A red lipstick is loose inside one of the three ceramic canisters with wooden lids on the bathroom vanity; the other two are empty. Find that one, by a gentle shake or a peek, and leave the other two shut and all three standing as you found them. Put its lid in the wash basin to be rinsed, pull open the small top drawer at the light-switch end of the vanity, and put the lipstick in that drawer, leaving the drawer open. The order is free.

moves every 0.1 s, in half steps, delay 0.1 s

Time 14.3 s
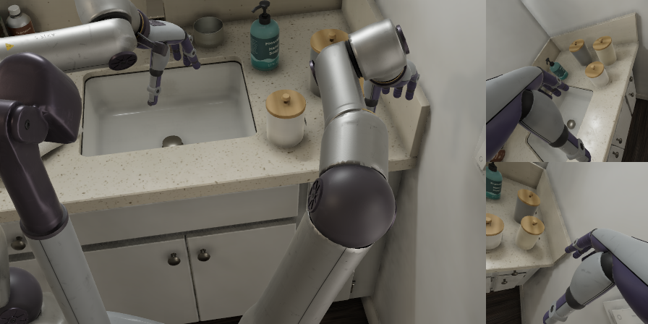C547 R557691458500600499551501586106t516488636i528615637m505616638r482616634 L460685475500600500449499414106t517512636i528385637m506384638r482384634

hold
R498502501
R492508506502498504500
R483518515504496507500
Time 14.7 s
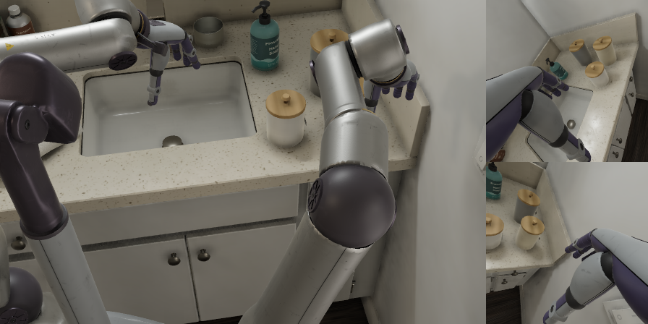C547 R556692458500600499551501586106t516488636i528615637m506616638r482616634 L460685475500600500449499414106t517512636i528385637m505384638r482384634

R471530528505492511500
R460540536508490516500
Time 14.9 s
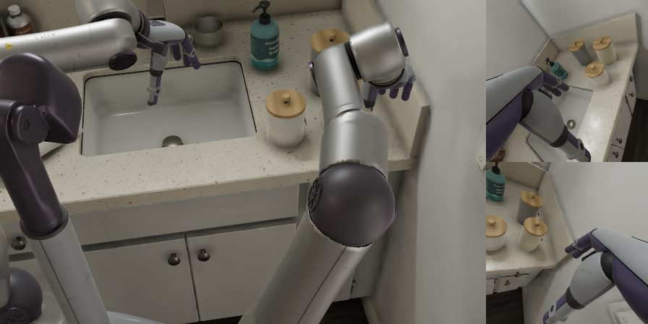C547 R553695461495600502548501588106t516488636i528615637m505616638r482616634 L460685475500600500449499414106t517512636i528385637m506384638r482384634

R451548540511490521500
R444554544514490524500
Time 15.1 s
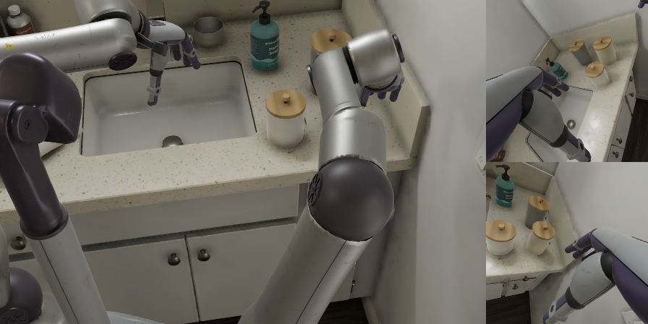C547 R549699465489599504546501589106t516488636i528615637m505616638r482616634 L460685475500600500449499414106t517512636i528385637m505384638r482384634

R437560549516492528500
R436562550518496531500
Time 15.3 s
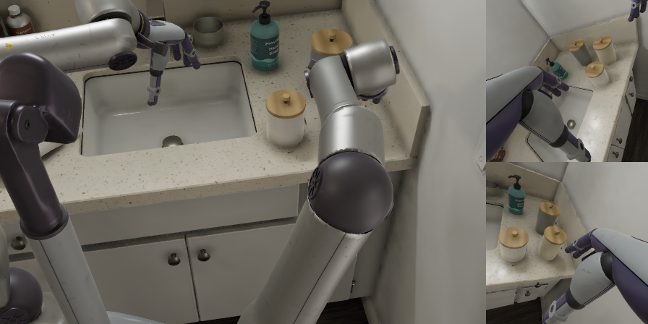C547 R542705470480598509542500591106t516488636i528615637m506616638r482616634 L460685475500600500449499414106t517512636i528385637m505384638r482384634

R435564548522500534500
R440564546525504537500
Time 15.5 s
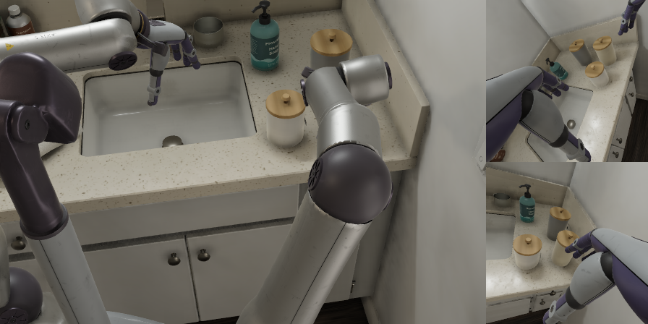C547 R534712476468594515541499591106t516488636i528615637m506616638r482616634 L460685475500600500449499414106t517512636i528385637m505384638r482384634

R454562541525510537500
R469562536523518533500
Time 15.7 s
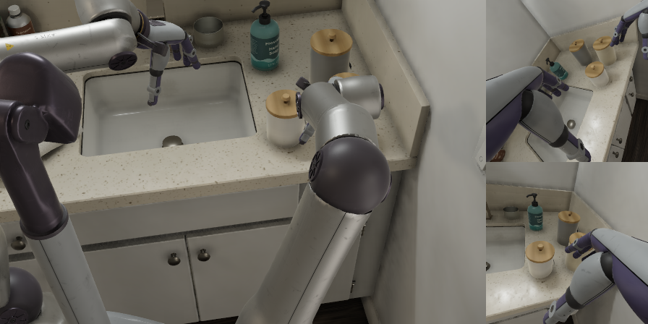C547 R526721483454585527545495589106t516488636i528615637m505616638r482616634 L460685475500600500449499414106t517512636i528385637m505384638r482384634

R482562527522524531500
R498562519521530525500
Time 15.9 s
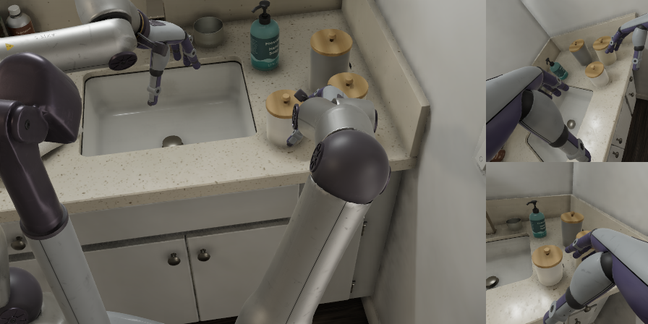C547 R524725486449578535551494586106t516488636i528615637m505616638r482616634 L460685475500600500449499414106t517512636i528385637m506384638r482384634

R515562508521536519500
R530560498518540513500
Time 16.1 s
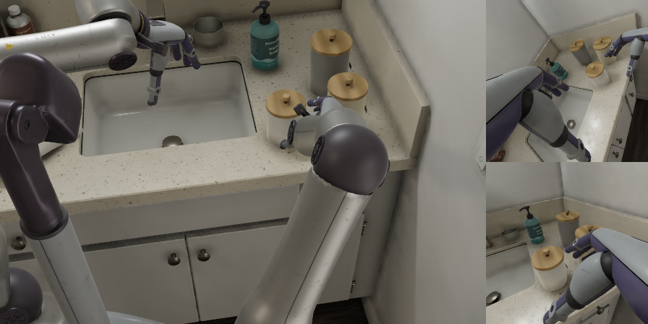C547 R525734488448569551564491576106t516488636i528615637m505616638r482616634 L460685475500600500449499414106t517512636i528385637m505384638r482384634

R542562486513542509500
R551560472511542504500
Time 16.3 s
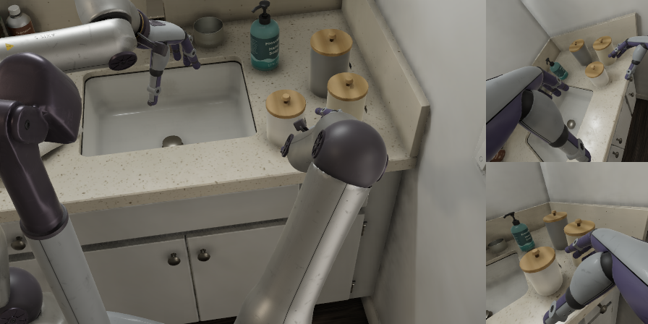C547 R529739487453564560573491567106t516488636i528615637m505616638r482616634 L460685475500600500449499414106t517512636i528385637m506384638r482384634

R555554461507542496500
R555548454504540491500
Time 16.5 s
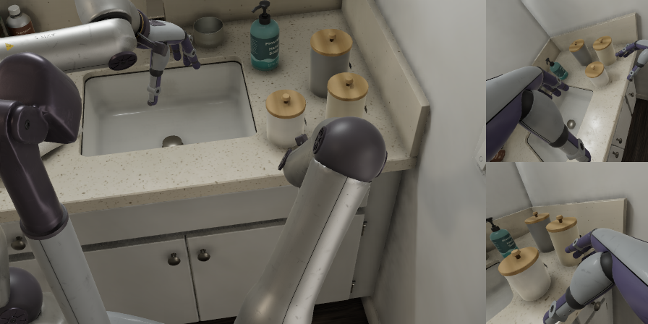C547 R537746483466562571585488551106t516488636i528615637m506616638r482616634 L460685475500600500449499414106t517512636i528385637m505384638r482384634

R553544449502538490500
R547536447499532489500
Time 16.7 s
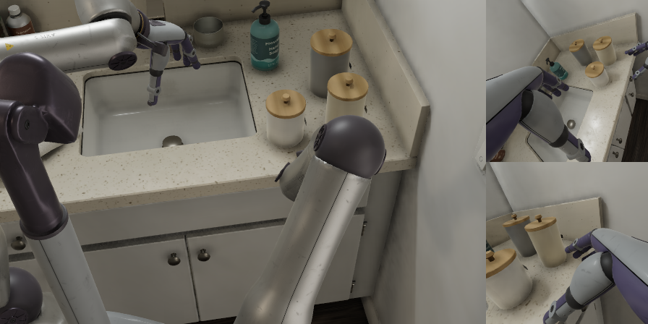C547 R543751477479562576591484538106t516488636i528615637m505616638r482616634 L460685475500600500449499414106t517512636i528385637m506384638r482384634

R540526451498528487500
R534520456498522487500
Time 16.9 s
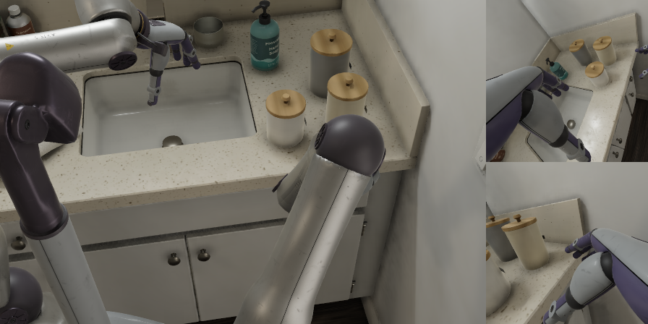C547 R548754471490563577594480528106t516488636i528615637m506616638r482616634 L460685475500600500449499414106t517512636i528385637m505384638r482384634

R525514465499518489500
R517510476498512492500
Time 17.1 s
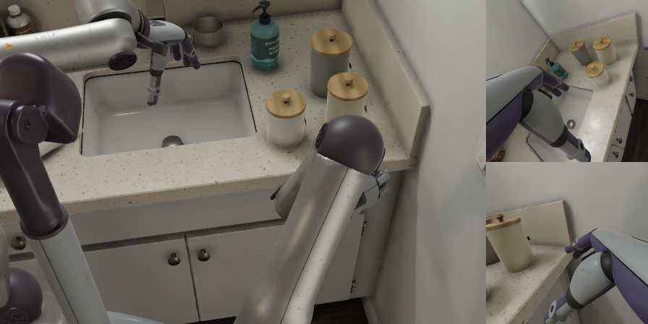C547 R551756467497564577595477523106t516488636i528615637m506616638r482616634 L460685475500600500449499414106t517512636i528385637m505384638r482384634

R507504487498506496500
R503502496
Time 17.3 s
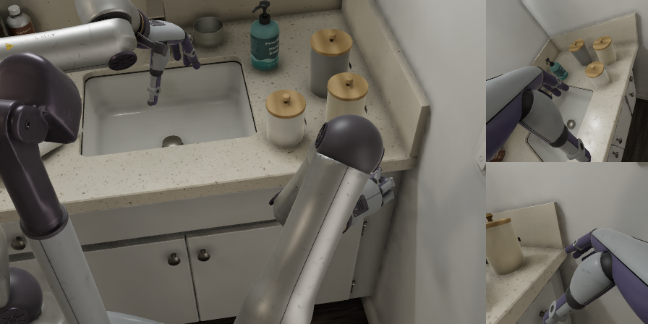C547 R552756465501565576595475520106t516488636i528615637m505616638r482616634 L460685475500600500449499414106t517512636i528385637m505384638r482384634

hold
hold
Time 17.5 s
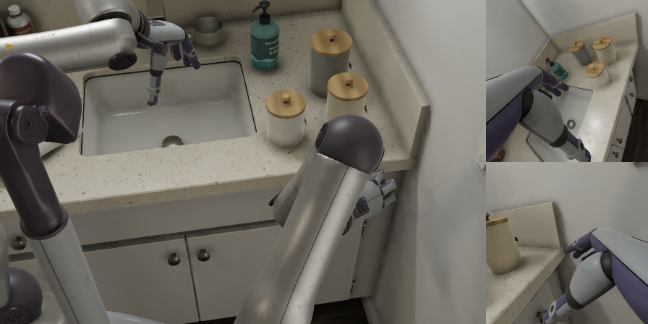C547 R553757465502565576595475519106t516488636i528615637m505616638r482616634 L460685475500600499449499414106t517512636i528385637m505384638r482384634

hold
R501514506t500505501i499495501m500494500r500495500 L523512515498500501500t500499500i500501500r500504500
R500528513t500511501i499489501m500489500r501489500 L547524535496500504500t500491502i500505501m500503500r501506500
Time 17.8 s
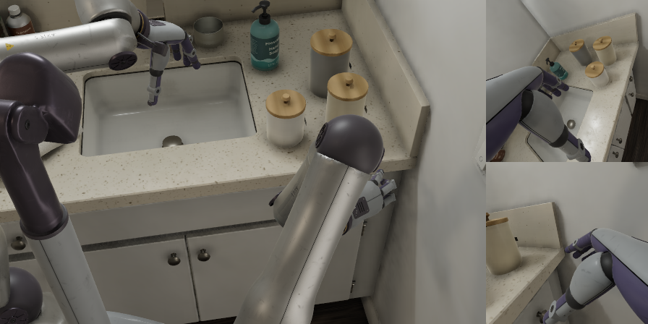C547 R552758465502565576595475519106t517489636i528614638m505615638r482615634 L461686476499600499449499414106t517512636i528385637m505384638r482385634

R498542519t500511501i499487500m500488500r501488500 L564534548494502505500t500498501i500502501m500502500r500502500
R495548521t500512500i499489500m500488500r501488500 L571536552496502504500t500495501i499506501m500507500r500505500
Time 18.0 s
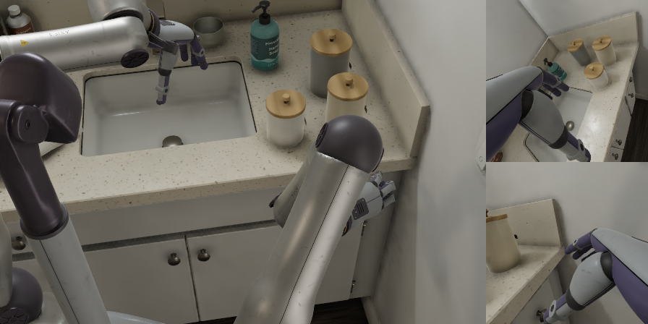C547 R553761467502565576595475519096t517495637i528607639m505608638r483609634 L466689479497600497449496414104t517508637i528388638m506386638r483388634

R496554524t500511500i499490500m500488500r501488500 L575544556497500504500t500496500i499510500m500512500r500505500
R497556526t500511500i499488500m500488500r501488500 L575546556498500501500t500492500i499511500m500512500r501509500
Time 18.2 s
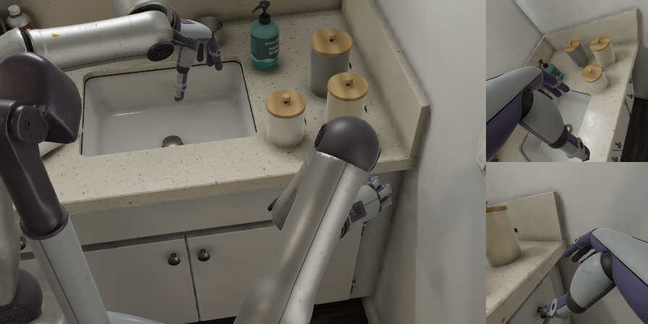C547 R552768470501565576595475519079t517504637i527599638m506599638r484600634 L477694487495600495448493415097t517505637i528393639m505391638r483391634

R498558528t500512500i499489500m500488500r501488500 L573546555500502500500t500490500i499509499m500512500r501512500
R500558527t500511500i499490500m500488500r501488500 L574544554t500490500i499510500m500506500r501512500
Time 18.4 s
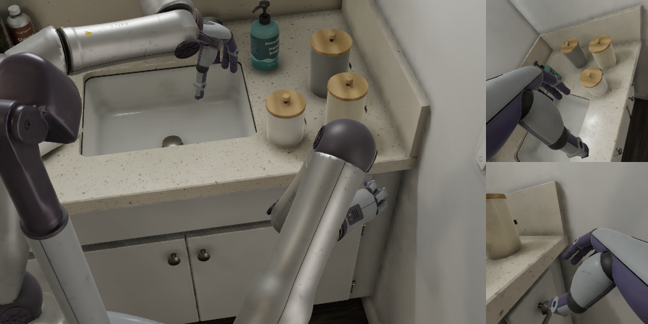C547 R552773472501565576595475519068t517509637i526593638m506593638r484594634 L483698491495600494448492415087t517501637i527399638m506398638r483395634

R499558525t500510500i500495500m500495500r500495500 L575542556t500489500i499510500m500505500r501511500
R498556523t500502500i500495500m500495500r500495500 L572540554503500496500t500490500i499506500m500507500r500505500
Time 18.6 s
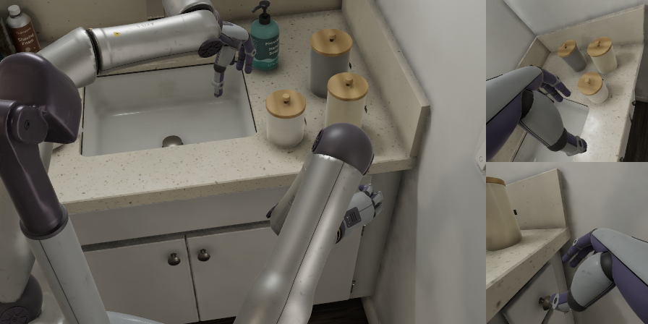C547 R552781476501565576595475519052t517517637i526586638m506585638r485586634 L493704498495600494448492415073t517493637i526406638m506402638r484405634

R499556525t500502500i500496500 L570544554504502496500t500490500i500504500m500512500r500505500
R499558525m500498500 L572548554506502495500t500491500i499506500m500512500r501507500
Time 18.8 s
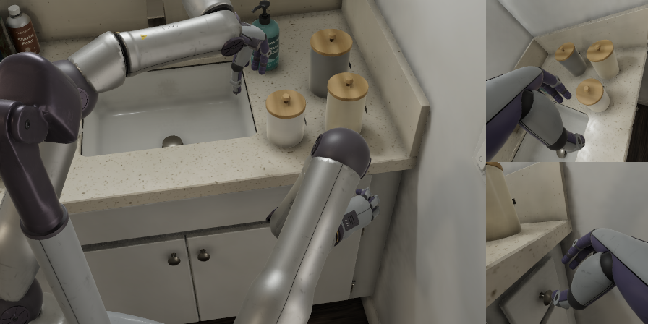C547 R552787479501565576595475519050t517518637i525584638m506584638r485584634 L501709504496600495447494415063t517487637i526409638m505408638r484407634

R498552523t501512498i499492499m500496499 L569556553506502495500t500491500i499510500m500510500r501511500
R497544521t500502500i500498500m500499500 L562556547506500495500t500494499i500506499m500501499r501507500
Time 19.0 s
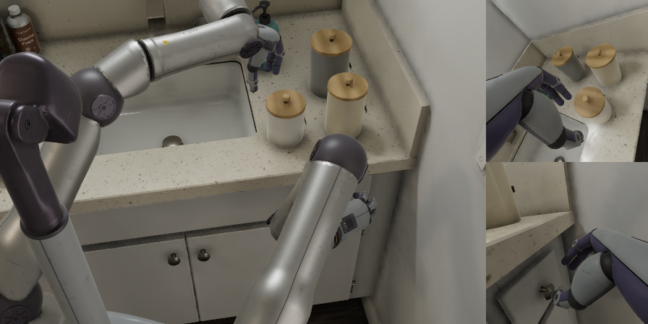C547 R552792481501565576595475519048t517519637i525583638m506583638r485584634 L507713509497600497446496416054t517483637i526412638m506414638r485411634

R497534517i500501500 L547550535t500501500i500502500m500502500r500501500
R497524513 L533538521504500498500t500498500i500504500m500504500r500504500
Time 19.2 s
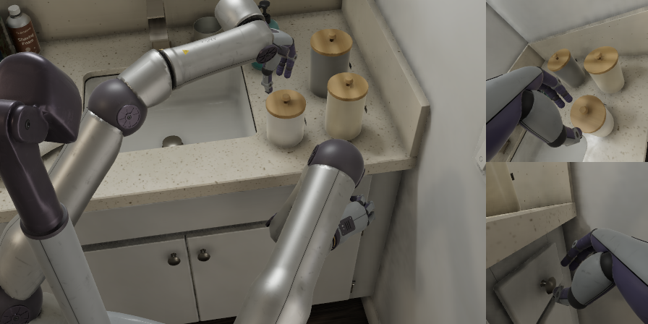C547 R552796483501565576595475519040t517524636i525579638m505582638r485584634 L513719513499600498446498416047t517479637i525417638m505416638r485416634

R496512506m500501500 L517524512t500493499i500505500m500503500
Lt501477495i499514497m500506498
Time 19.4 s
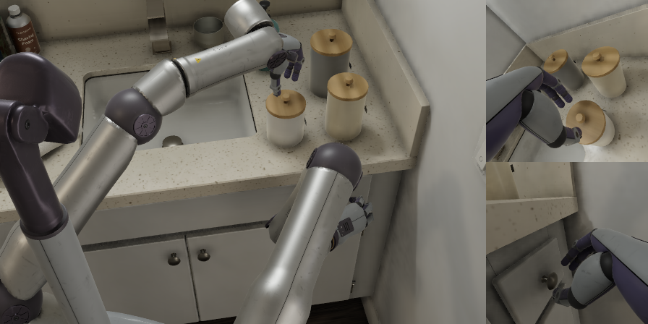C547 R551799484502565576595475519045t517521637i525582638m505582638r485584634 L517724515499600499446499416043t517478637i525419638m505419638r485419634

Lt500498500i500501500m500501500r500501500
hold
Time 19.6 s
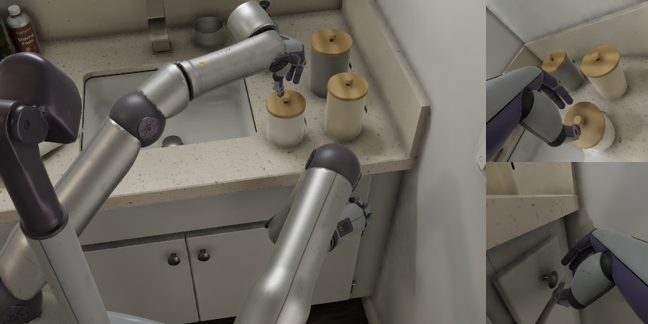C547 R551798484502565576595475519045t517521637i525582638m505583638r485584634 L517723515499600500446499416026t517466634i525426637m505421637r486420634

R501500502 L500502500
R499508516 L499516498
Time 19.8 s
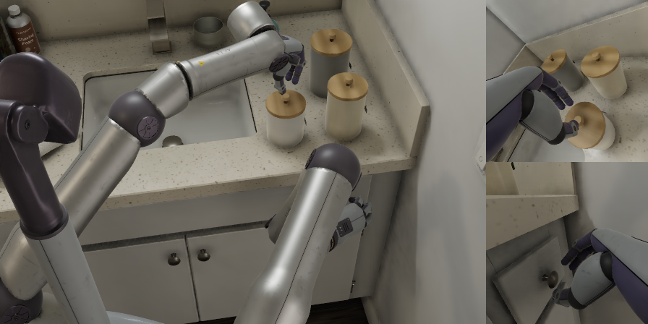C547 R551798484502565576595475519046t517521637i525582638m506583638r485584634 L517724515499600500446499416038t517475637i525421638m505420638r486420634

R497514530 L499532498t500502500
R497516535 L497538499
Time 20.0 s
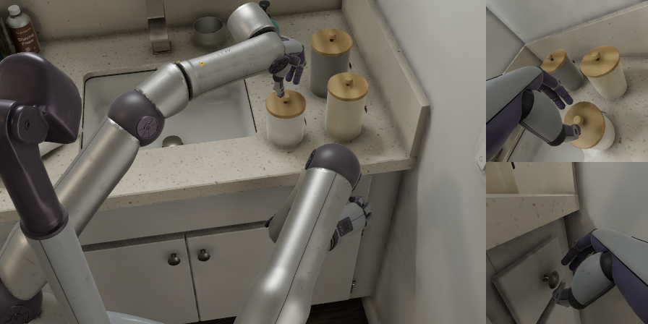C547 R551800487501565576595475519046t517521637i525582638m506583638r485584634 L516726515499600500446499416039t517476637i525420638m505420638r486420634

R498514528t500504500i500497500m500497500r500497500 L498534496t500498500i500503500m500503500r500503500
R499508516t500506500i499494500m500495500r500495500 L499520498t500495500i500505500m500505500r500505500
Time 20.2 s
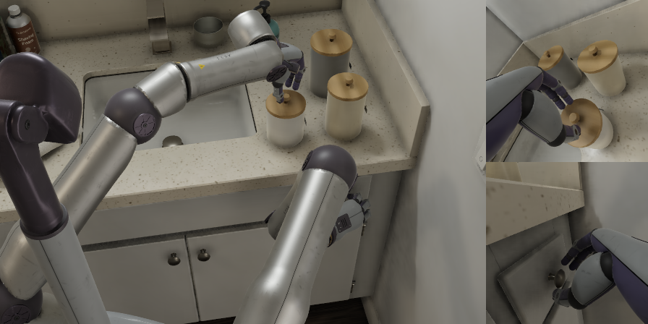C547 R551802491501565576595475519045t517521637i525582638m506582638r485583634 L516731515499600500446499416039t517476637i525421638m506421638r486420634

R499502507m500495500r500495500 L502508499i500505500m500505500r500505500
Rt500505500i499494500m500495500r500494500 Lt500496500i500505500m500505500r500505500
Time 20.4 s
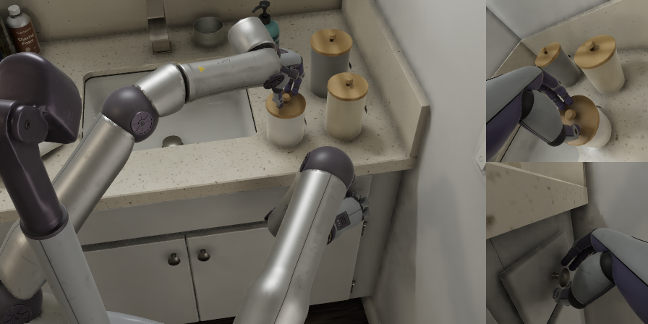C547 R551802492501565576595475519036t517525637i525577638m505579638r486579634 L516732515499600500446499416032t517473637i525425638m506424638r486424634

R499498503t500504500i499494500m500495500r500494500 L502502499t500496500i500505500m500505500r500505500
Rt500505500i499494500m500495500r501494500 L500502500t500496500i500505500m500505500r500505500
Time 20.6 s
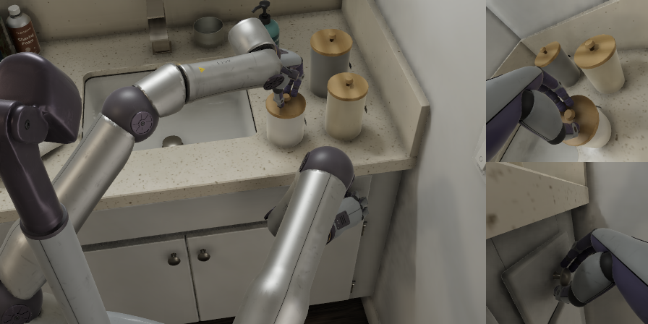C547 R551802492501565576595475519033t517527637i525575638m506577638r486577634 L516732515499600500446499416029t517471637i524427638m505426638r486426634

R499500503t499500500i499494500m500495500r501494500 L500504500t500496500i499505500m500505500r500505500
R499500503t500499500i499494500m500501500r501494500 L501504502t500496500i499505500m500505500r500505500
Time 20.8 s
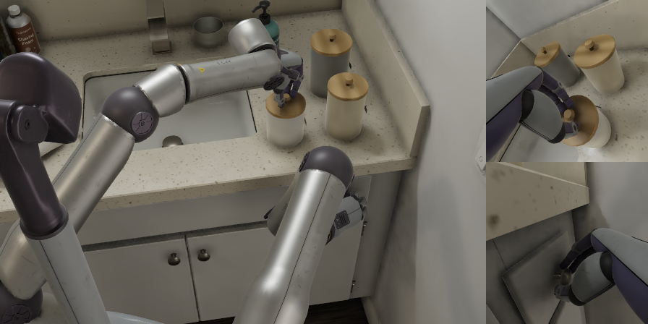C547 R551802492501565576595475519028t517528637i524571638m506574638r486573634 L516732515499600500446499416023t517469637i524430638m505429638r486429634

R499500503i499494500m500501500r501494500 L501504502t500496500i499505500m500505500r500505500
Rt500502499i500498499m500499499r500495500 L500502500t500496500i499506500m500505500r500505500
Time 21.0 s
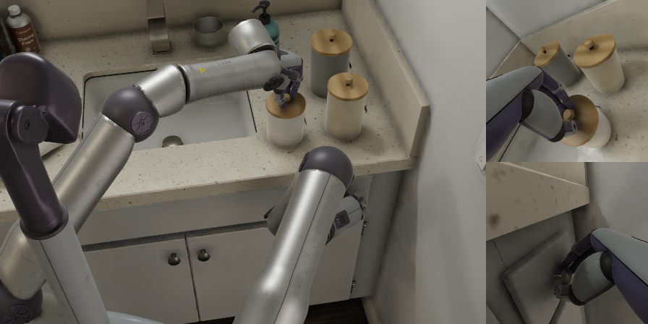C547 R551802492502565576595475519028t517527637i524568638m506575638r487569634 L517733515499600500446499416018t517467637i524433638m506433638r487432634

Rt501512498i500494498m500495499 Lt500501500i500501500m500505500r500505500
Rt501521495i499489496m500492498 Lt500495499i500503499m500501500r500505500
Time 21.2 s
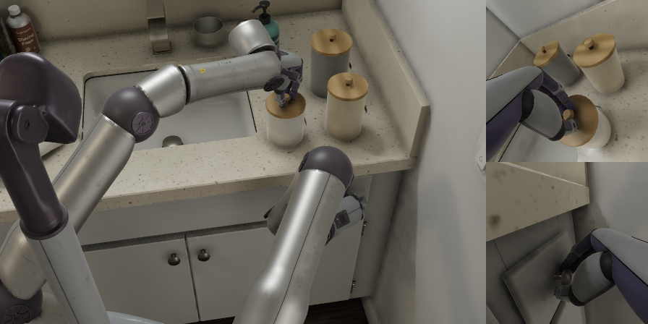C547 R551802492502565576595475519027t517528637i524567638m506575638r487566634 L516733515499600500446499416015t517466637i524435639m505435638r487435634

Rt501520495 Lt501485495i499508497m500503498
R500500496i499490497m500491497r500499500 L500496500t502475492i499513495m500504497
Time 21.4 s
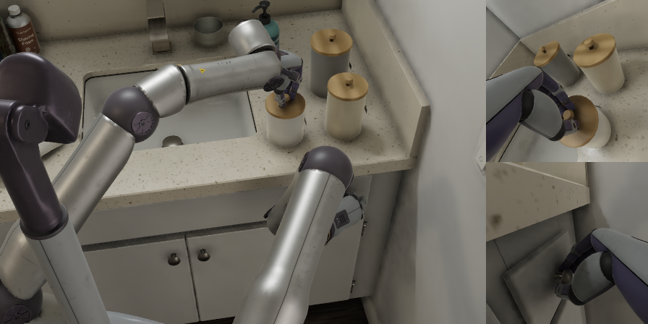C547 R550802493501565576595475519022t517531637i524565638m505574638r487565634 L516733515499600500446499416015t517466637i524435638m505436638r487438634

R504500473r500498500 L498482501t502477492m500506497
R510502444t501518494i499489496 L497464504i499514495m500507497r500501500
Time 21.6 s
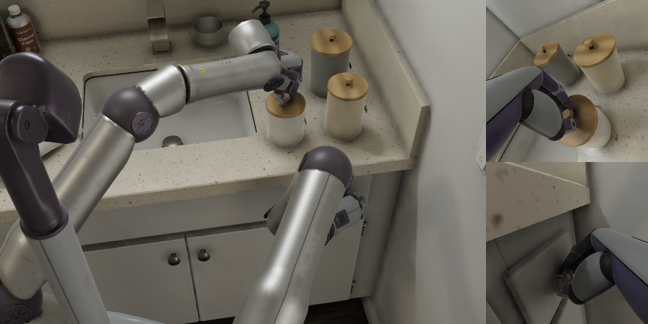C547 R550802492501565576595475520021t517532637i524565638m506574638r487565634 L516732515499600500446499416011t517463636i524436638m506435638r487439634

R514502426t501521493i499488495m500490496 L492456515m500508497
R515500419t501524492i499487495m500489496 L487458527r500501500
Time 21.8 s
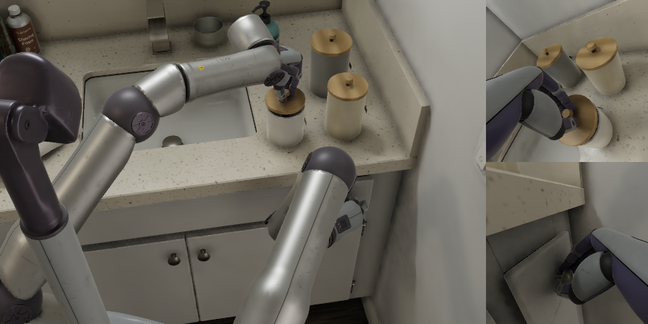C547 R551802485502565576595475520021t517532637i524565638m506574638r487564634 L516728516499600500446499416011t517463636i524436638m505435638r487440634

R516500416t501525492i499487495 L485468528
R516500416 L488478521500502500500
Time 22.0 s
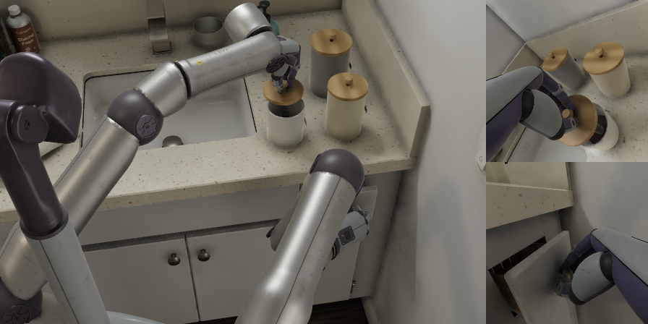C547 R553802476501565576595475520020t517532637i524564637m505573638r487563634 L514723519500600500446499416011t517463636i524436638m505435638r487440634

R514498417 L494490514
R514498417
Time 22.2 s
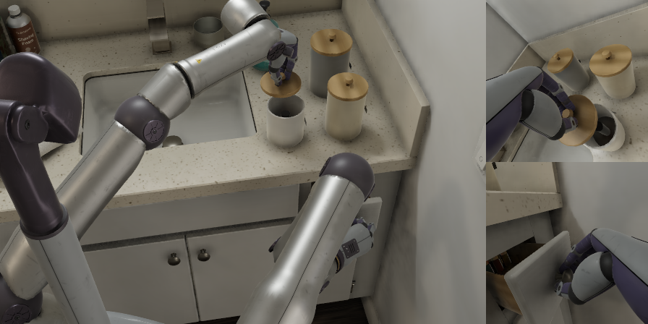C547 R554802467501565576595475520020t518532637i524564637m505573638r487563634 L513721521500600500446499416011t517463636i524436638m506435638r487440634

R513500419
R512500418
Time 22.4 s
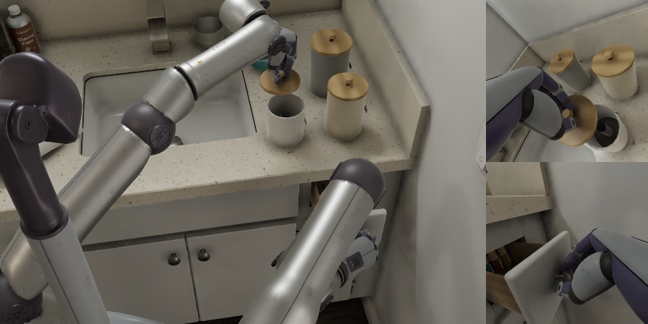C547 R555802459501565576595475519020t518532637i524564637m506573638r487563634 L513721521500600499446499416011t517463636i524436638m505435638r487440634

R513500415
R512500420
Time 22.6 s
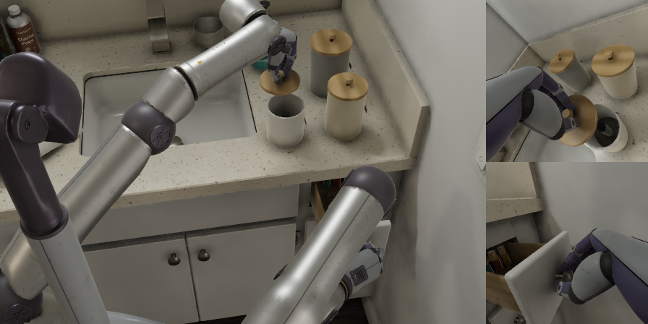C547 R557802447502565576595475519020t518532637i524564637m506573638r487563634 L513721521500600500446499416011t517463636i524436638m505435638r487440634

R510500430
R508502445t499521493i499490497
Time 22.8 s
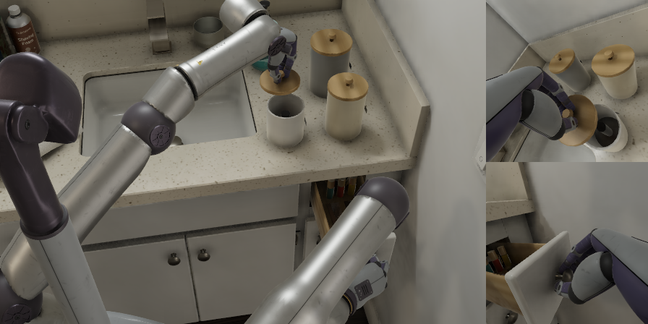C547 R558802440502565576595475519020t518533637i524564637m505573638r487563634 L513721521500600500446499416011t517463636i524436638m505435638r487440634

R504502467t500524491i499488496m500488495
hold
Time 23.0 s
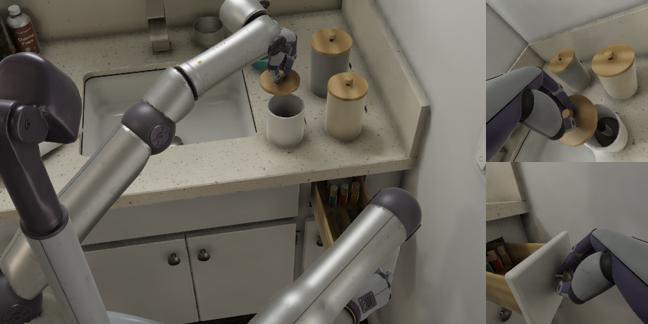C547 R559802436502564576595475519020t518532637i524564637m506573638r487563634 L513721521500600500446499416011t517463636i524436638m505435638r487440634

Rt499524491
hold
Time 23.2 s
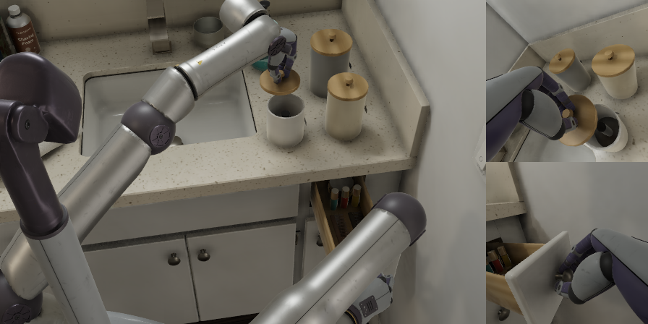C547 R559802436502564577595475519019t518533637i524564637m506573638r487563634 L513721521499600500446499416011t517463636i524436638m506435638r487440634

Rt499518494i499491497m500491496 L496500502
Rt500506498i500497499m500497499 L475508513501498502500
R499500498t500499500i500501500m500501500r500501500 L451516527500494504500
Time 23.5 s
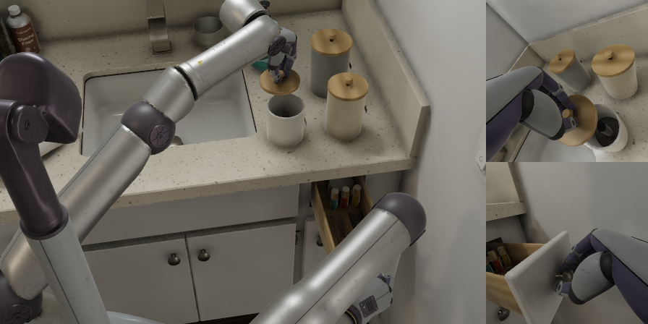C547 R559802436502564577595475519020t518532637i524564637m505574638r487563634 L513722522499600500446499416011t517463636i524436638m506435638r487440634

Rt500499500i500502500m500501500r500502500 L432524539500494504500
Rt500498500i500502500m500502500r500503500 L425530542503494505500t502477492i499515494m500509496
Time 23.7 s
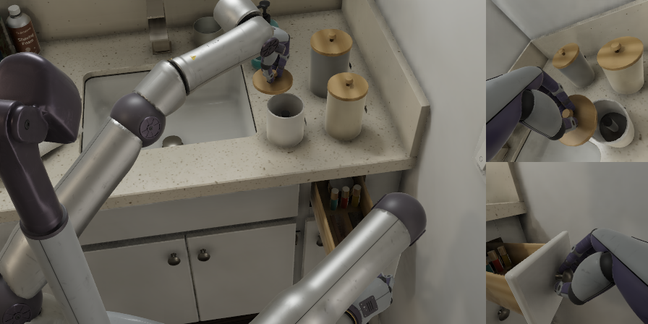C547 R559802436502564576595475519023t518531637i524565637m506575639r487564634 L506724526497600500448498415011t517463636i524436638m506435638r487440634

R497498499t500498500i500502500m500502500r500503500 L419532543504494503500t502477491
R499498498499502498500t499495500i501507500m500505499r499507500 L420538540504496503500
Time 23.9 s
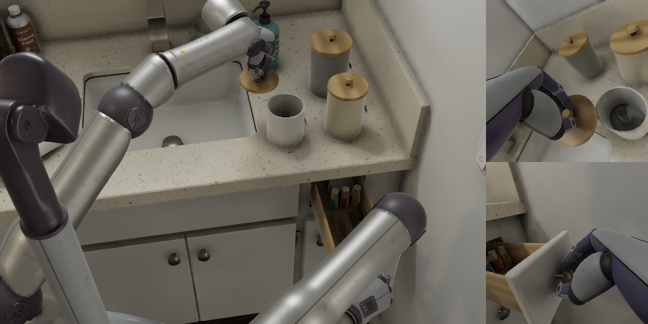C547 R558802436501565576595475519026t518530637i524567638m505577639r487566634 L495728532496600501450499413011t517463636i524436638m506435638r487440634

R503494492494508496500t499490500i502516500m500510499r499512500 L424548536505496502500
R504488487488516495500t499498500i501510500m500502499r499508500 L433562531504498500500
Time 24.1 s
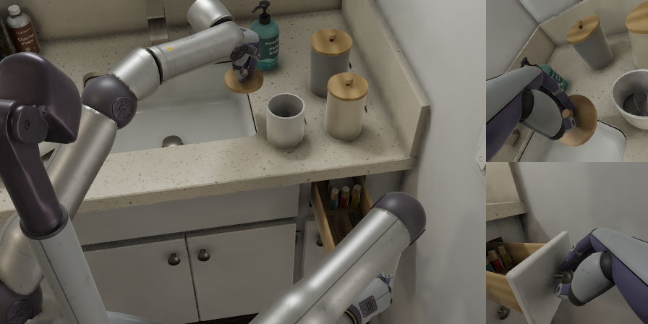C547 R559801435503565576595474518031t518528637i524571638m506579638r487570634 L488732535495600502451499413010t517463636i524436638m506435638r487440634

R502482486485520487500t499496500i501510500m500503500r499510500 L444576526504500498500
R500478487482520482500t499497500i500503500m500501500r499507500 L455584522503502496500
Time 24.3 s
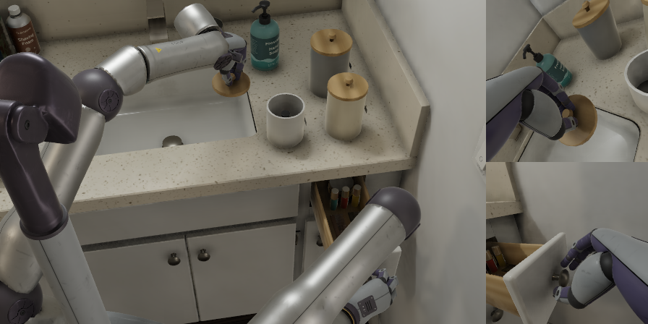C547 R559800433510569572595473513041t517524637i525580638m506583638r486576634 L481739539495600504452501412010t517463636i524436638m505435638r487440634

R493470490481516480500t500491500i501507500m500508500r499511500 L464590518500504496500
R483464493479514477500t500496500i500501500m500503500r500503500 L470598515498506496500
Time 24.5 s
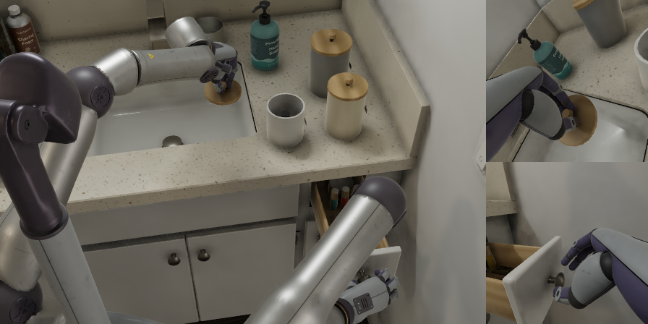C547 R559797431519573566594467509045t517522637i525583638m505584638r485582634 L477749541496600504451502413010t517462636i524436638m506435638r487440634

R473458496479512472500t500493500i500505500m500506500r499506500 L474598511498506496500
R466452499478508471500t500497500i500502500m500502500r500502500 L478598509498504496500
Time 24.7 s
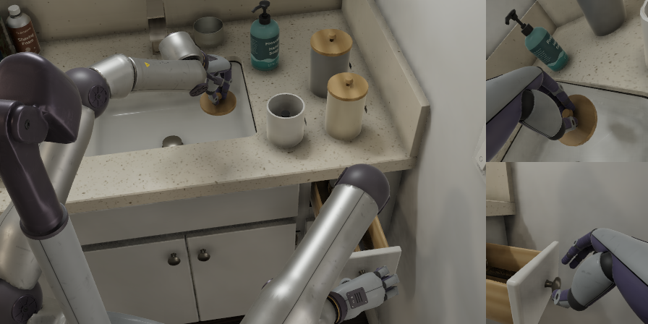C547 R557793430529576559591459508052t517518637i526585638m506588638r485585634 L474760542498600503449502414010t517462636i524436638m505435638r487440634

R463448503478504471500t500492500i501508500m500508500r499508500 L486596507496502497500
R462444504478500469500t500498500i500502500m500502500r500503500 L495596503496502497500
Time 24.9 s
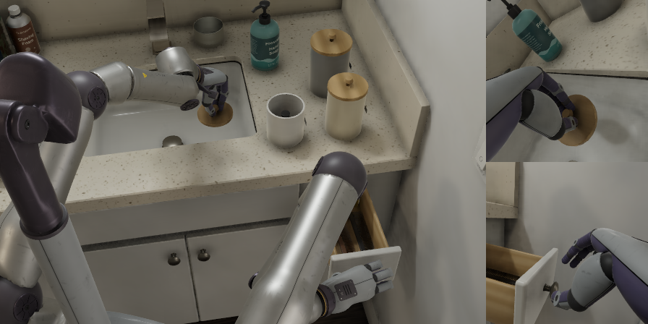C547 R554787430539576552586450509057t517515637i526587638m505590638r485588634 L472771543499600502448501415010t517462636i524436638m506435638r487440634

R459442507478498469500t500494500i501507500m500506500r499507500 L498584501496502497500
R458444510478494471500t500498500i500502500m500502500r500502500 L498570501497502499500
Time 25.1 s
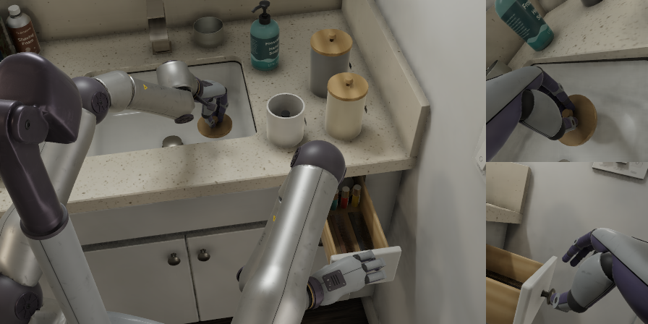C547 R550781430547575545580441514063t517512637i526590638m506593638r485591634 L471781543499600501447500415010t517462636i524436638m506435638r487440634

R456448515478490471500t500492500i501507500m500507500r499507500 L502552504
R457454522478486473500t500498500i500502500m500501500r500502500 L502538504
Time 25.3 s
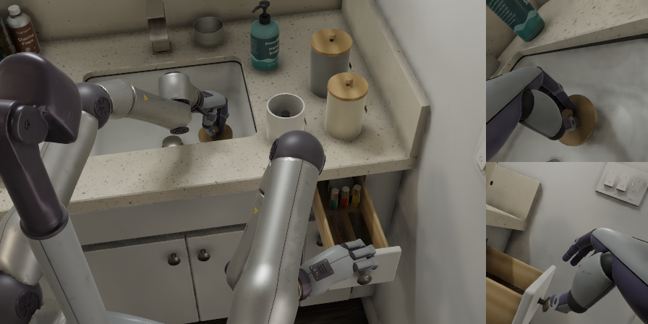C547 R546774431555573541572434521068t517510637i526593638m505595638r484594634 L471788543499600500446499416010t517462636i524436638m505435638r487440634

R458462528479482475500t500493500i501507500m500506500r499507500 L501530502
R461470533479480477500t500498500i500502500m500501500r500502500 L500528500
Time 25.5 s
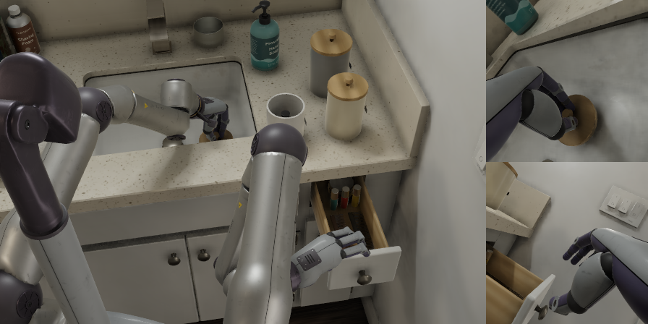C547 R540768434561570537562429534074t516507637i527596638m505598638r484597634 L472793543499600500446499416010t517462636i524436638m506435638r487440634

R462476539481476480500t500494500i501506500m500505500r499506500 L500516500
R463480543482474482500t500498500i500502500m500501500r500502500 L500504500t501483494i499511496m500507497
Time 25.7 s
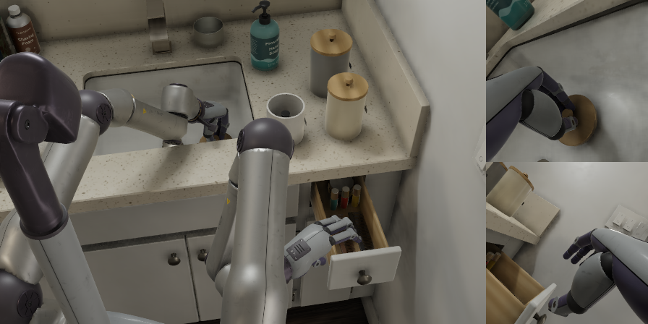C547 R536765439563568537552428545079t516504637i527599638m505600638r484599634 L472795543499600500446500416010t517462636i524436638m506435638r487440634

R467484541482474482500t500495500i500505500m500504500r500505500 L498500501t500494499i500504499m500502499
R469484540484474481500t500497500i500502500m500502500r500502500 Lt500501500i500499500m500499500r500499500
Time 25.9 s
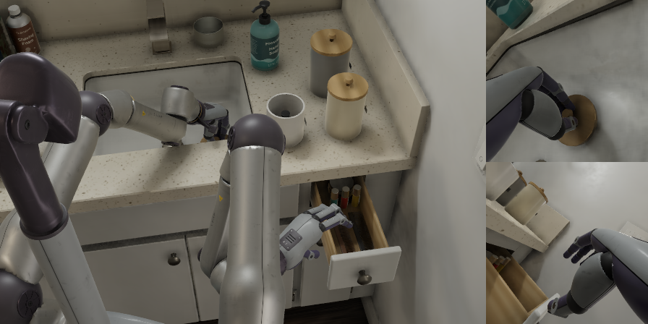C547 R533764443564567538545428552082t516502637i527601638m506602638r484601634 L471795543499600500446500416010t517463636i524436638m506435638r487440634

R467484541483472479500t500496500i500504500m500503500r500504500 L498498501t500501500i500498500m500498500r500498500
R467486541485472479500m500502500 Lt500501500i500498500m500498500r500497500
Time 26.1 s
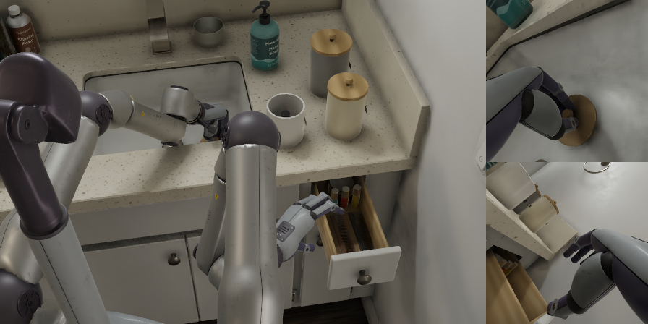C547 R530762447565565540534428561087t516500637i527603638m505603638r484603634 L471795543499600500446500416013t517464637i524435638m505434638r487440634

R468488538487474478500t500497500i500503500m500503500r500503500 L499498498t500502500i500498500m500497500r500497500
R468488538487474478500i500502500m500503500r500503500 L499494498t500505500i501494500m500494500r499493500
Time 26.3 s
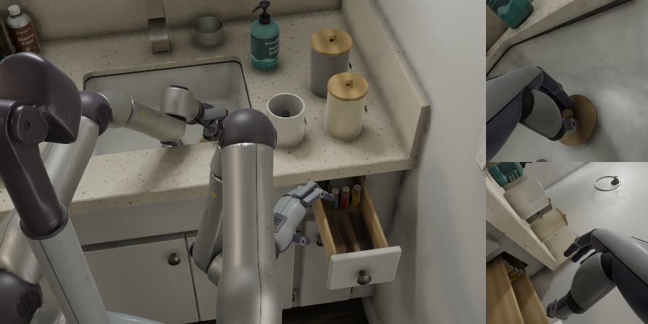C547 R526760452566562543521430568090t516498637i527605638m505605638r483605634 L471795543499600500446500416015t517465637i524433638m505433638r487438634

R469488540487474478500t500498500i500502500 L498470501t500512500i501487500m500488500r499485500
R471488541487476475500t500498500i500503500m500503500r500503499 L499444503t500512500i501487500m500487500r499487500
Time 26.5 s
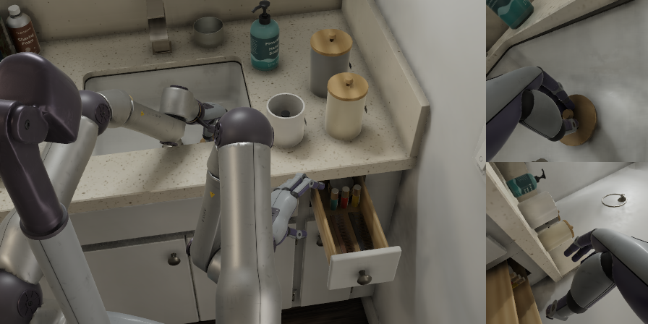C547 R523759457567559546508433574093t516496637i528606638m505607638r483607634 L471794543499600500446500416022t517468637i524430638m505429638r487434634

R471490544489476474500t500498500 L500422500t500508500i501492500m500492500r499490500
R470490547488478472500t500498500i500502500m500503500r500502500 L501410497r499493500
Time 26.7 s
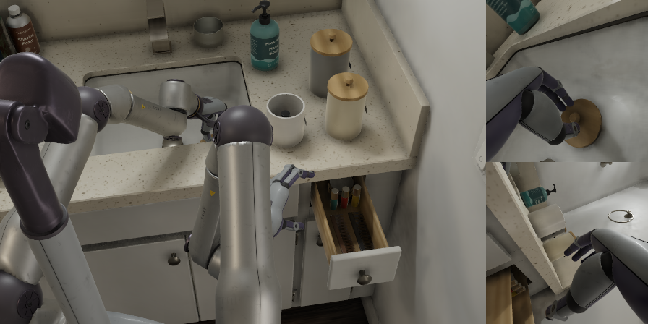C547 R520757462568554549495436577096t516495637i528608638m506608638r483608634 L471787543500600500446500416039t517476637i525421638m505420638r486424634

R470488547490480471500t500498500i500502500r500502500 L500404496
R468488547490480471500t500497500i500502500m500502500r500502500 L497404490t500501500i500499500m500499500r500496500
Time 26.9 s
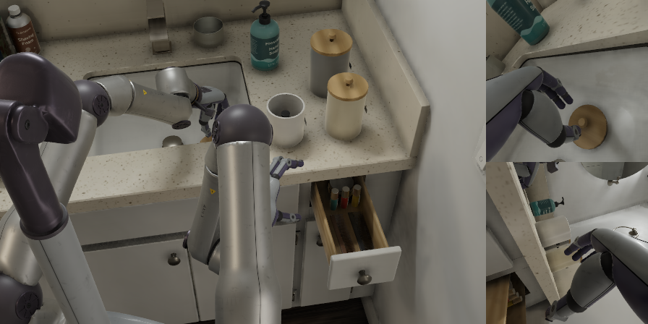C547 R517756467570549552482441579099t516494637i528609638m506609638r483610634 L471776543500600500446500416042t517478637i525420638m506419638r486421634

R467488546490480471500i500502500m500502500r500502500 L488408486t500502500i500498500m500498500r500497500
R468490547491480469500t500498500i500502500m500503500r500503500 L478410482
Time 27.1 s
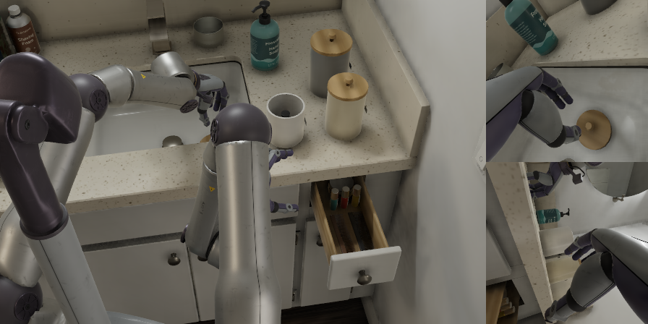C547 R512754474571542556467449579103t516491637i528611638m505611638r483611634 L470763542500600500446500416043t517478637i525419638m505418638r485418634

R470490547491482469500 L467418474t500505500i500496500m500496500r500496500
R469490545491482469500t500498500i500502500m500503500r500502500 L459422467498500501500t500502500i500498500m500498500r500498500
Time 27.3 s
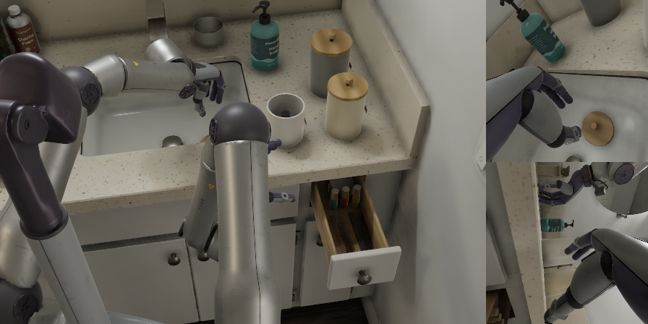C547 R510753478572536559458455579105t516491637i528612638m505612638r483613634 L467756540500600500446500416045t517479637i525418638m505417638r485417634

R466488544491482469500 L448428463t500507500i501494500m500494500r499494500
R469490545494482470500t501498499i500502499m500502499r500502500 L444434459t500502500i500498500m500498500r500498500
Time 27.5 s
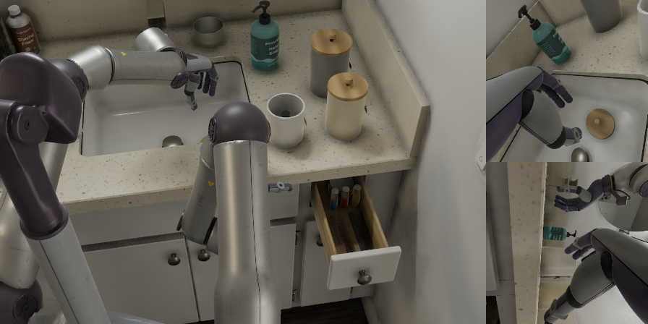C547 R506751483572530562448463577106t516490636i528613638m506614638r483614634 L462748536500600500446500416049t517481637i525416638m505415638r485415634

R471492546494482470500m500501500 L443438457t500507500i501493500m500494500r499494500
R478494545493482468500t500499500m500501500r500502500 L447444457t500501500i500498500m500499500r500499500
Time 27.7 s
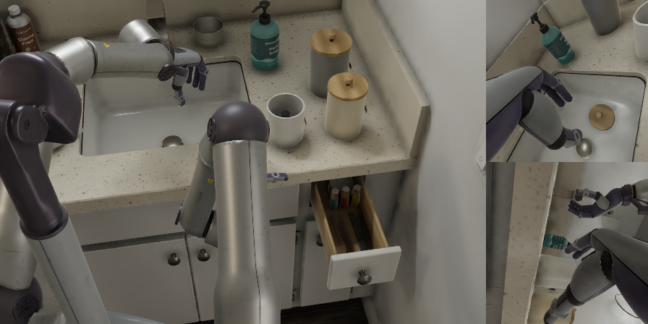C547 R502750490571521567437475574106t517488636i528614637m506615638r482615634 L454739531500600500446500416056t516485637i526413638m506412638r485412634

R490500543491484469500t500499500i500501500m500501500 L455454464t500507500i501493500m500493500r499493500
R507510541491488469500 L467466474
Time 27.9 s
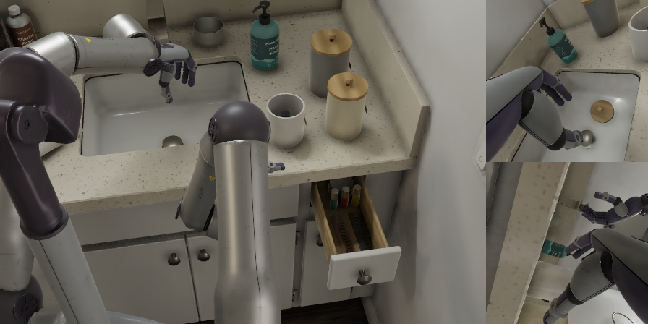C547 R500749494569516570432483571106t517489636i528614637m505615638r482616634 L450734527500600500446500416060t516486637i526410638m505411638r485410634

R516516532492492475500 L482484487
R518516522493494481500 L496496496
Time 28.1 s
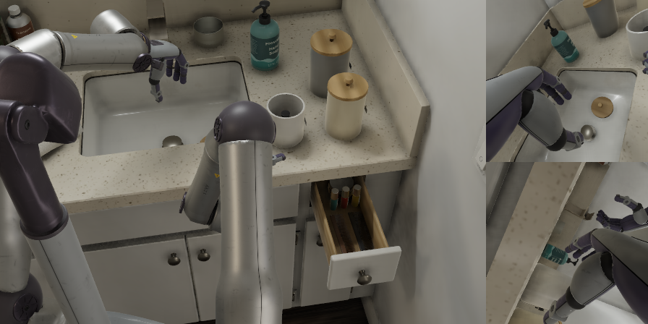C547 R501750498568510572428493569106t516488636i528615637m505616638r482616634 L447731525500600500446500416068t516490637i526407638m506406638r484406634

R513510512
hold
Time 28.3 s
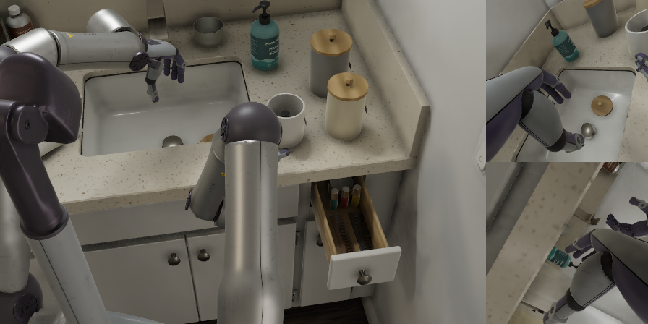C547 R503752500568508573426499568106t516488636i528615637m506616638r482616634 L447731525500600500446500416069t516491637i526406638m505405638r484405634

hold
R515502517500500500500 L500500500
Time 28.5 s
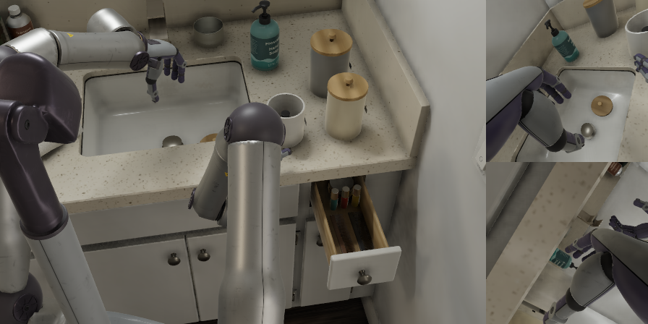C547 R503752501567508573426499568106t516487636i528615637m506616638r482616634 L447731525500600500446499416069t516491637i526406638m506405638r484405634

R530506537
R539508546
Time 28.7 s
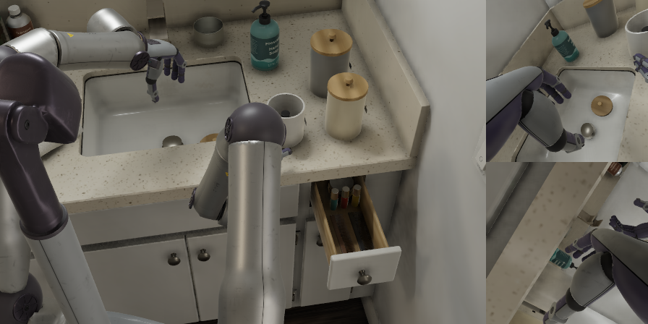C547 R506752503567508573426500568106t516487636i528615637m506616638r482616634 L447731525499600500446499416069t516491637i526406638m505405638r484405634

R539506547
R538504544
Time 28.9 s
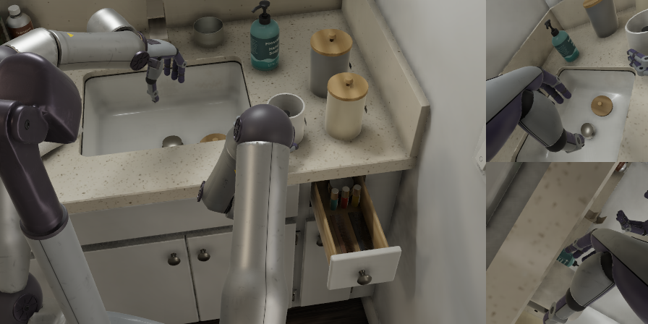C547 R510753508568508573426500568106t516487636i528615637m506616638r482616634 L447731525499600500446499416069t516491637i526406638m505405638r484405634

R529504535t500507501i500497501m500497500r500497500
R516502519t500509501i499495501m500495500r500495500
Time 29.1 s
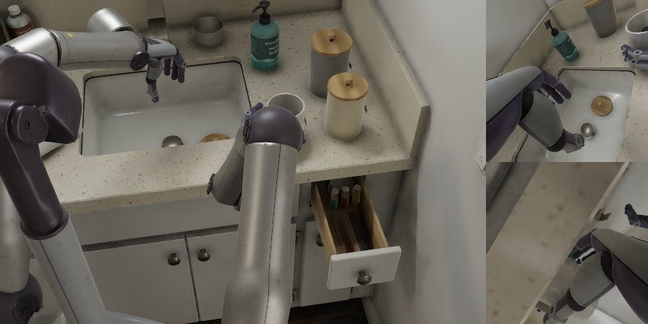C547 R514754514567508573426500568106t517489636i528614637m506615638r482616634 L447731525499600500446499416069t516491637i526406638m506405638r484405634

R505500506t500509501i499495501m500495500r500495500
R501498502t500506500i500496500m500495500r500495500
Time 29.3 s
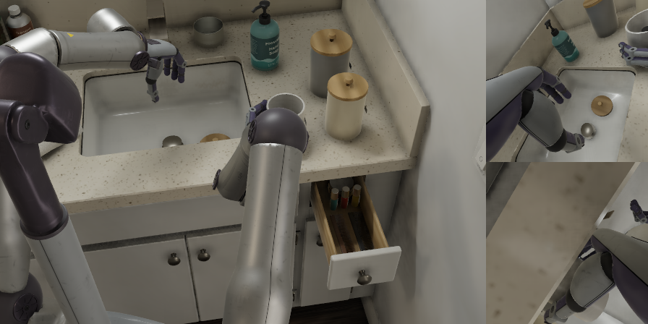C547 R515754514567508573426500568098t517496637i528610638m505612638r483612634 L447731525499600500446499416069t516491637i526406638m506405638r484405634

R503500501t500505500i500496500m500495500r500495500
R503500501t500505500i500496500m500495500r500495500
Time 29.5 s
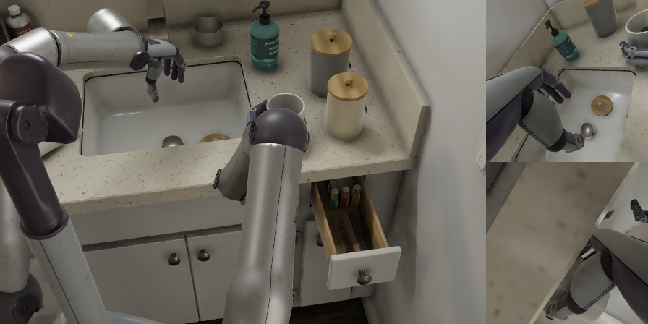C547 R515754514567508573426500568095t517498637i528609638m506610638r483610634 L447731525499600500446499416069t516491637i526406638m506405638r484405634

R501500502t499500500i500496500m500495500r500495500
R501500502t500499500i500496500m500495500r500495500
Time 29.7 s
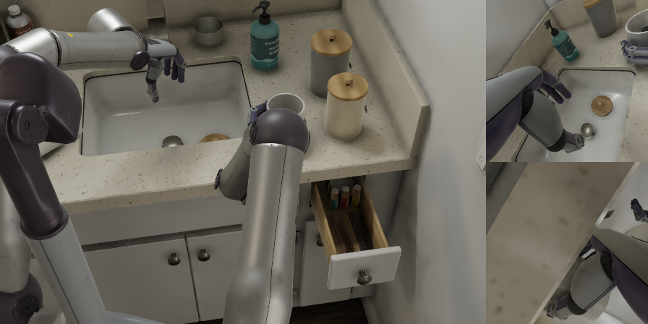C547 R516754515567508573426499568089t517500637i527605638m506606638r483606634 L447731525499600500446499416069t516491637i526406638m506405638r484405634

R502500504m500495500r500495500
Ri500497500m500495500r500495500
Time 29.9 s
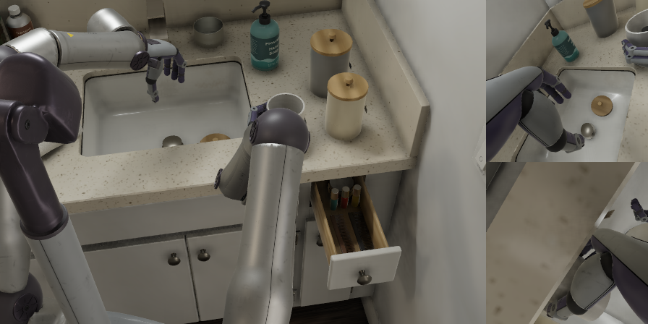C547 R516754515567508574426499568089t516498637i527604638m506603638r483604634 L447731525499600500446499416069t516491637i526406638m505405638r484405634

R503500501i500496500m500495500r500495500
Rm500499500r500499500
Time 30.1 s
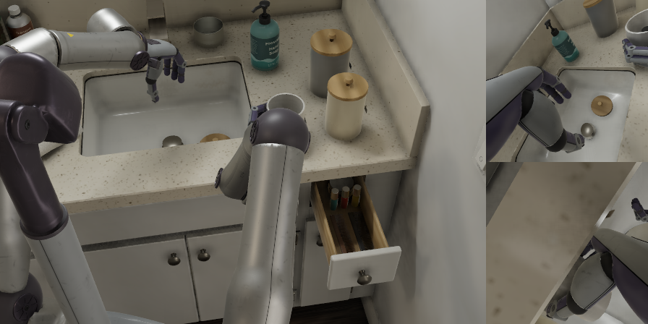C547 R516754515567508574426500568087t516498637i527602638m506601638r484602634 L447731525499600500446499416069t516491637i526406638m505405638r484405634

Rt500516501i500495501m500497500r500498500
Rt501532500i499488501m500493500r500496500
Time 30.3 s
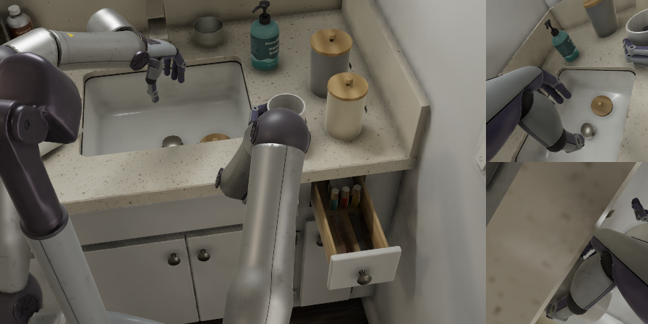C547 R516754515567508573426500568084t516500637i527601639m505600638r484601634 L447731525499600500446499416069t516491637i526406638m506405638r484405634

Rt502544496i499480500m500488499r500494500
R497496499t502540497i498479500r500493500
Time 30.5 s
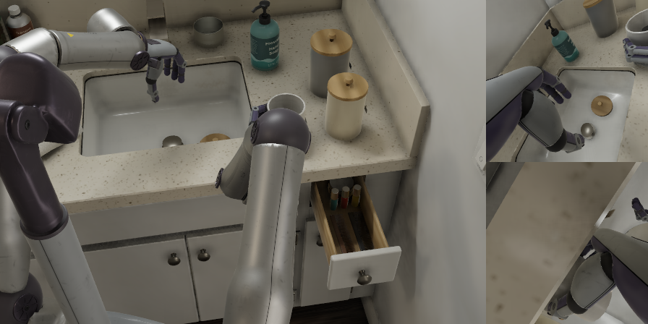C547 R516754515567508573426500568082t516502637i527601639m505600638r484601634 L447731525499600500446499416069t516491637i526406638m506405638r484405634

R494476487503502505500t502540495i498477499m500486498
R489454474505508511500r501492500
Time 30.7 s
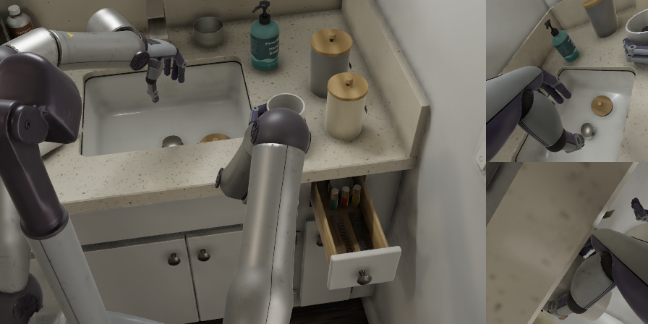C547 R516752514568509573427498568081t518503637i527601639m505600638r484601633 L447731525499600499446499416069t516491637i526406638m505405638r484405634

R488452459507514519500
R490462449509518527500t499538496
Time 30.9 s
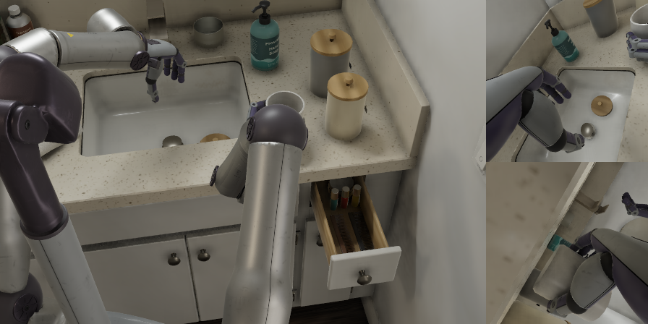C547 R514747509570512570430492571081t518503637i527601638m506600638r484601633 L447731525499600499446499416069t516491637i526406638m506405638r484405634

R495470446511518530500
R503478452510520529500
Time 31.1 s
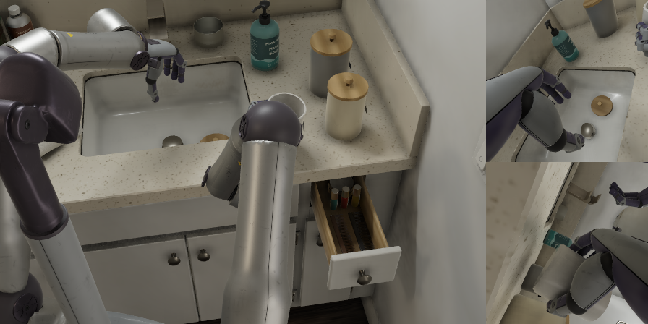C547 R514744503573518566437481575081t518503637i527601638m505600638r484601633 L447731525500600499446499416069t516491637i526406638m505405638r484405634

R511486454510520529500
R516492456512520528500
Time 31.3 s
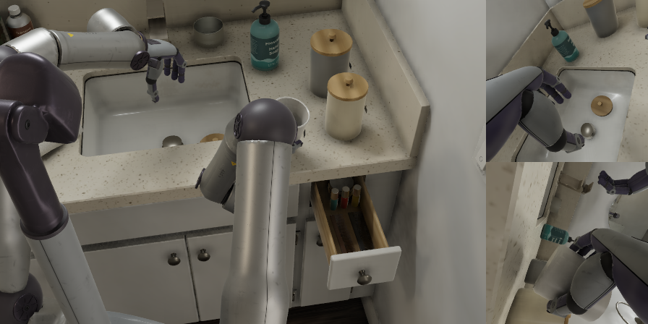C547 R515743498576523561445471579081t518503637i527601638m505600638r484601633 L447731525499600499446499416069t516491637i526406638m505405638r484405634

R524496459512522528500
R529500461510524529500
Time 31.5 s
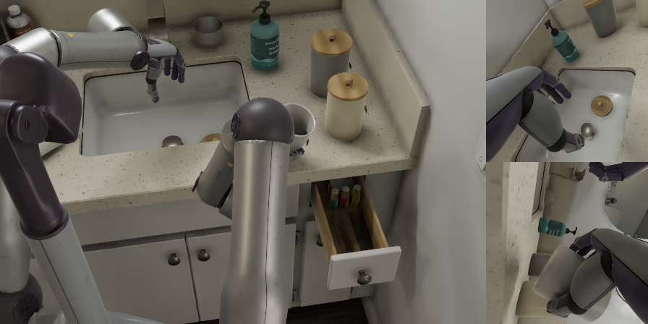C547 R517742493577529556455462581081t518503637i527601638m506600638r484601633 L447731525499600499446499416069t516491637i526406638m505405638r484405634

R534502461510524529500
R536504460511522526500t498539496i499477500
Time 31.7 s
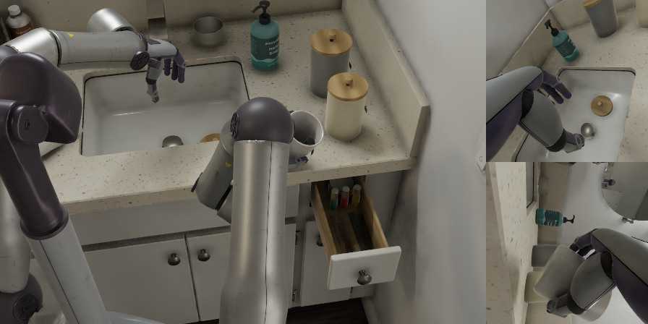C547 R521743488579536551467455583081t518503637i527601638m506600638r484601633 L447731525499600500446499416069t516491637i526406638m505405638r484405634

R538506461511522526500
R538506461512522528500
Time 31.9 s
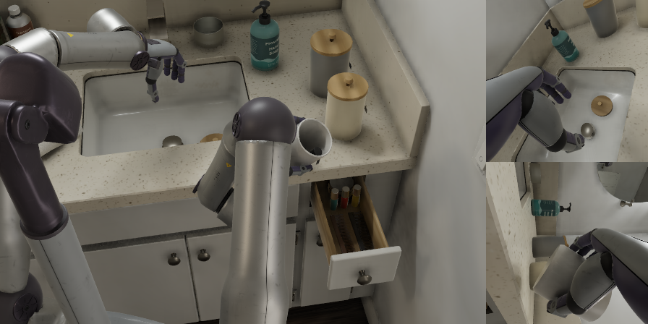C547 R526744483579541546479448583081t518503637i527601638m505600638r484601633 L447731525500600500446499416069t516491637i526406638m506405638r484405634

R538506461512522528500
R539506462512522528500
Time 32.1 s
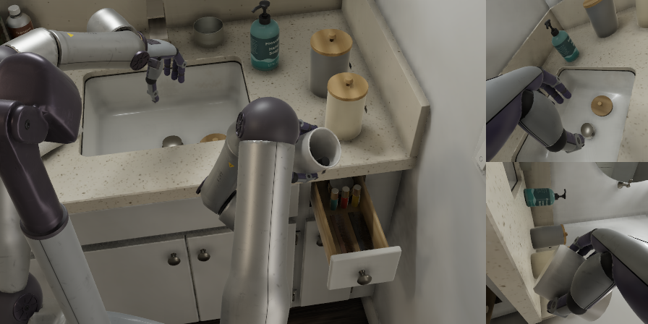C547 R531746478577549541494442581081t517503637i527601638m506600638r484601633 L447731525500600500446499416069t516491637i526406638m505405638r484405634

R539510467513522525500
R538514470511522526500
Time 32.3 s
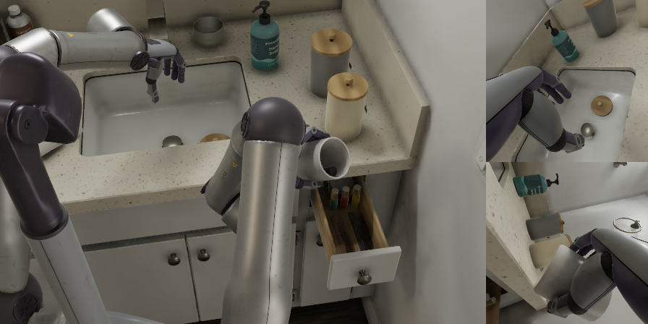C547 R534747475576553538504438579081t517503637i527601638m506600638r484601633 L447731525500600500446499416069t516491637i526406638m505405638r484405634

R535520476512522528500
R530524480512522528500
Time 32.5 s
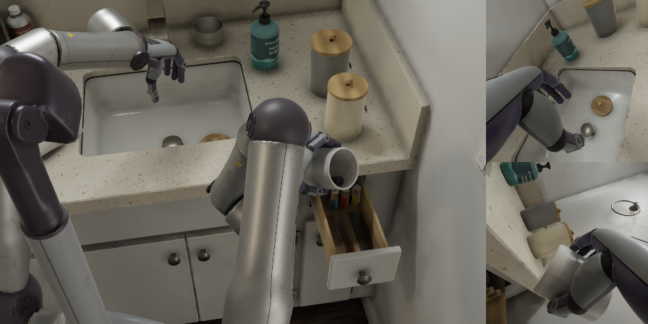C547 R538749472572560535517436575081t517503637i527601638m506600638r484601633 L447731525500600500446499416069t516491637i526406638m505405638r484405634

R528532488512520528500t498539496i499477500
R528538493512520528500
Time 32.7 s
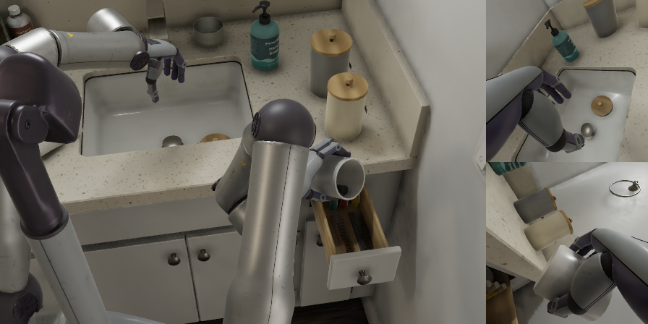C547 R542754470567567532532435569081t516503637i527601638m506600638r484601633 L447731525499600500446499416069t516491637i526406638m505405638r484405634

R525544496510520529500
R524546499510520529500
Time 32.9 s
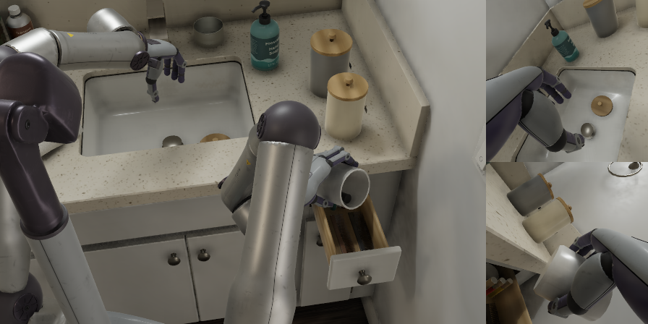C547 R544758469563571530542436565081t516503637i527601638m505600638r484601633 L447731525499600500446499416069t516491637i526406638m506405638r484405634

R525550501510520529500
R524552504512520528500
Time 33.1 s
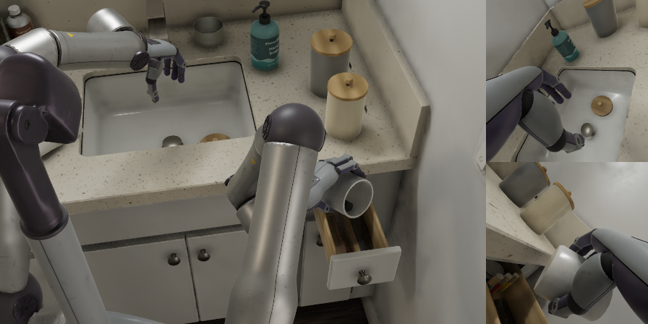C547 R547766469556578528556439556081t515503637i527601638m506600638r484601633 L447731525499600500446499416069t516491637i526406638m506405638r484405634

R524548508512520528500
R522546509511518526500
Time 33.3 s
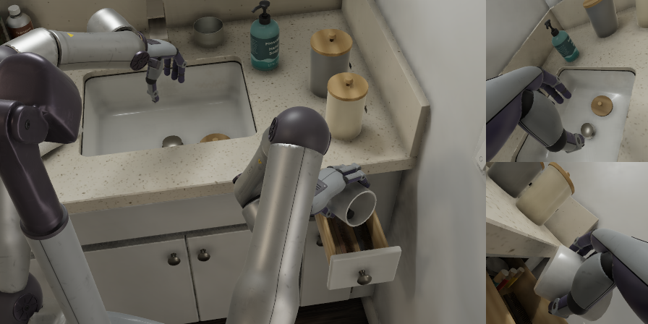C547 R549772470550582528566443549081t515503637i527601638m505600638r484601633 L447731525499600500446499416069t516491637i526406638m505405638r484405634

R518538509511516521500
R509526509508510516500
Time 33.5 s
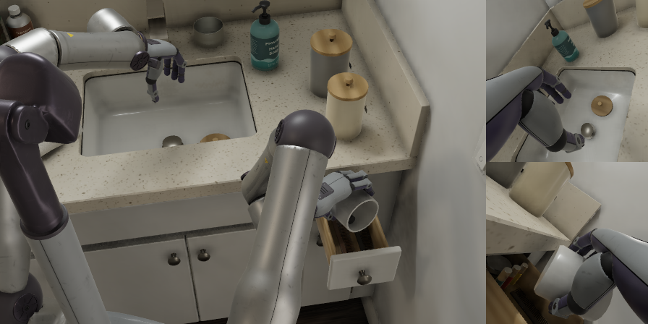C547 R551776471545585529573447543081t515503637i527601639m505600638r484601633 L447731525499600500446499416069t516491637i526406638m505405638r484405634

R503510505504506509500
Rt501539496i499478500
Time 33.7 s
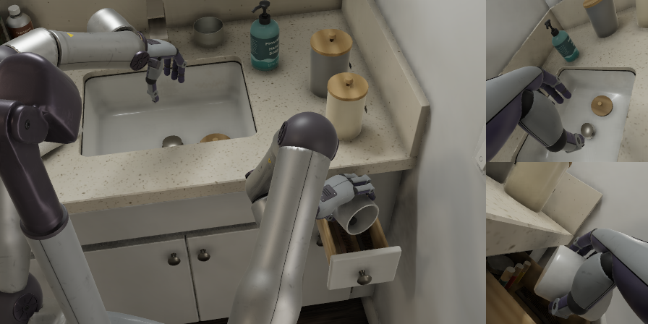C547 R551777472543585529575448541081t515503637i527601639m506600638r484601633 L447731525499600500446499416069t516491637i526406638m505405638r484405634

hold
hold
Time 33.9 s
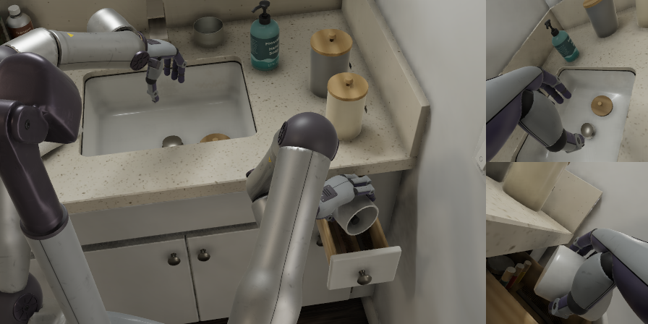C547 R551777472543585529575448541081t515503637i527601639m505600638r484601633 L447731525499600500446499416069t516491637i526406638m506405638r484405634

R504504503504502507500
R507512505507508519500
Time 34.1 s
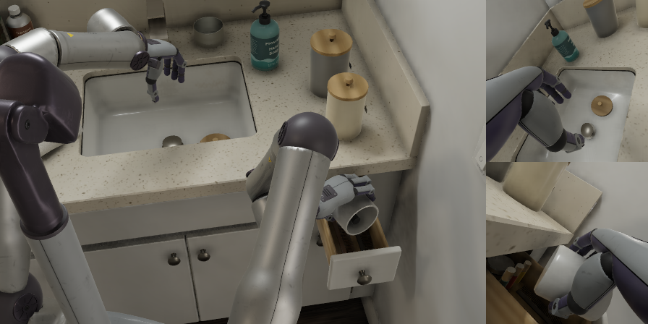C547 R551778472542586530576449540081t515503637i527601639m505600638r484601633 L447731525499600500446499416069t516491637i526406638m506405638r484405634

R509516509508512525500
R510516511509512527500
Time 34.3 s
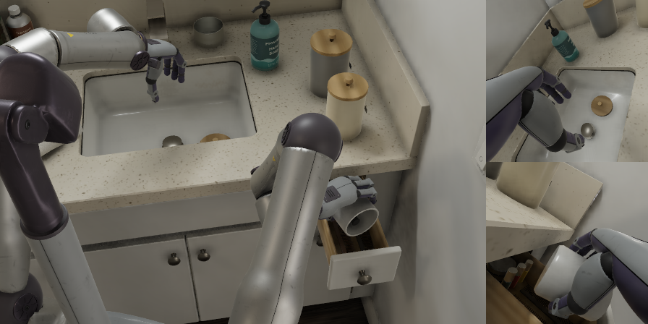C547 R552780473535589531582455535081t515503637i527601639m506600638r484601633 L447731525499600500446499416069t516491637i526406638m506405638r484405634

R510516511509512527500t502539496i499478499
R508516507509510527500
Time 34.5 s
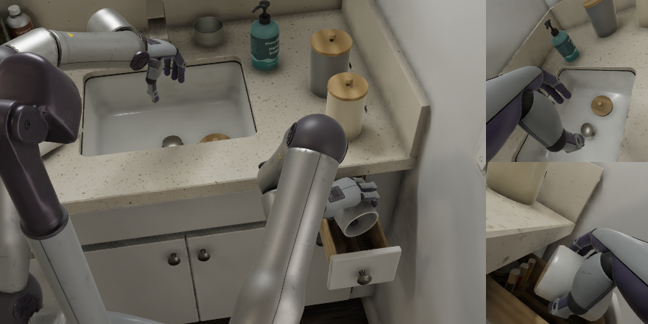C547 R553782474527591533588463529081t515503637i527601639m505600638r484601633 L447731525499600500446499416069t516491637i526406638m506405638r484405634

R509514504510510524500
R510512502512510523500
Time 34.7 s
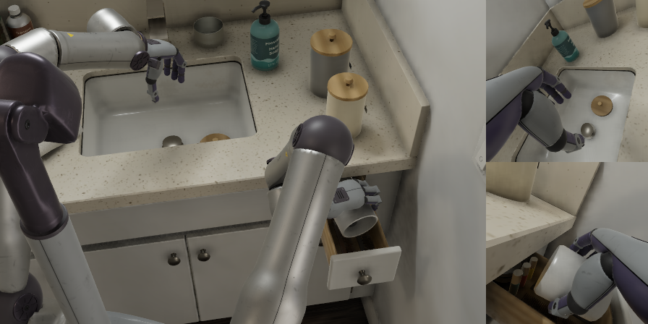C547 R553784475520591535592470525081t515503637i527601638m506600638r484601633 L447731525499600500446499416069t516491637i526406638m506405638r484405634

R508508498513508521500
R506506495513506518500
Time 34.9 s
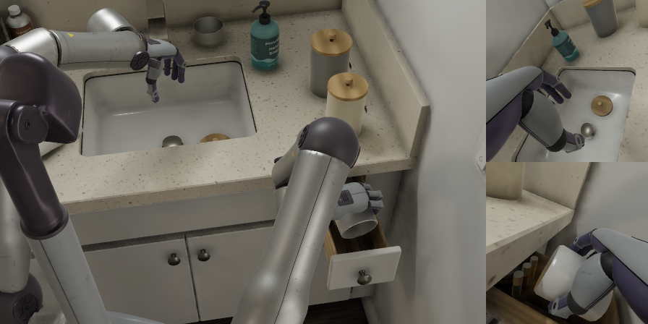C547 R554785475514591539595477520081t515503637i527601638m505600638r484601633 L447731525500600500446499416069t516491637i526406638m506405638r484405634

R506506495515506517500
R504506496515506517500
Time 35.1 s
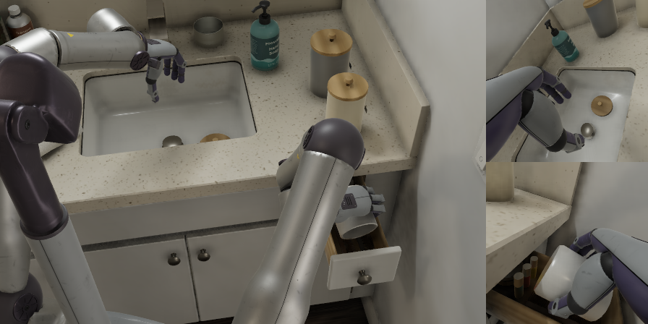C547 R554786475509589544597482517081t515503637i527601638m505600638r484601633 L447731525500600500446499416069t516491637i526406638m505405638r484405634

R504504494515506513500t503539496i499478500r500492501
R504502491514506506500
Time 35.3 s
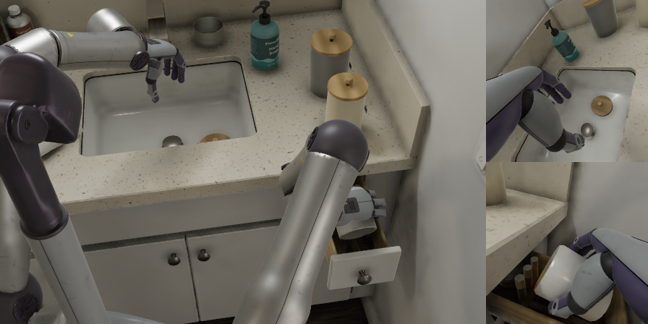C547 R555787474505587550598486514081t515503637i527601638m506600638r484601633 L447731525500600500446499416069t516491637i526406638m505405638r484405634

R502500490514508502500
R501498488515508499500
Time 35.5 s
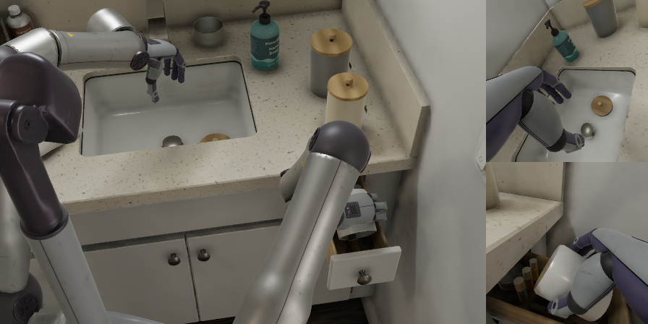C547 R555787473506583555599486509081t516503637i527601638m505600638r484601634 L447731525499600500446499416069t516491637i526406638m506405638r484405634

R500498487516506496500
R501498488516506496500
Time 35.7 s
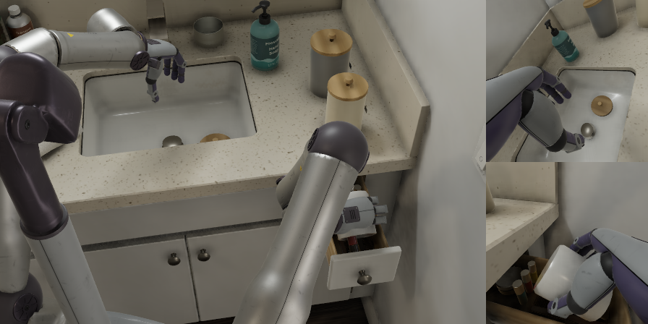C547 R555787472508580559599485507081t516503637i527601638m505600638r484601634 L447731525499600500446499416069t516491637i526406638m506405638r484405634

R500498491516508496500
R499498494514506497500
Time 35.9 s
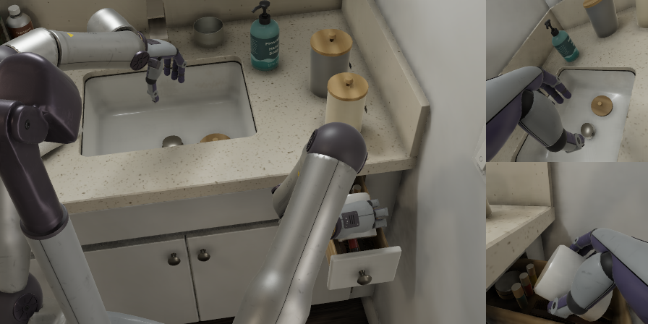C547 R555787471512575565599483502081t516503637i527601638m505600638r484601634 L447731525499600500446499416069t516491637i526406638m506405638r484405634

R496498506508504498500
R496498522
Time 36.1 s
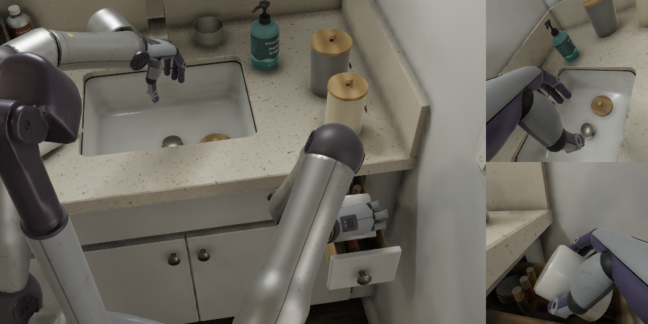C547 R555786473513574566598482501081t516503637i527601638m506600638r484601634 L447731525499600500446499416069t516491637i526406638m505405638r484405634

R494496532
R496498529
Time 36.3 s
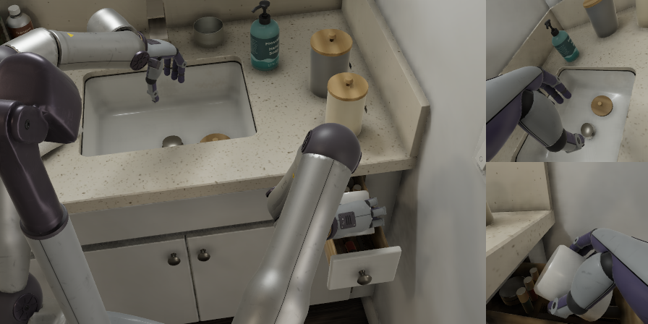C547 R554786475513574566598482501081t516503637i527601638m506600638r484601634 L447731525499600500446499416069t516491637i526406638m506405638r484405634

R497498517
R498498505
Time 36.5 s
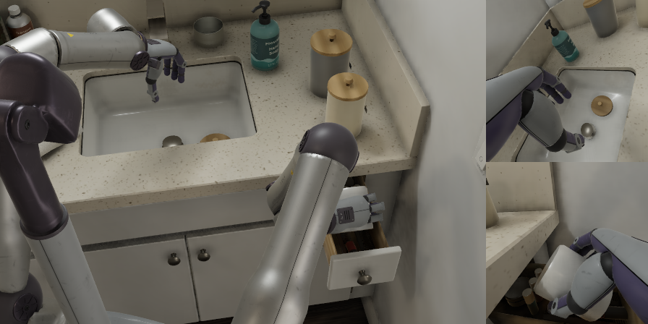C547 R554786478513574566598482501081t516503637i527601638m505600638r484601634 L447731525499600500446499416069t516491637i526406638m506405638r484405634

hold
Ri499478500r500493500
R500498500
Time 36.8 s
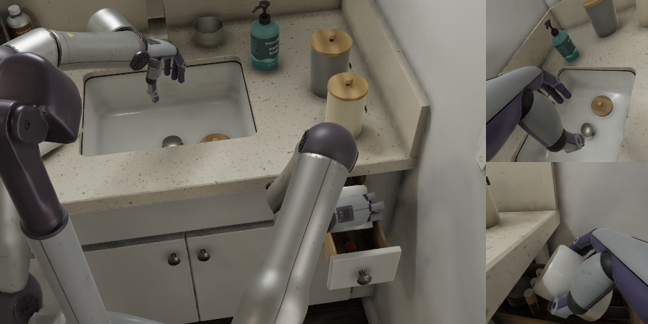C547 R554786478513574566598482501081t516503637i527601638m506600638r484601634 L447731525499600500446499416069t516491637i526406638m505405638r484405634

R499488498491496496500
R497478495481494489500
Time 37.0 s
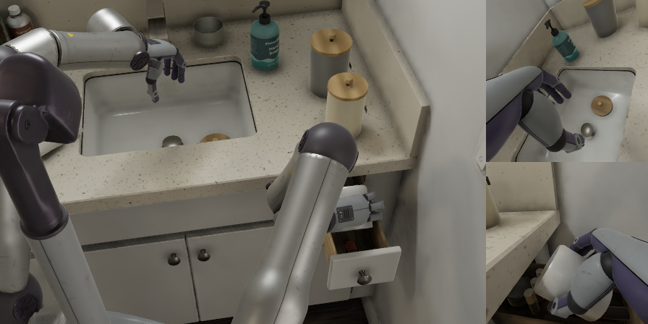C547 R554786478513576564598481502081t516503637i527601638m506600638r484601634 L447731525499600500446499416069t516491637i526406638m505405638r484405634

R496472491474492484500
R497472490472492480500
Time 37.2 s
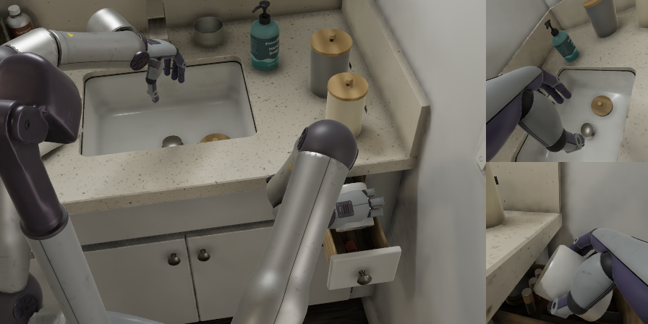C547 R554783476516581557597476507081t516503637i527601638m506600638r484601634 L447731525499600500446499416069t516491637i526406638m506405638r484405634

R497474490471490479500
R494480492473488478500
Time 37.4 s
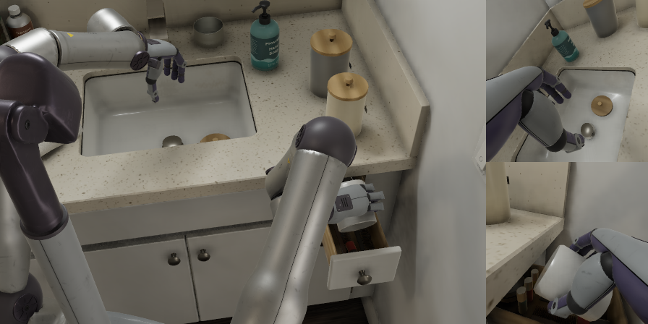C547 R554780475522586547593468515081t516503637i527601638m506600638r484601634 L447731525499600500446499416069t516491637i526406638m506405638r484405634

R493482490476488474500
R491484491478486473500
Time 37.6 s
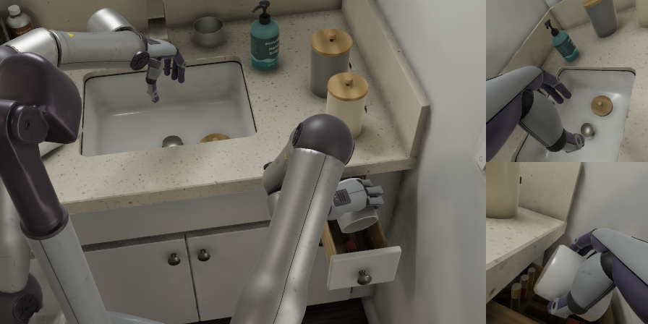C547 R553778474527587542590462521081t516503637i527601638m506600638r484601634 L447731525499600500446499416069t516491637i526406638m505405638r484405634

R489484492479486472500
R488484490479486472500
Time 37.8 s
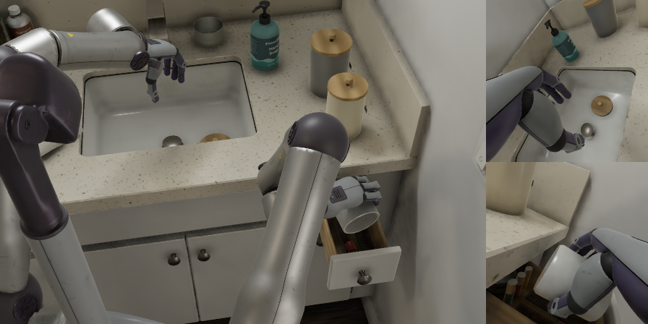C547 R552776472534587536584455529081t517503637i527601638m506600638r484601634 L447731525499600500446499416069t516491637i526406638m505405638r484405634

R486480489482484473500
R484472490482484473500
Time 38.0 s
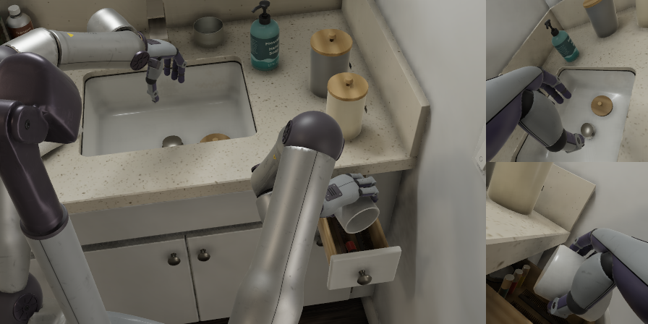C547 R551774471540586532578449538081t517503637i527601638m506600638r484601634 L447731525499600500446499416069t516491637i526406638m506405638r484405634

R481462489483482471500
R479456490486482471500
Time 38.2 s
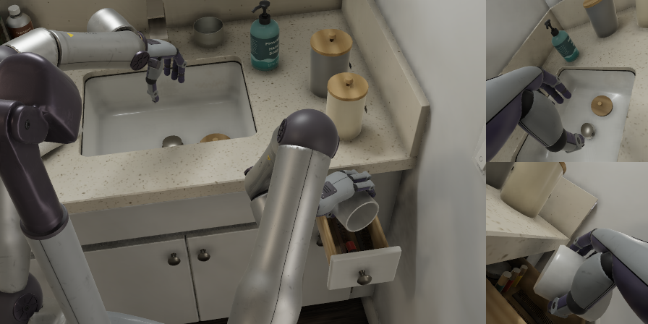C547 R549770470548583529569444547081t517503637i527601638m505600638r484601634 L447731525499600499446499416069t516491637i526406638m505405638r484405634

R477452494488482472500
R474448497487480470500
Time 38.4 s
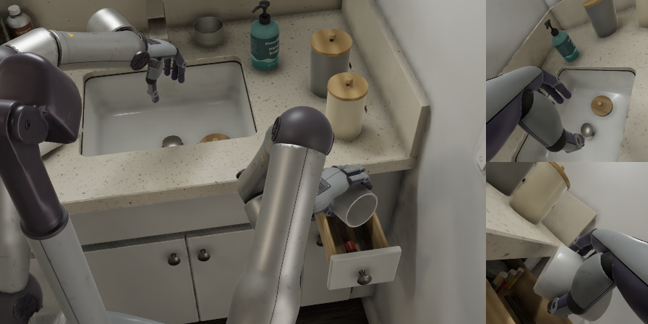C547 R547765469554579528559440554081t517503637i527601638m505600638r484601634 L447731525499600499446499416069t516491637i526406638m506405638r484405634

R473448500487480470500
R473450500488480472500
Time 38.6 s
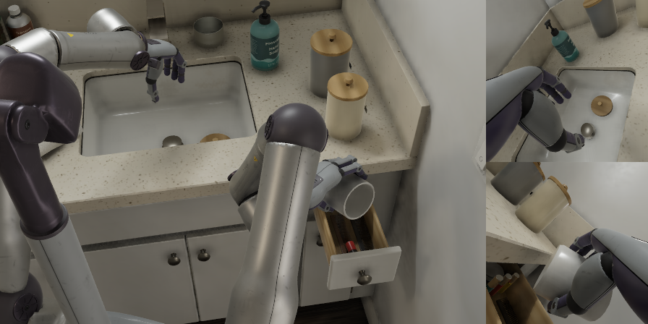C547 R544757469562573529545436563081t517503637i527601638m505600638r484601634 L447731525499600499446499416069t516491637i526406638m506405638r484405634

R470454504488480472500
R470462506487480470500
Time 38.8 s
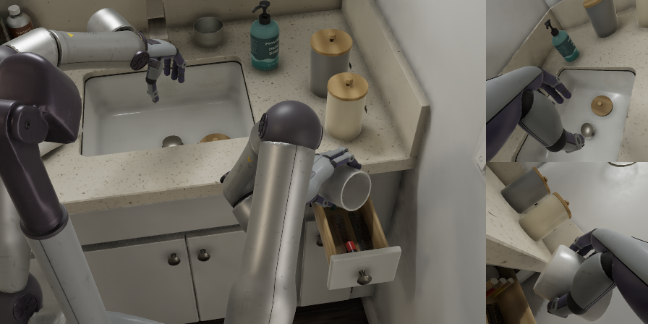C547 R542753470566569531536435568081t517503637i527601638m506600638r484601634 L447731525499600500446499416069t516491637i526406638m505405638r484405634

R470470511487480470500
R469474518488478472500
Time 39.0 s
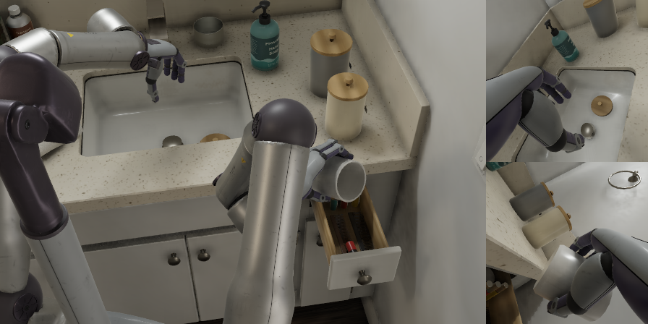C547 R539750471571562533523436573081t517503637i527601638m506600638r484601634 L447731525499600500446499416069t516491637i526406638m505405638r484405634

R465478524488478472500
R463482530488478472500
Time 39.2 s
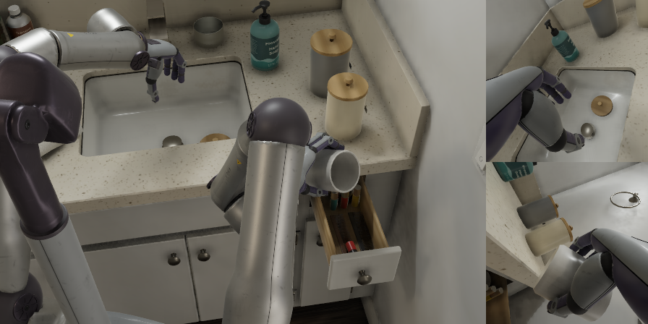C547 R535747474575556536510438578081t517503637i527601638m506600638r484601634 L447731525499600500446499416069t516491637i526406638m506405638r484405634

R463488534488478472500
R461490538488478472500
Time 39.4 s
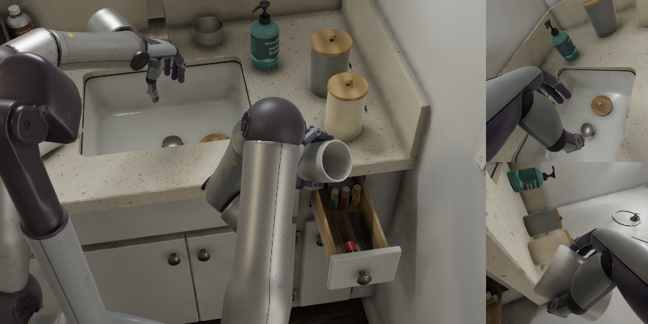C547 R530745479578548541493442581081t517503637i527601638m506600638r484601634 L447731525499600500446499416069t516491637i526406638m506405638r484405634

R461492538488478472500
R462494539488478472500t500539496i499477500r500493500
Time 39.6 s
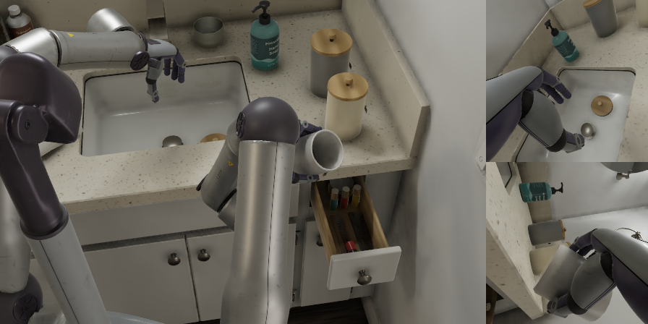C547 R526744484579542545481448583081t518503637i527601638m506600638r484601634 L447731525499600500446499416069t516491637i526406638m506405638r484405634

R462496541489478474500
R463496543488478472500
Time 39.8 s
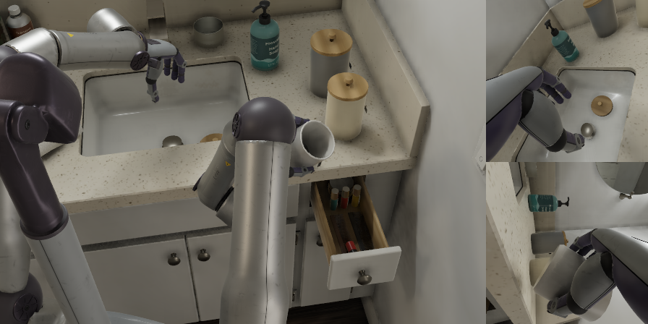C547 R523743487579537548472452583081t517503637i527601638m506600638r484600634 L447731525499600500446499416069t516491637i526406638m506405638r484405634

R467496541488478472500i499477500r500493500
R471496539489478474500i499477500r500493500
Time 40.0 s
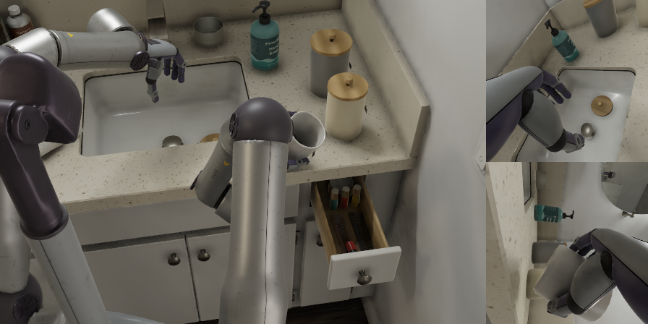C547 R519743492579531553460460583081t517503637i527601638m505600638r484600634 L447731525499600500446499416069t516491637i526406638m505405638r484405634

R473500540489478474500i499477500r500493500
R479506542488478472500t499539496i499477500m500487499r500493500
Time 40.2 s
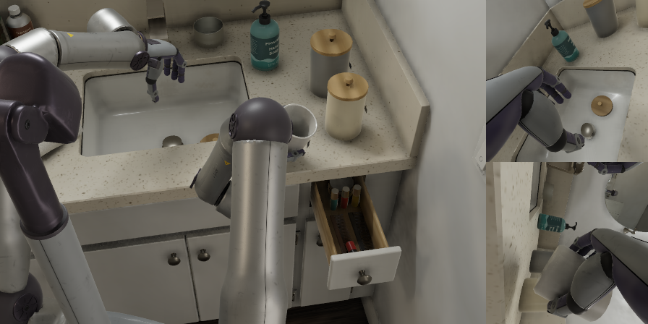C547 R515743498577524559447470580081t517503637i527601639m505600638r484600634 L447731525499600500446499416069t516491637i526406638m506405638r484405634

R488512544489478470500i499477500r500493500
R496518547490478471500i499477500r500493500
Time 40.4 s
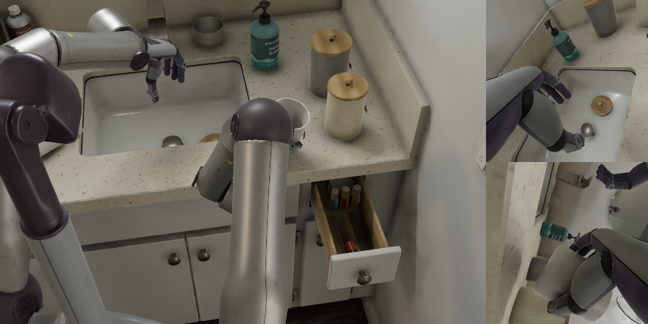C547 R514743502575519563440478577081t517503637i527601639m506600638r484600634 L447731525499600500446499416069t516491637i526406638m506405638r484405634

R504522547491480473500i499477500r500493500
R508524547493482472500i499477500r500493500
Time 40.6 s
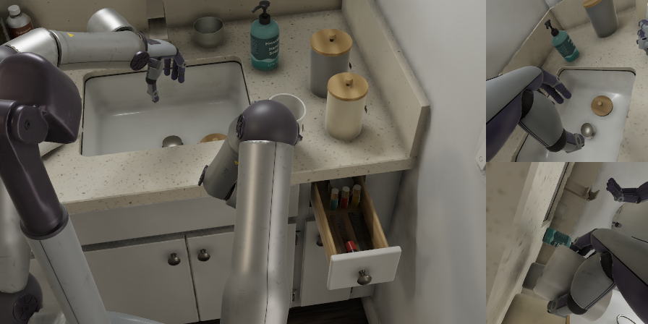C547 R514746509571512569431490572081t517503637i527601639m505600638r484600634 L447731525499600500446499416069t516491637i526406638m505405638r484405634

R510526538494486479500i499477499r500493500
R509528527496490487500i499477499r500493500
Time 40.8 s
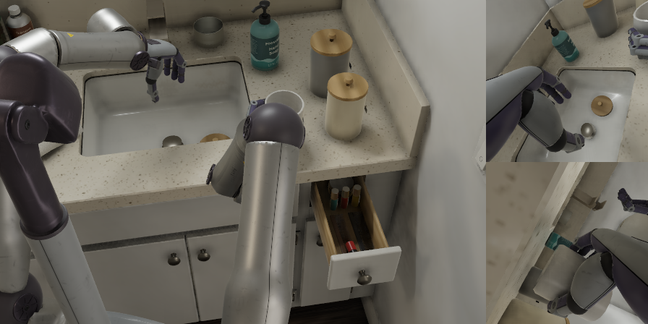C547 R515748513569509572428496569081t517503637i527601639m506600638r484600634 L447731525499600500446499416069t516491637i526406638m506405638r484405634

R509528513497494495500i499477499r500493500
R505528506496496497500i499478500r500493500
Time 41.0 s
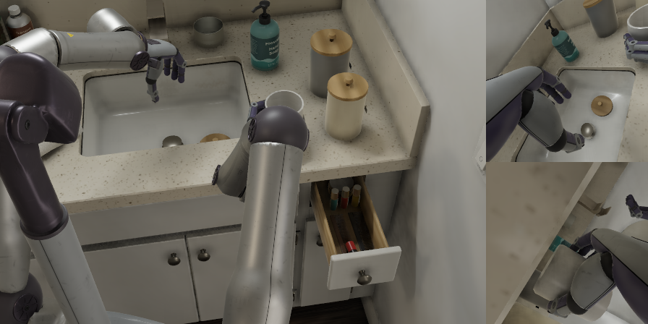C547 R516752514568508573426499568080t517503637i527601638m505599638r484600634 L447731525499600500446499416069t516491637i526406638m506405638r484405634

R504516503i499478500r500493500
Ri499478500r500493500
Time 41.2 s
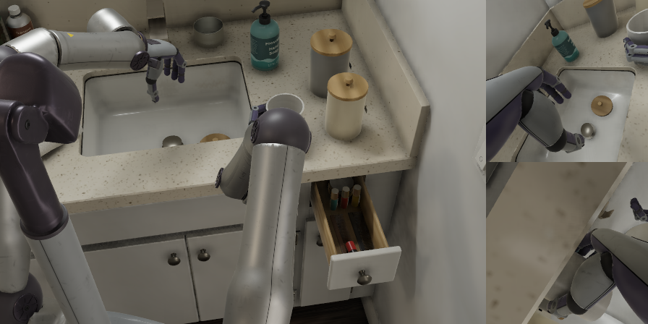C547 R516754515567508574426500567080t516503637i527601638m505600638r484601634 L447731525499600500446499416069t516491637i526406638m506405638r484405634

Ri499478500r500493500
Rt500538496i499477499r500493500
Rt500529498i500483500m500490499r500494500
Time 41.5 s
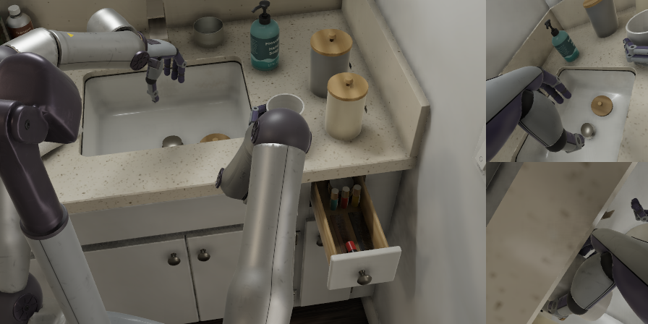C547 R516754515567509574426500567081t516503637i527601638m505600638r484601634 L447731525499600500446499416069t516491637i526406638m505405638r484405634

R499502498t500510501i500494501m500497500r500498500
Rt500499500i500501500m500501500r500501500
R498500496t500499500i500501500m500501500r500501500
R496500497t500499500i500502500m500502500r500502500
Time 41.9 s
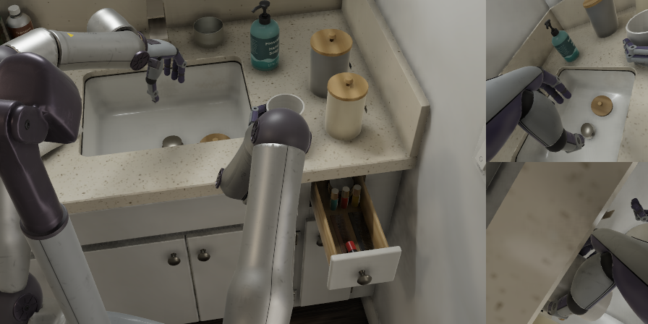C547 R516754515567509574426500567085t516501637i527603638m505601638r484602634 L447731525499600500446499416069t516491637i526406638m505405638r484405634

R496500497t500499500i500502500m500502500r500502500
R493500495t500494500i501505500m500506500r499506500
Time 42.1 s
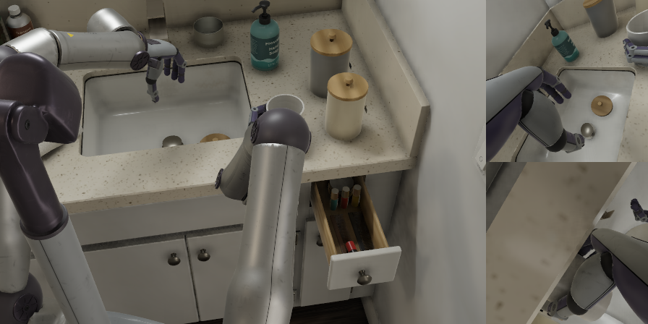C547 R515754514567509574426500567088t516499636i527604638m506603638r483604634 L447731525499600500446499416069t516491637i526406638m506405638r484405634

R481496480t501489500i501509500m500510500r499509500
R466490463t501486498m500512500r499508500
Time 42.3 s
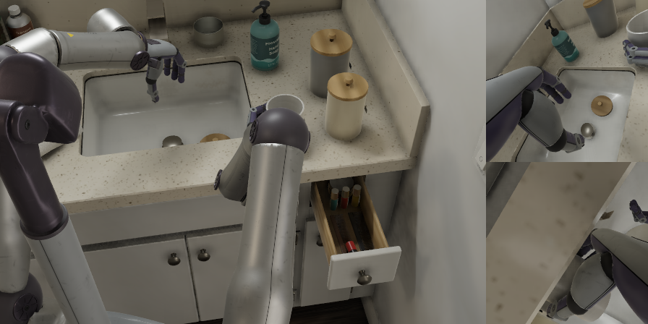C547 R514754512567509574426500567097t516494637i528608638m505607638r483608634 L447731525499600500446499416069t516491637i526406638m505405638r484405634

R456486448t500492499i501506499r499507500
R453484438t500498499r500505500
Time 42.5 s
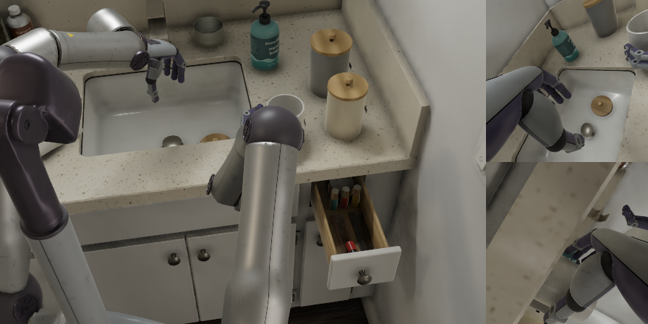C547 R509752507567509574426500567106t517486635i528613638m506614638r483613634 L447731525499600499446499416069t516491637i526406638m506405638r484405634

R457474432t500501500
R465462430
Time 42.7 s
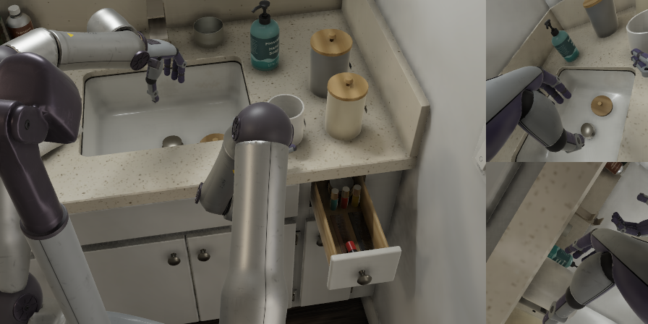C547 R503748497567509574426500567106t517487635i528614637m506616638r482616634 L447731525499600499446499416069t516491637i526406638m505405638r484405634

R473456428t500501501
R478454430
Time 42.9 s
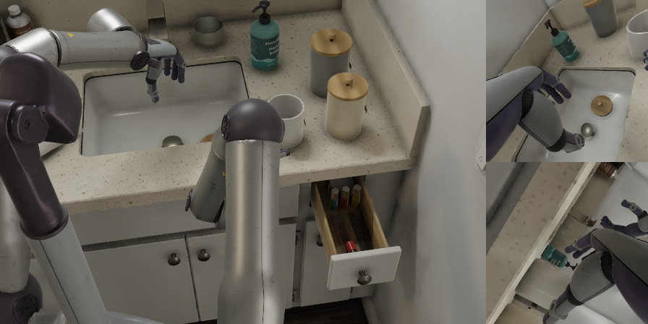C547 R500745492567509574426500567106t517487635i528614637m505616638r482616634 L447731525499600499446499416069t516491637i526406638m505405638r484405634

R483462444
R486474462
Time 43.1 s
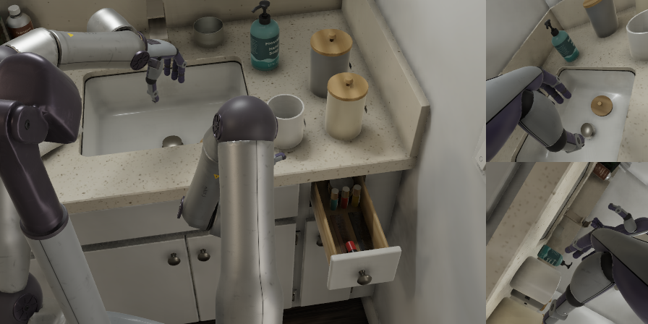C547 R498740485567509574426500567106t517488636i528614637m506616638r482616634 L447731525500600499446499416069t516491637i526406638m506405638r484405634

R493486481
hold
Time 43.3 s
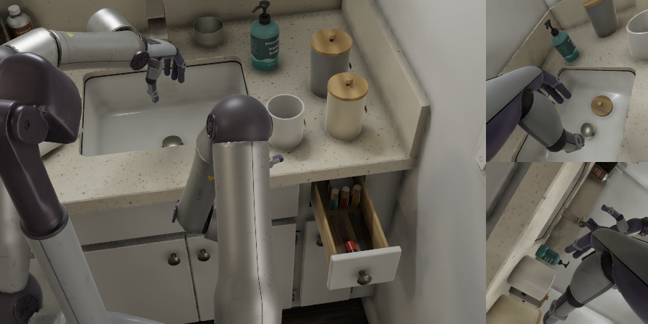C547 R497739483567509574426500567106t517488636i528614637m506616638r482616634 L447731525499600499446499416069t516491637i526406638m505405638r484405634

R500500500
hold
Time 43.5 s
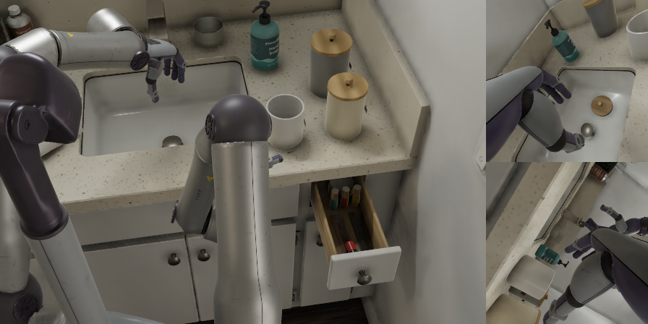C547 R497738483567509574426500567106t517487636i528614637m506616638r482616634 L447731525499600500446499416069t516491637i526406638m505405638r484405634

hold
hold
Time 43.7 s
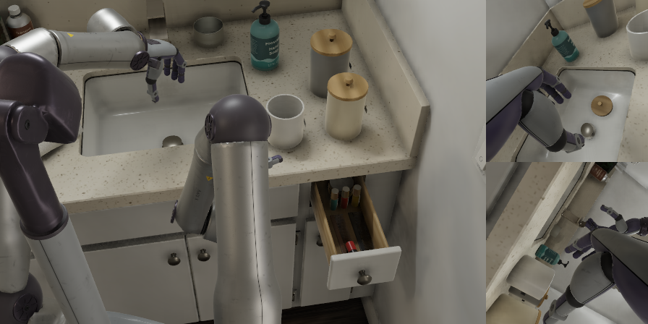C547 R497738483567509574426500567106t517488636i528614637m506616638r482616634 L447731525499600500446499416069t516491637i526406638m506405638r484405634

hold
hold
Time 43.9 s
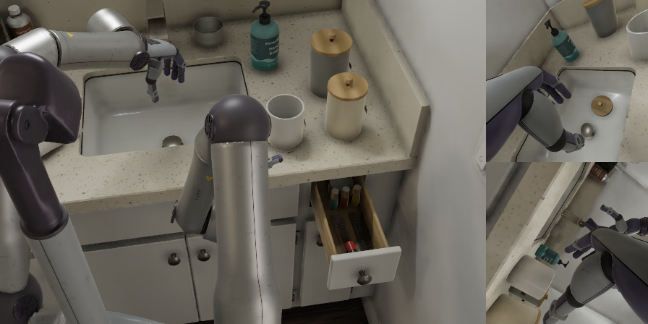C547 R497739483567509574426500567106t517488636i528614637m505616638r482616634 L447731525499600500446499416069t516491637i526406638m506405638r484405634

hold
hold
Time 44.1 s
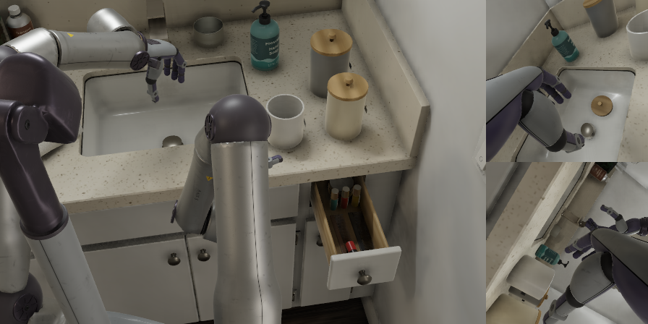C547 R497739483567509574426500567106t517488636i528614637m506616638r482616634 L447731525499600500446499416069t516491637i526406638m506405638r484405634

done
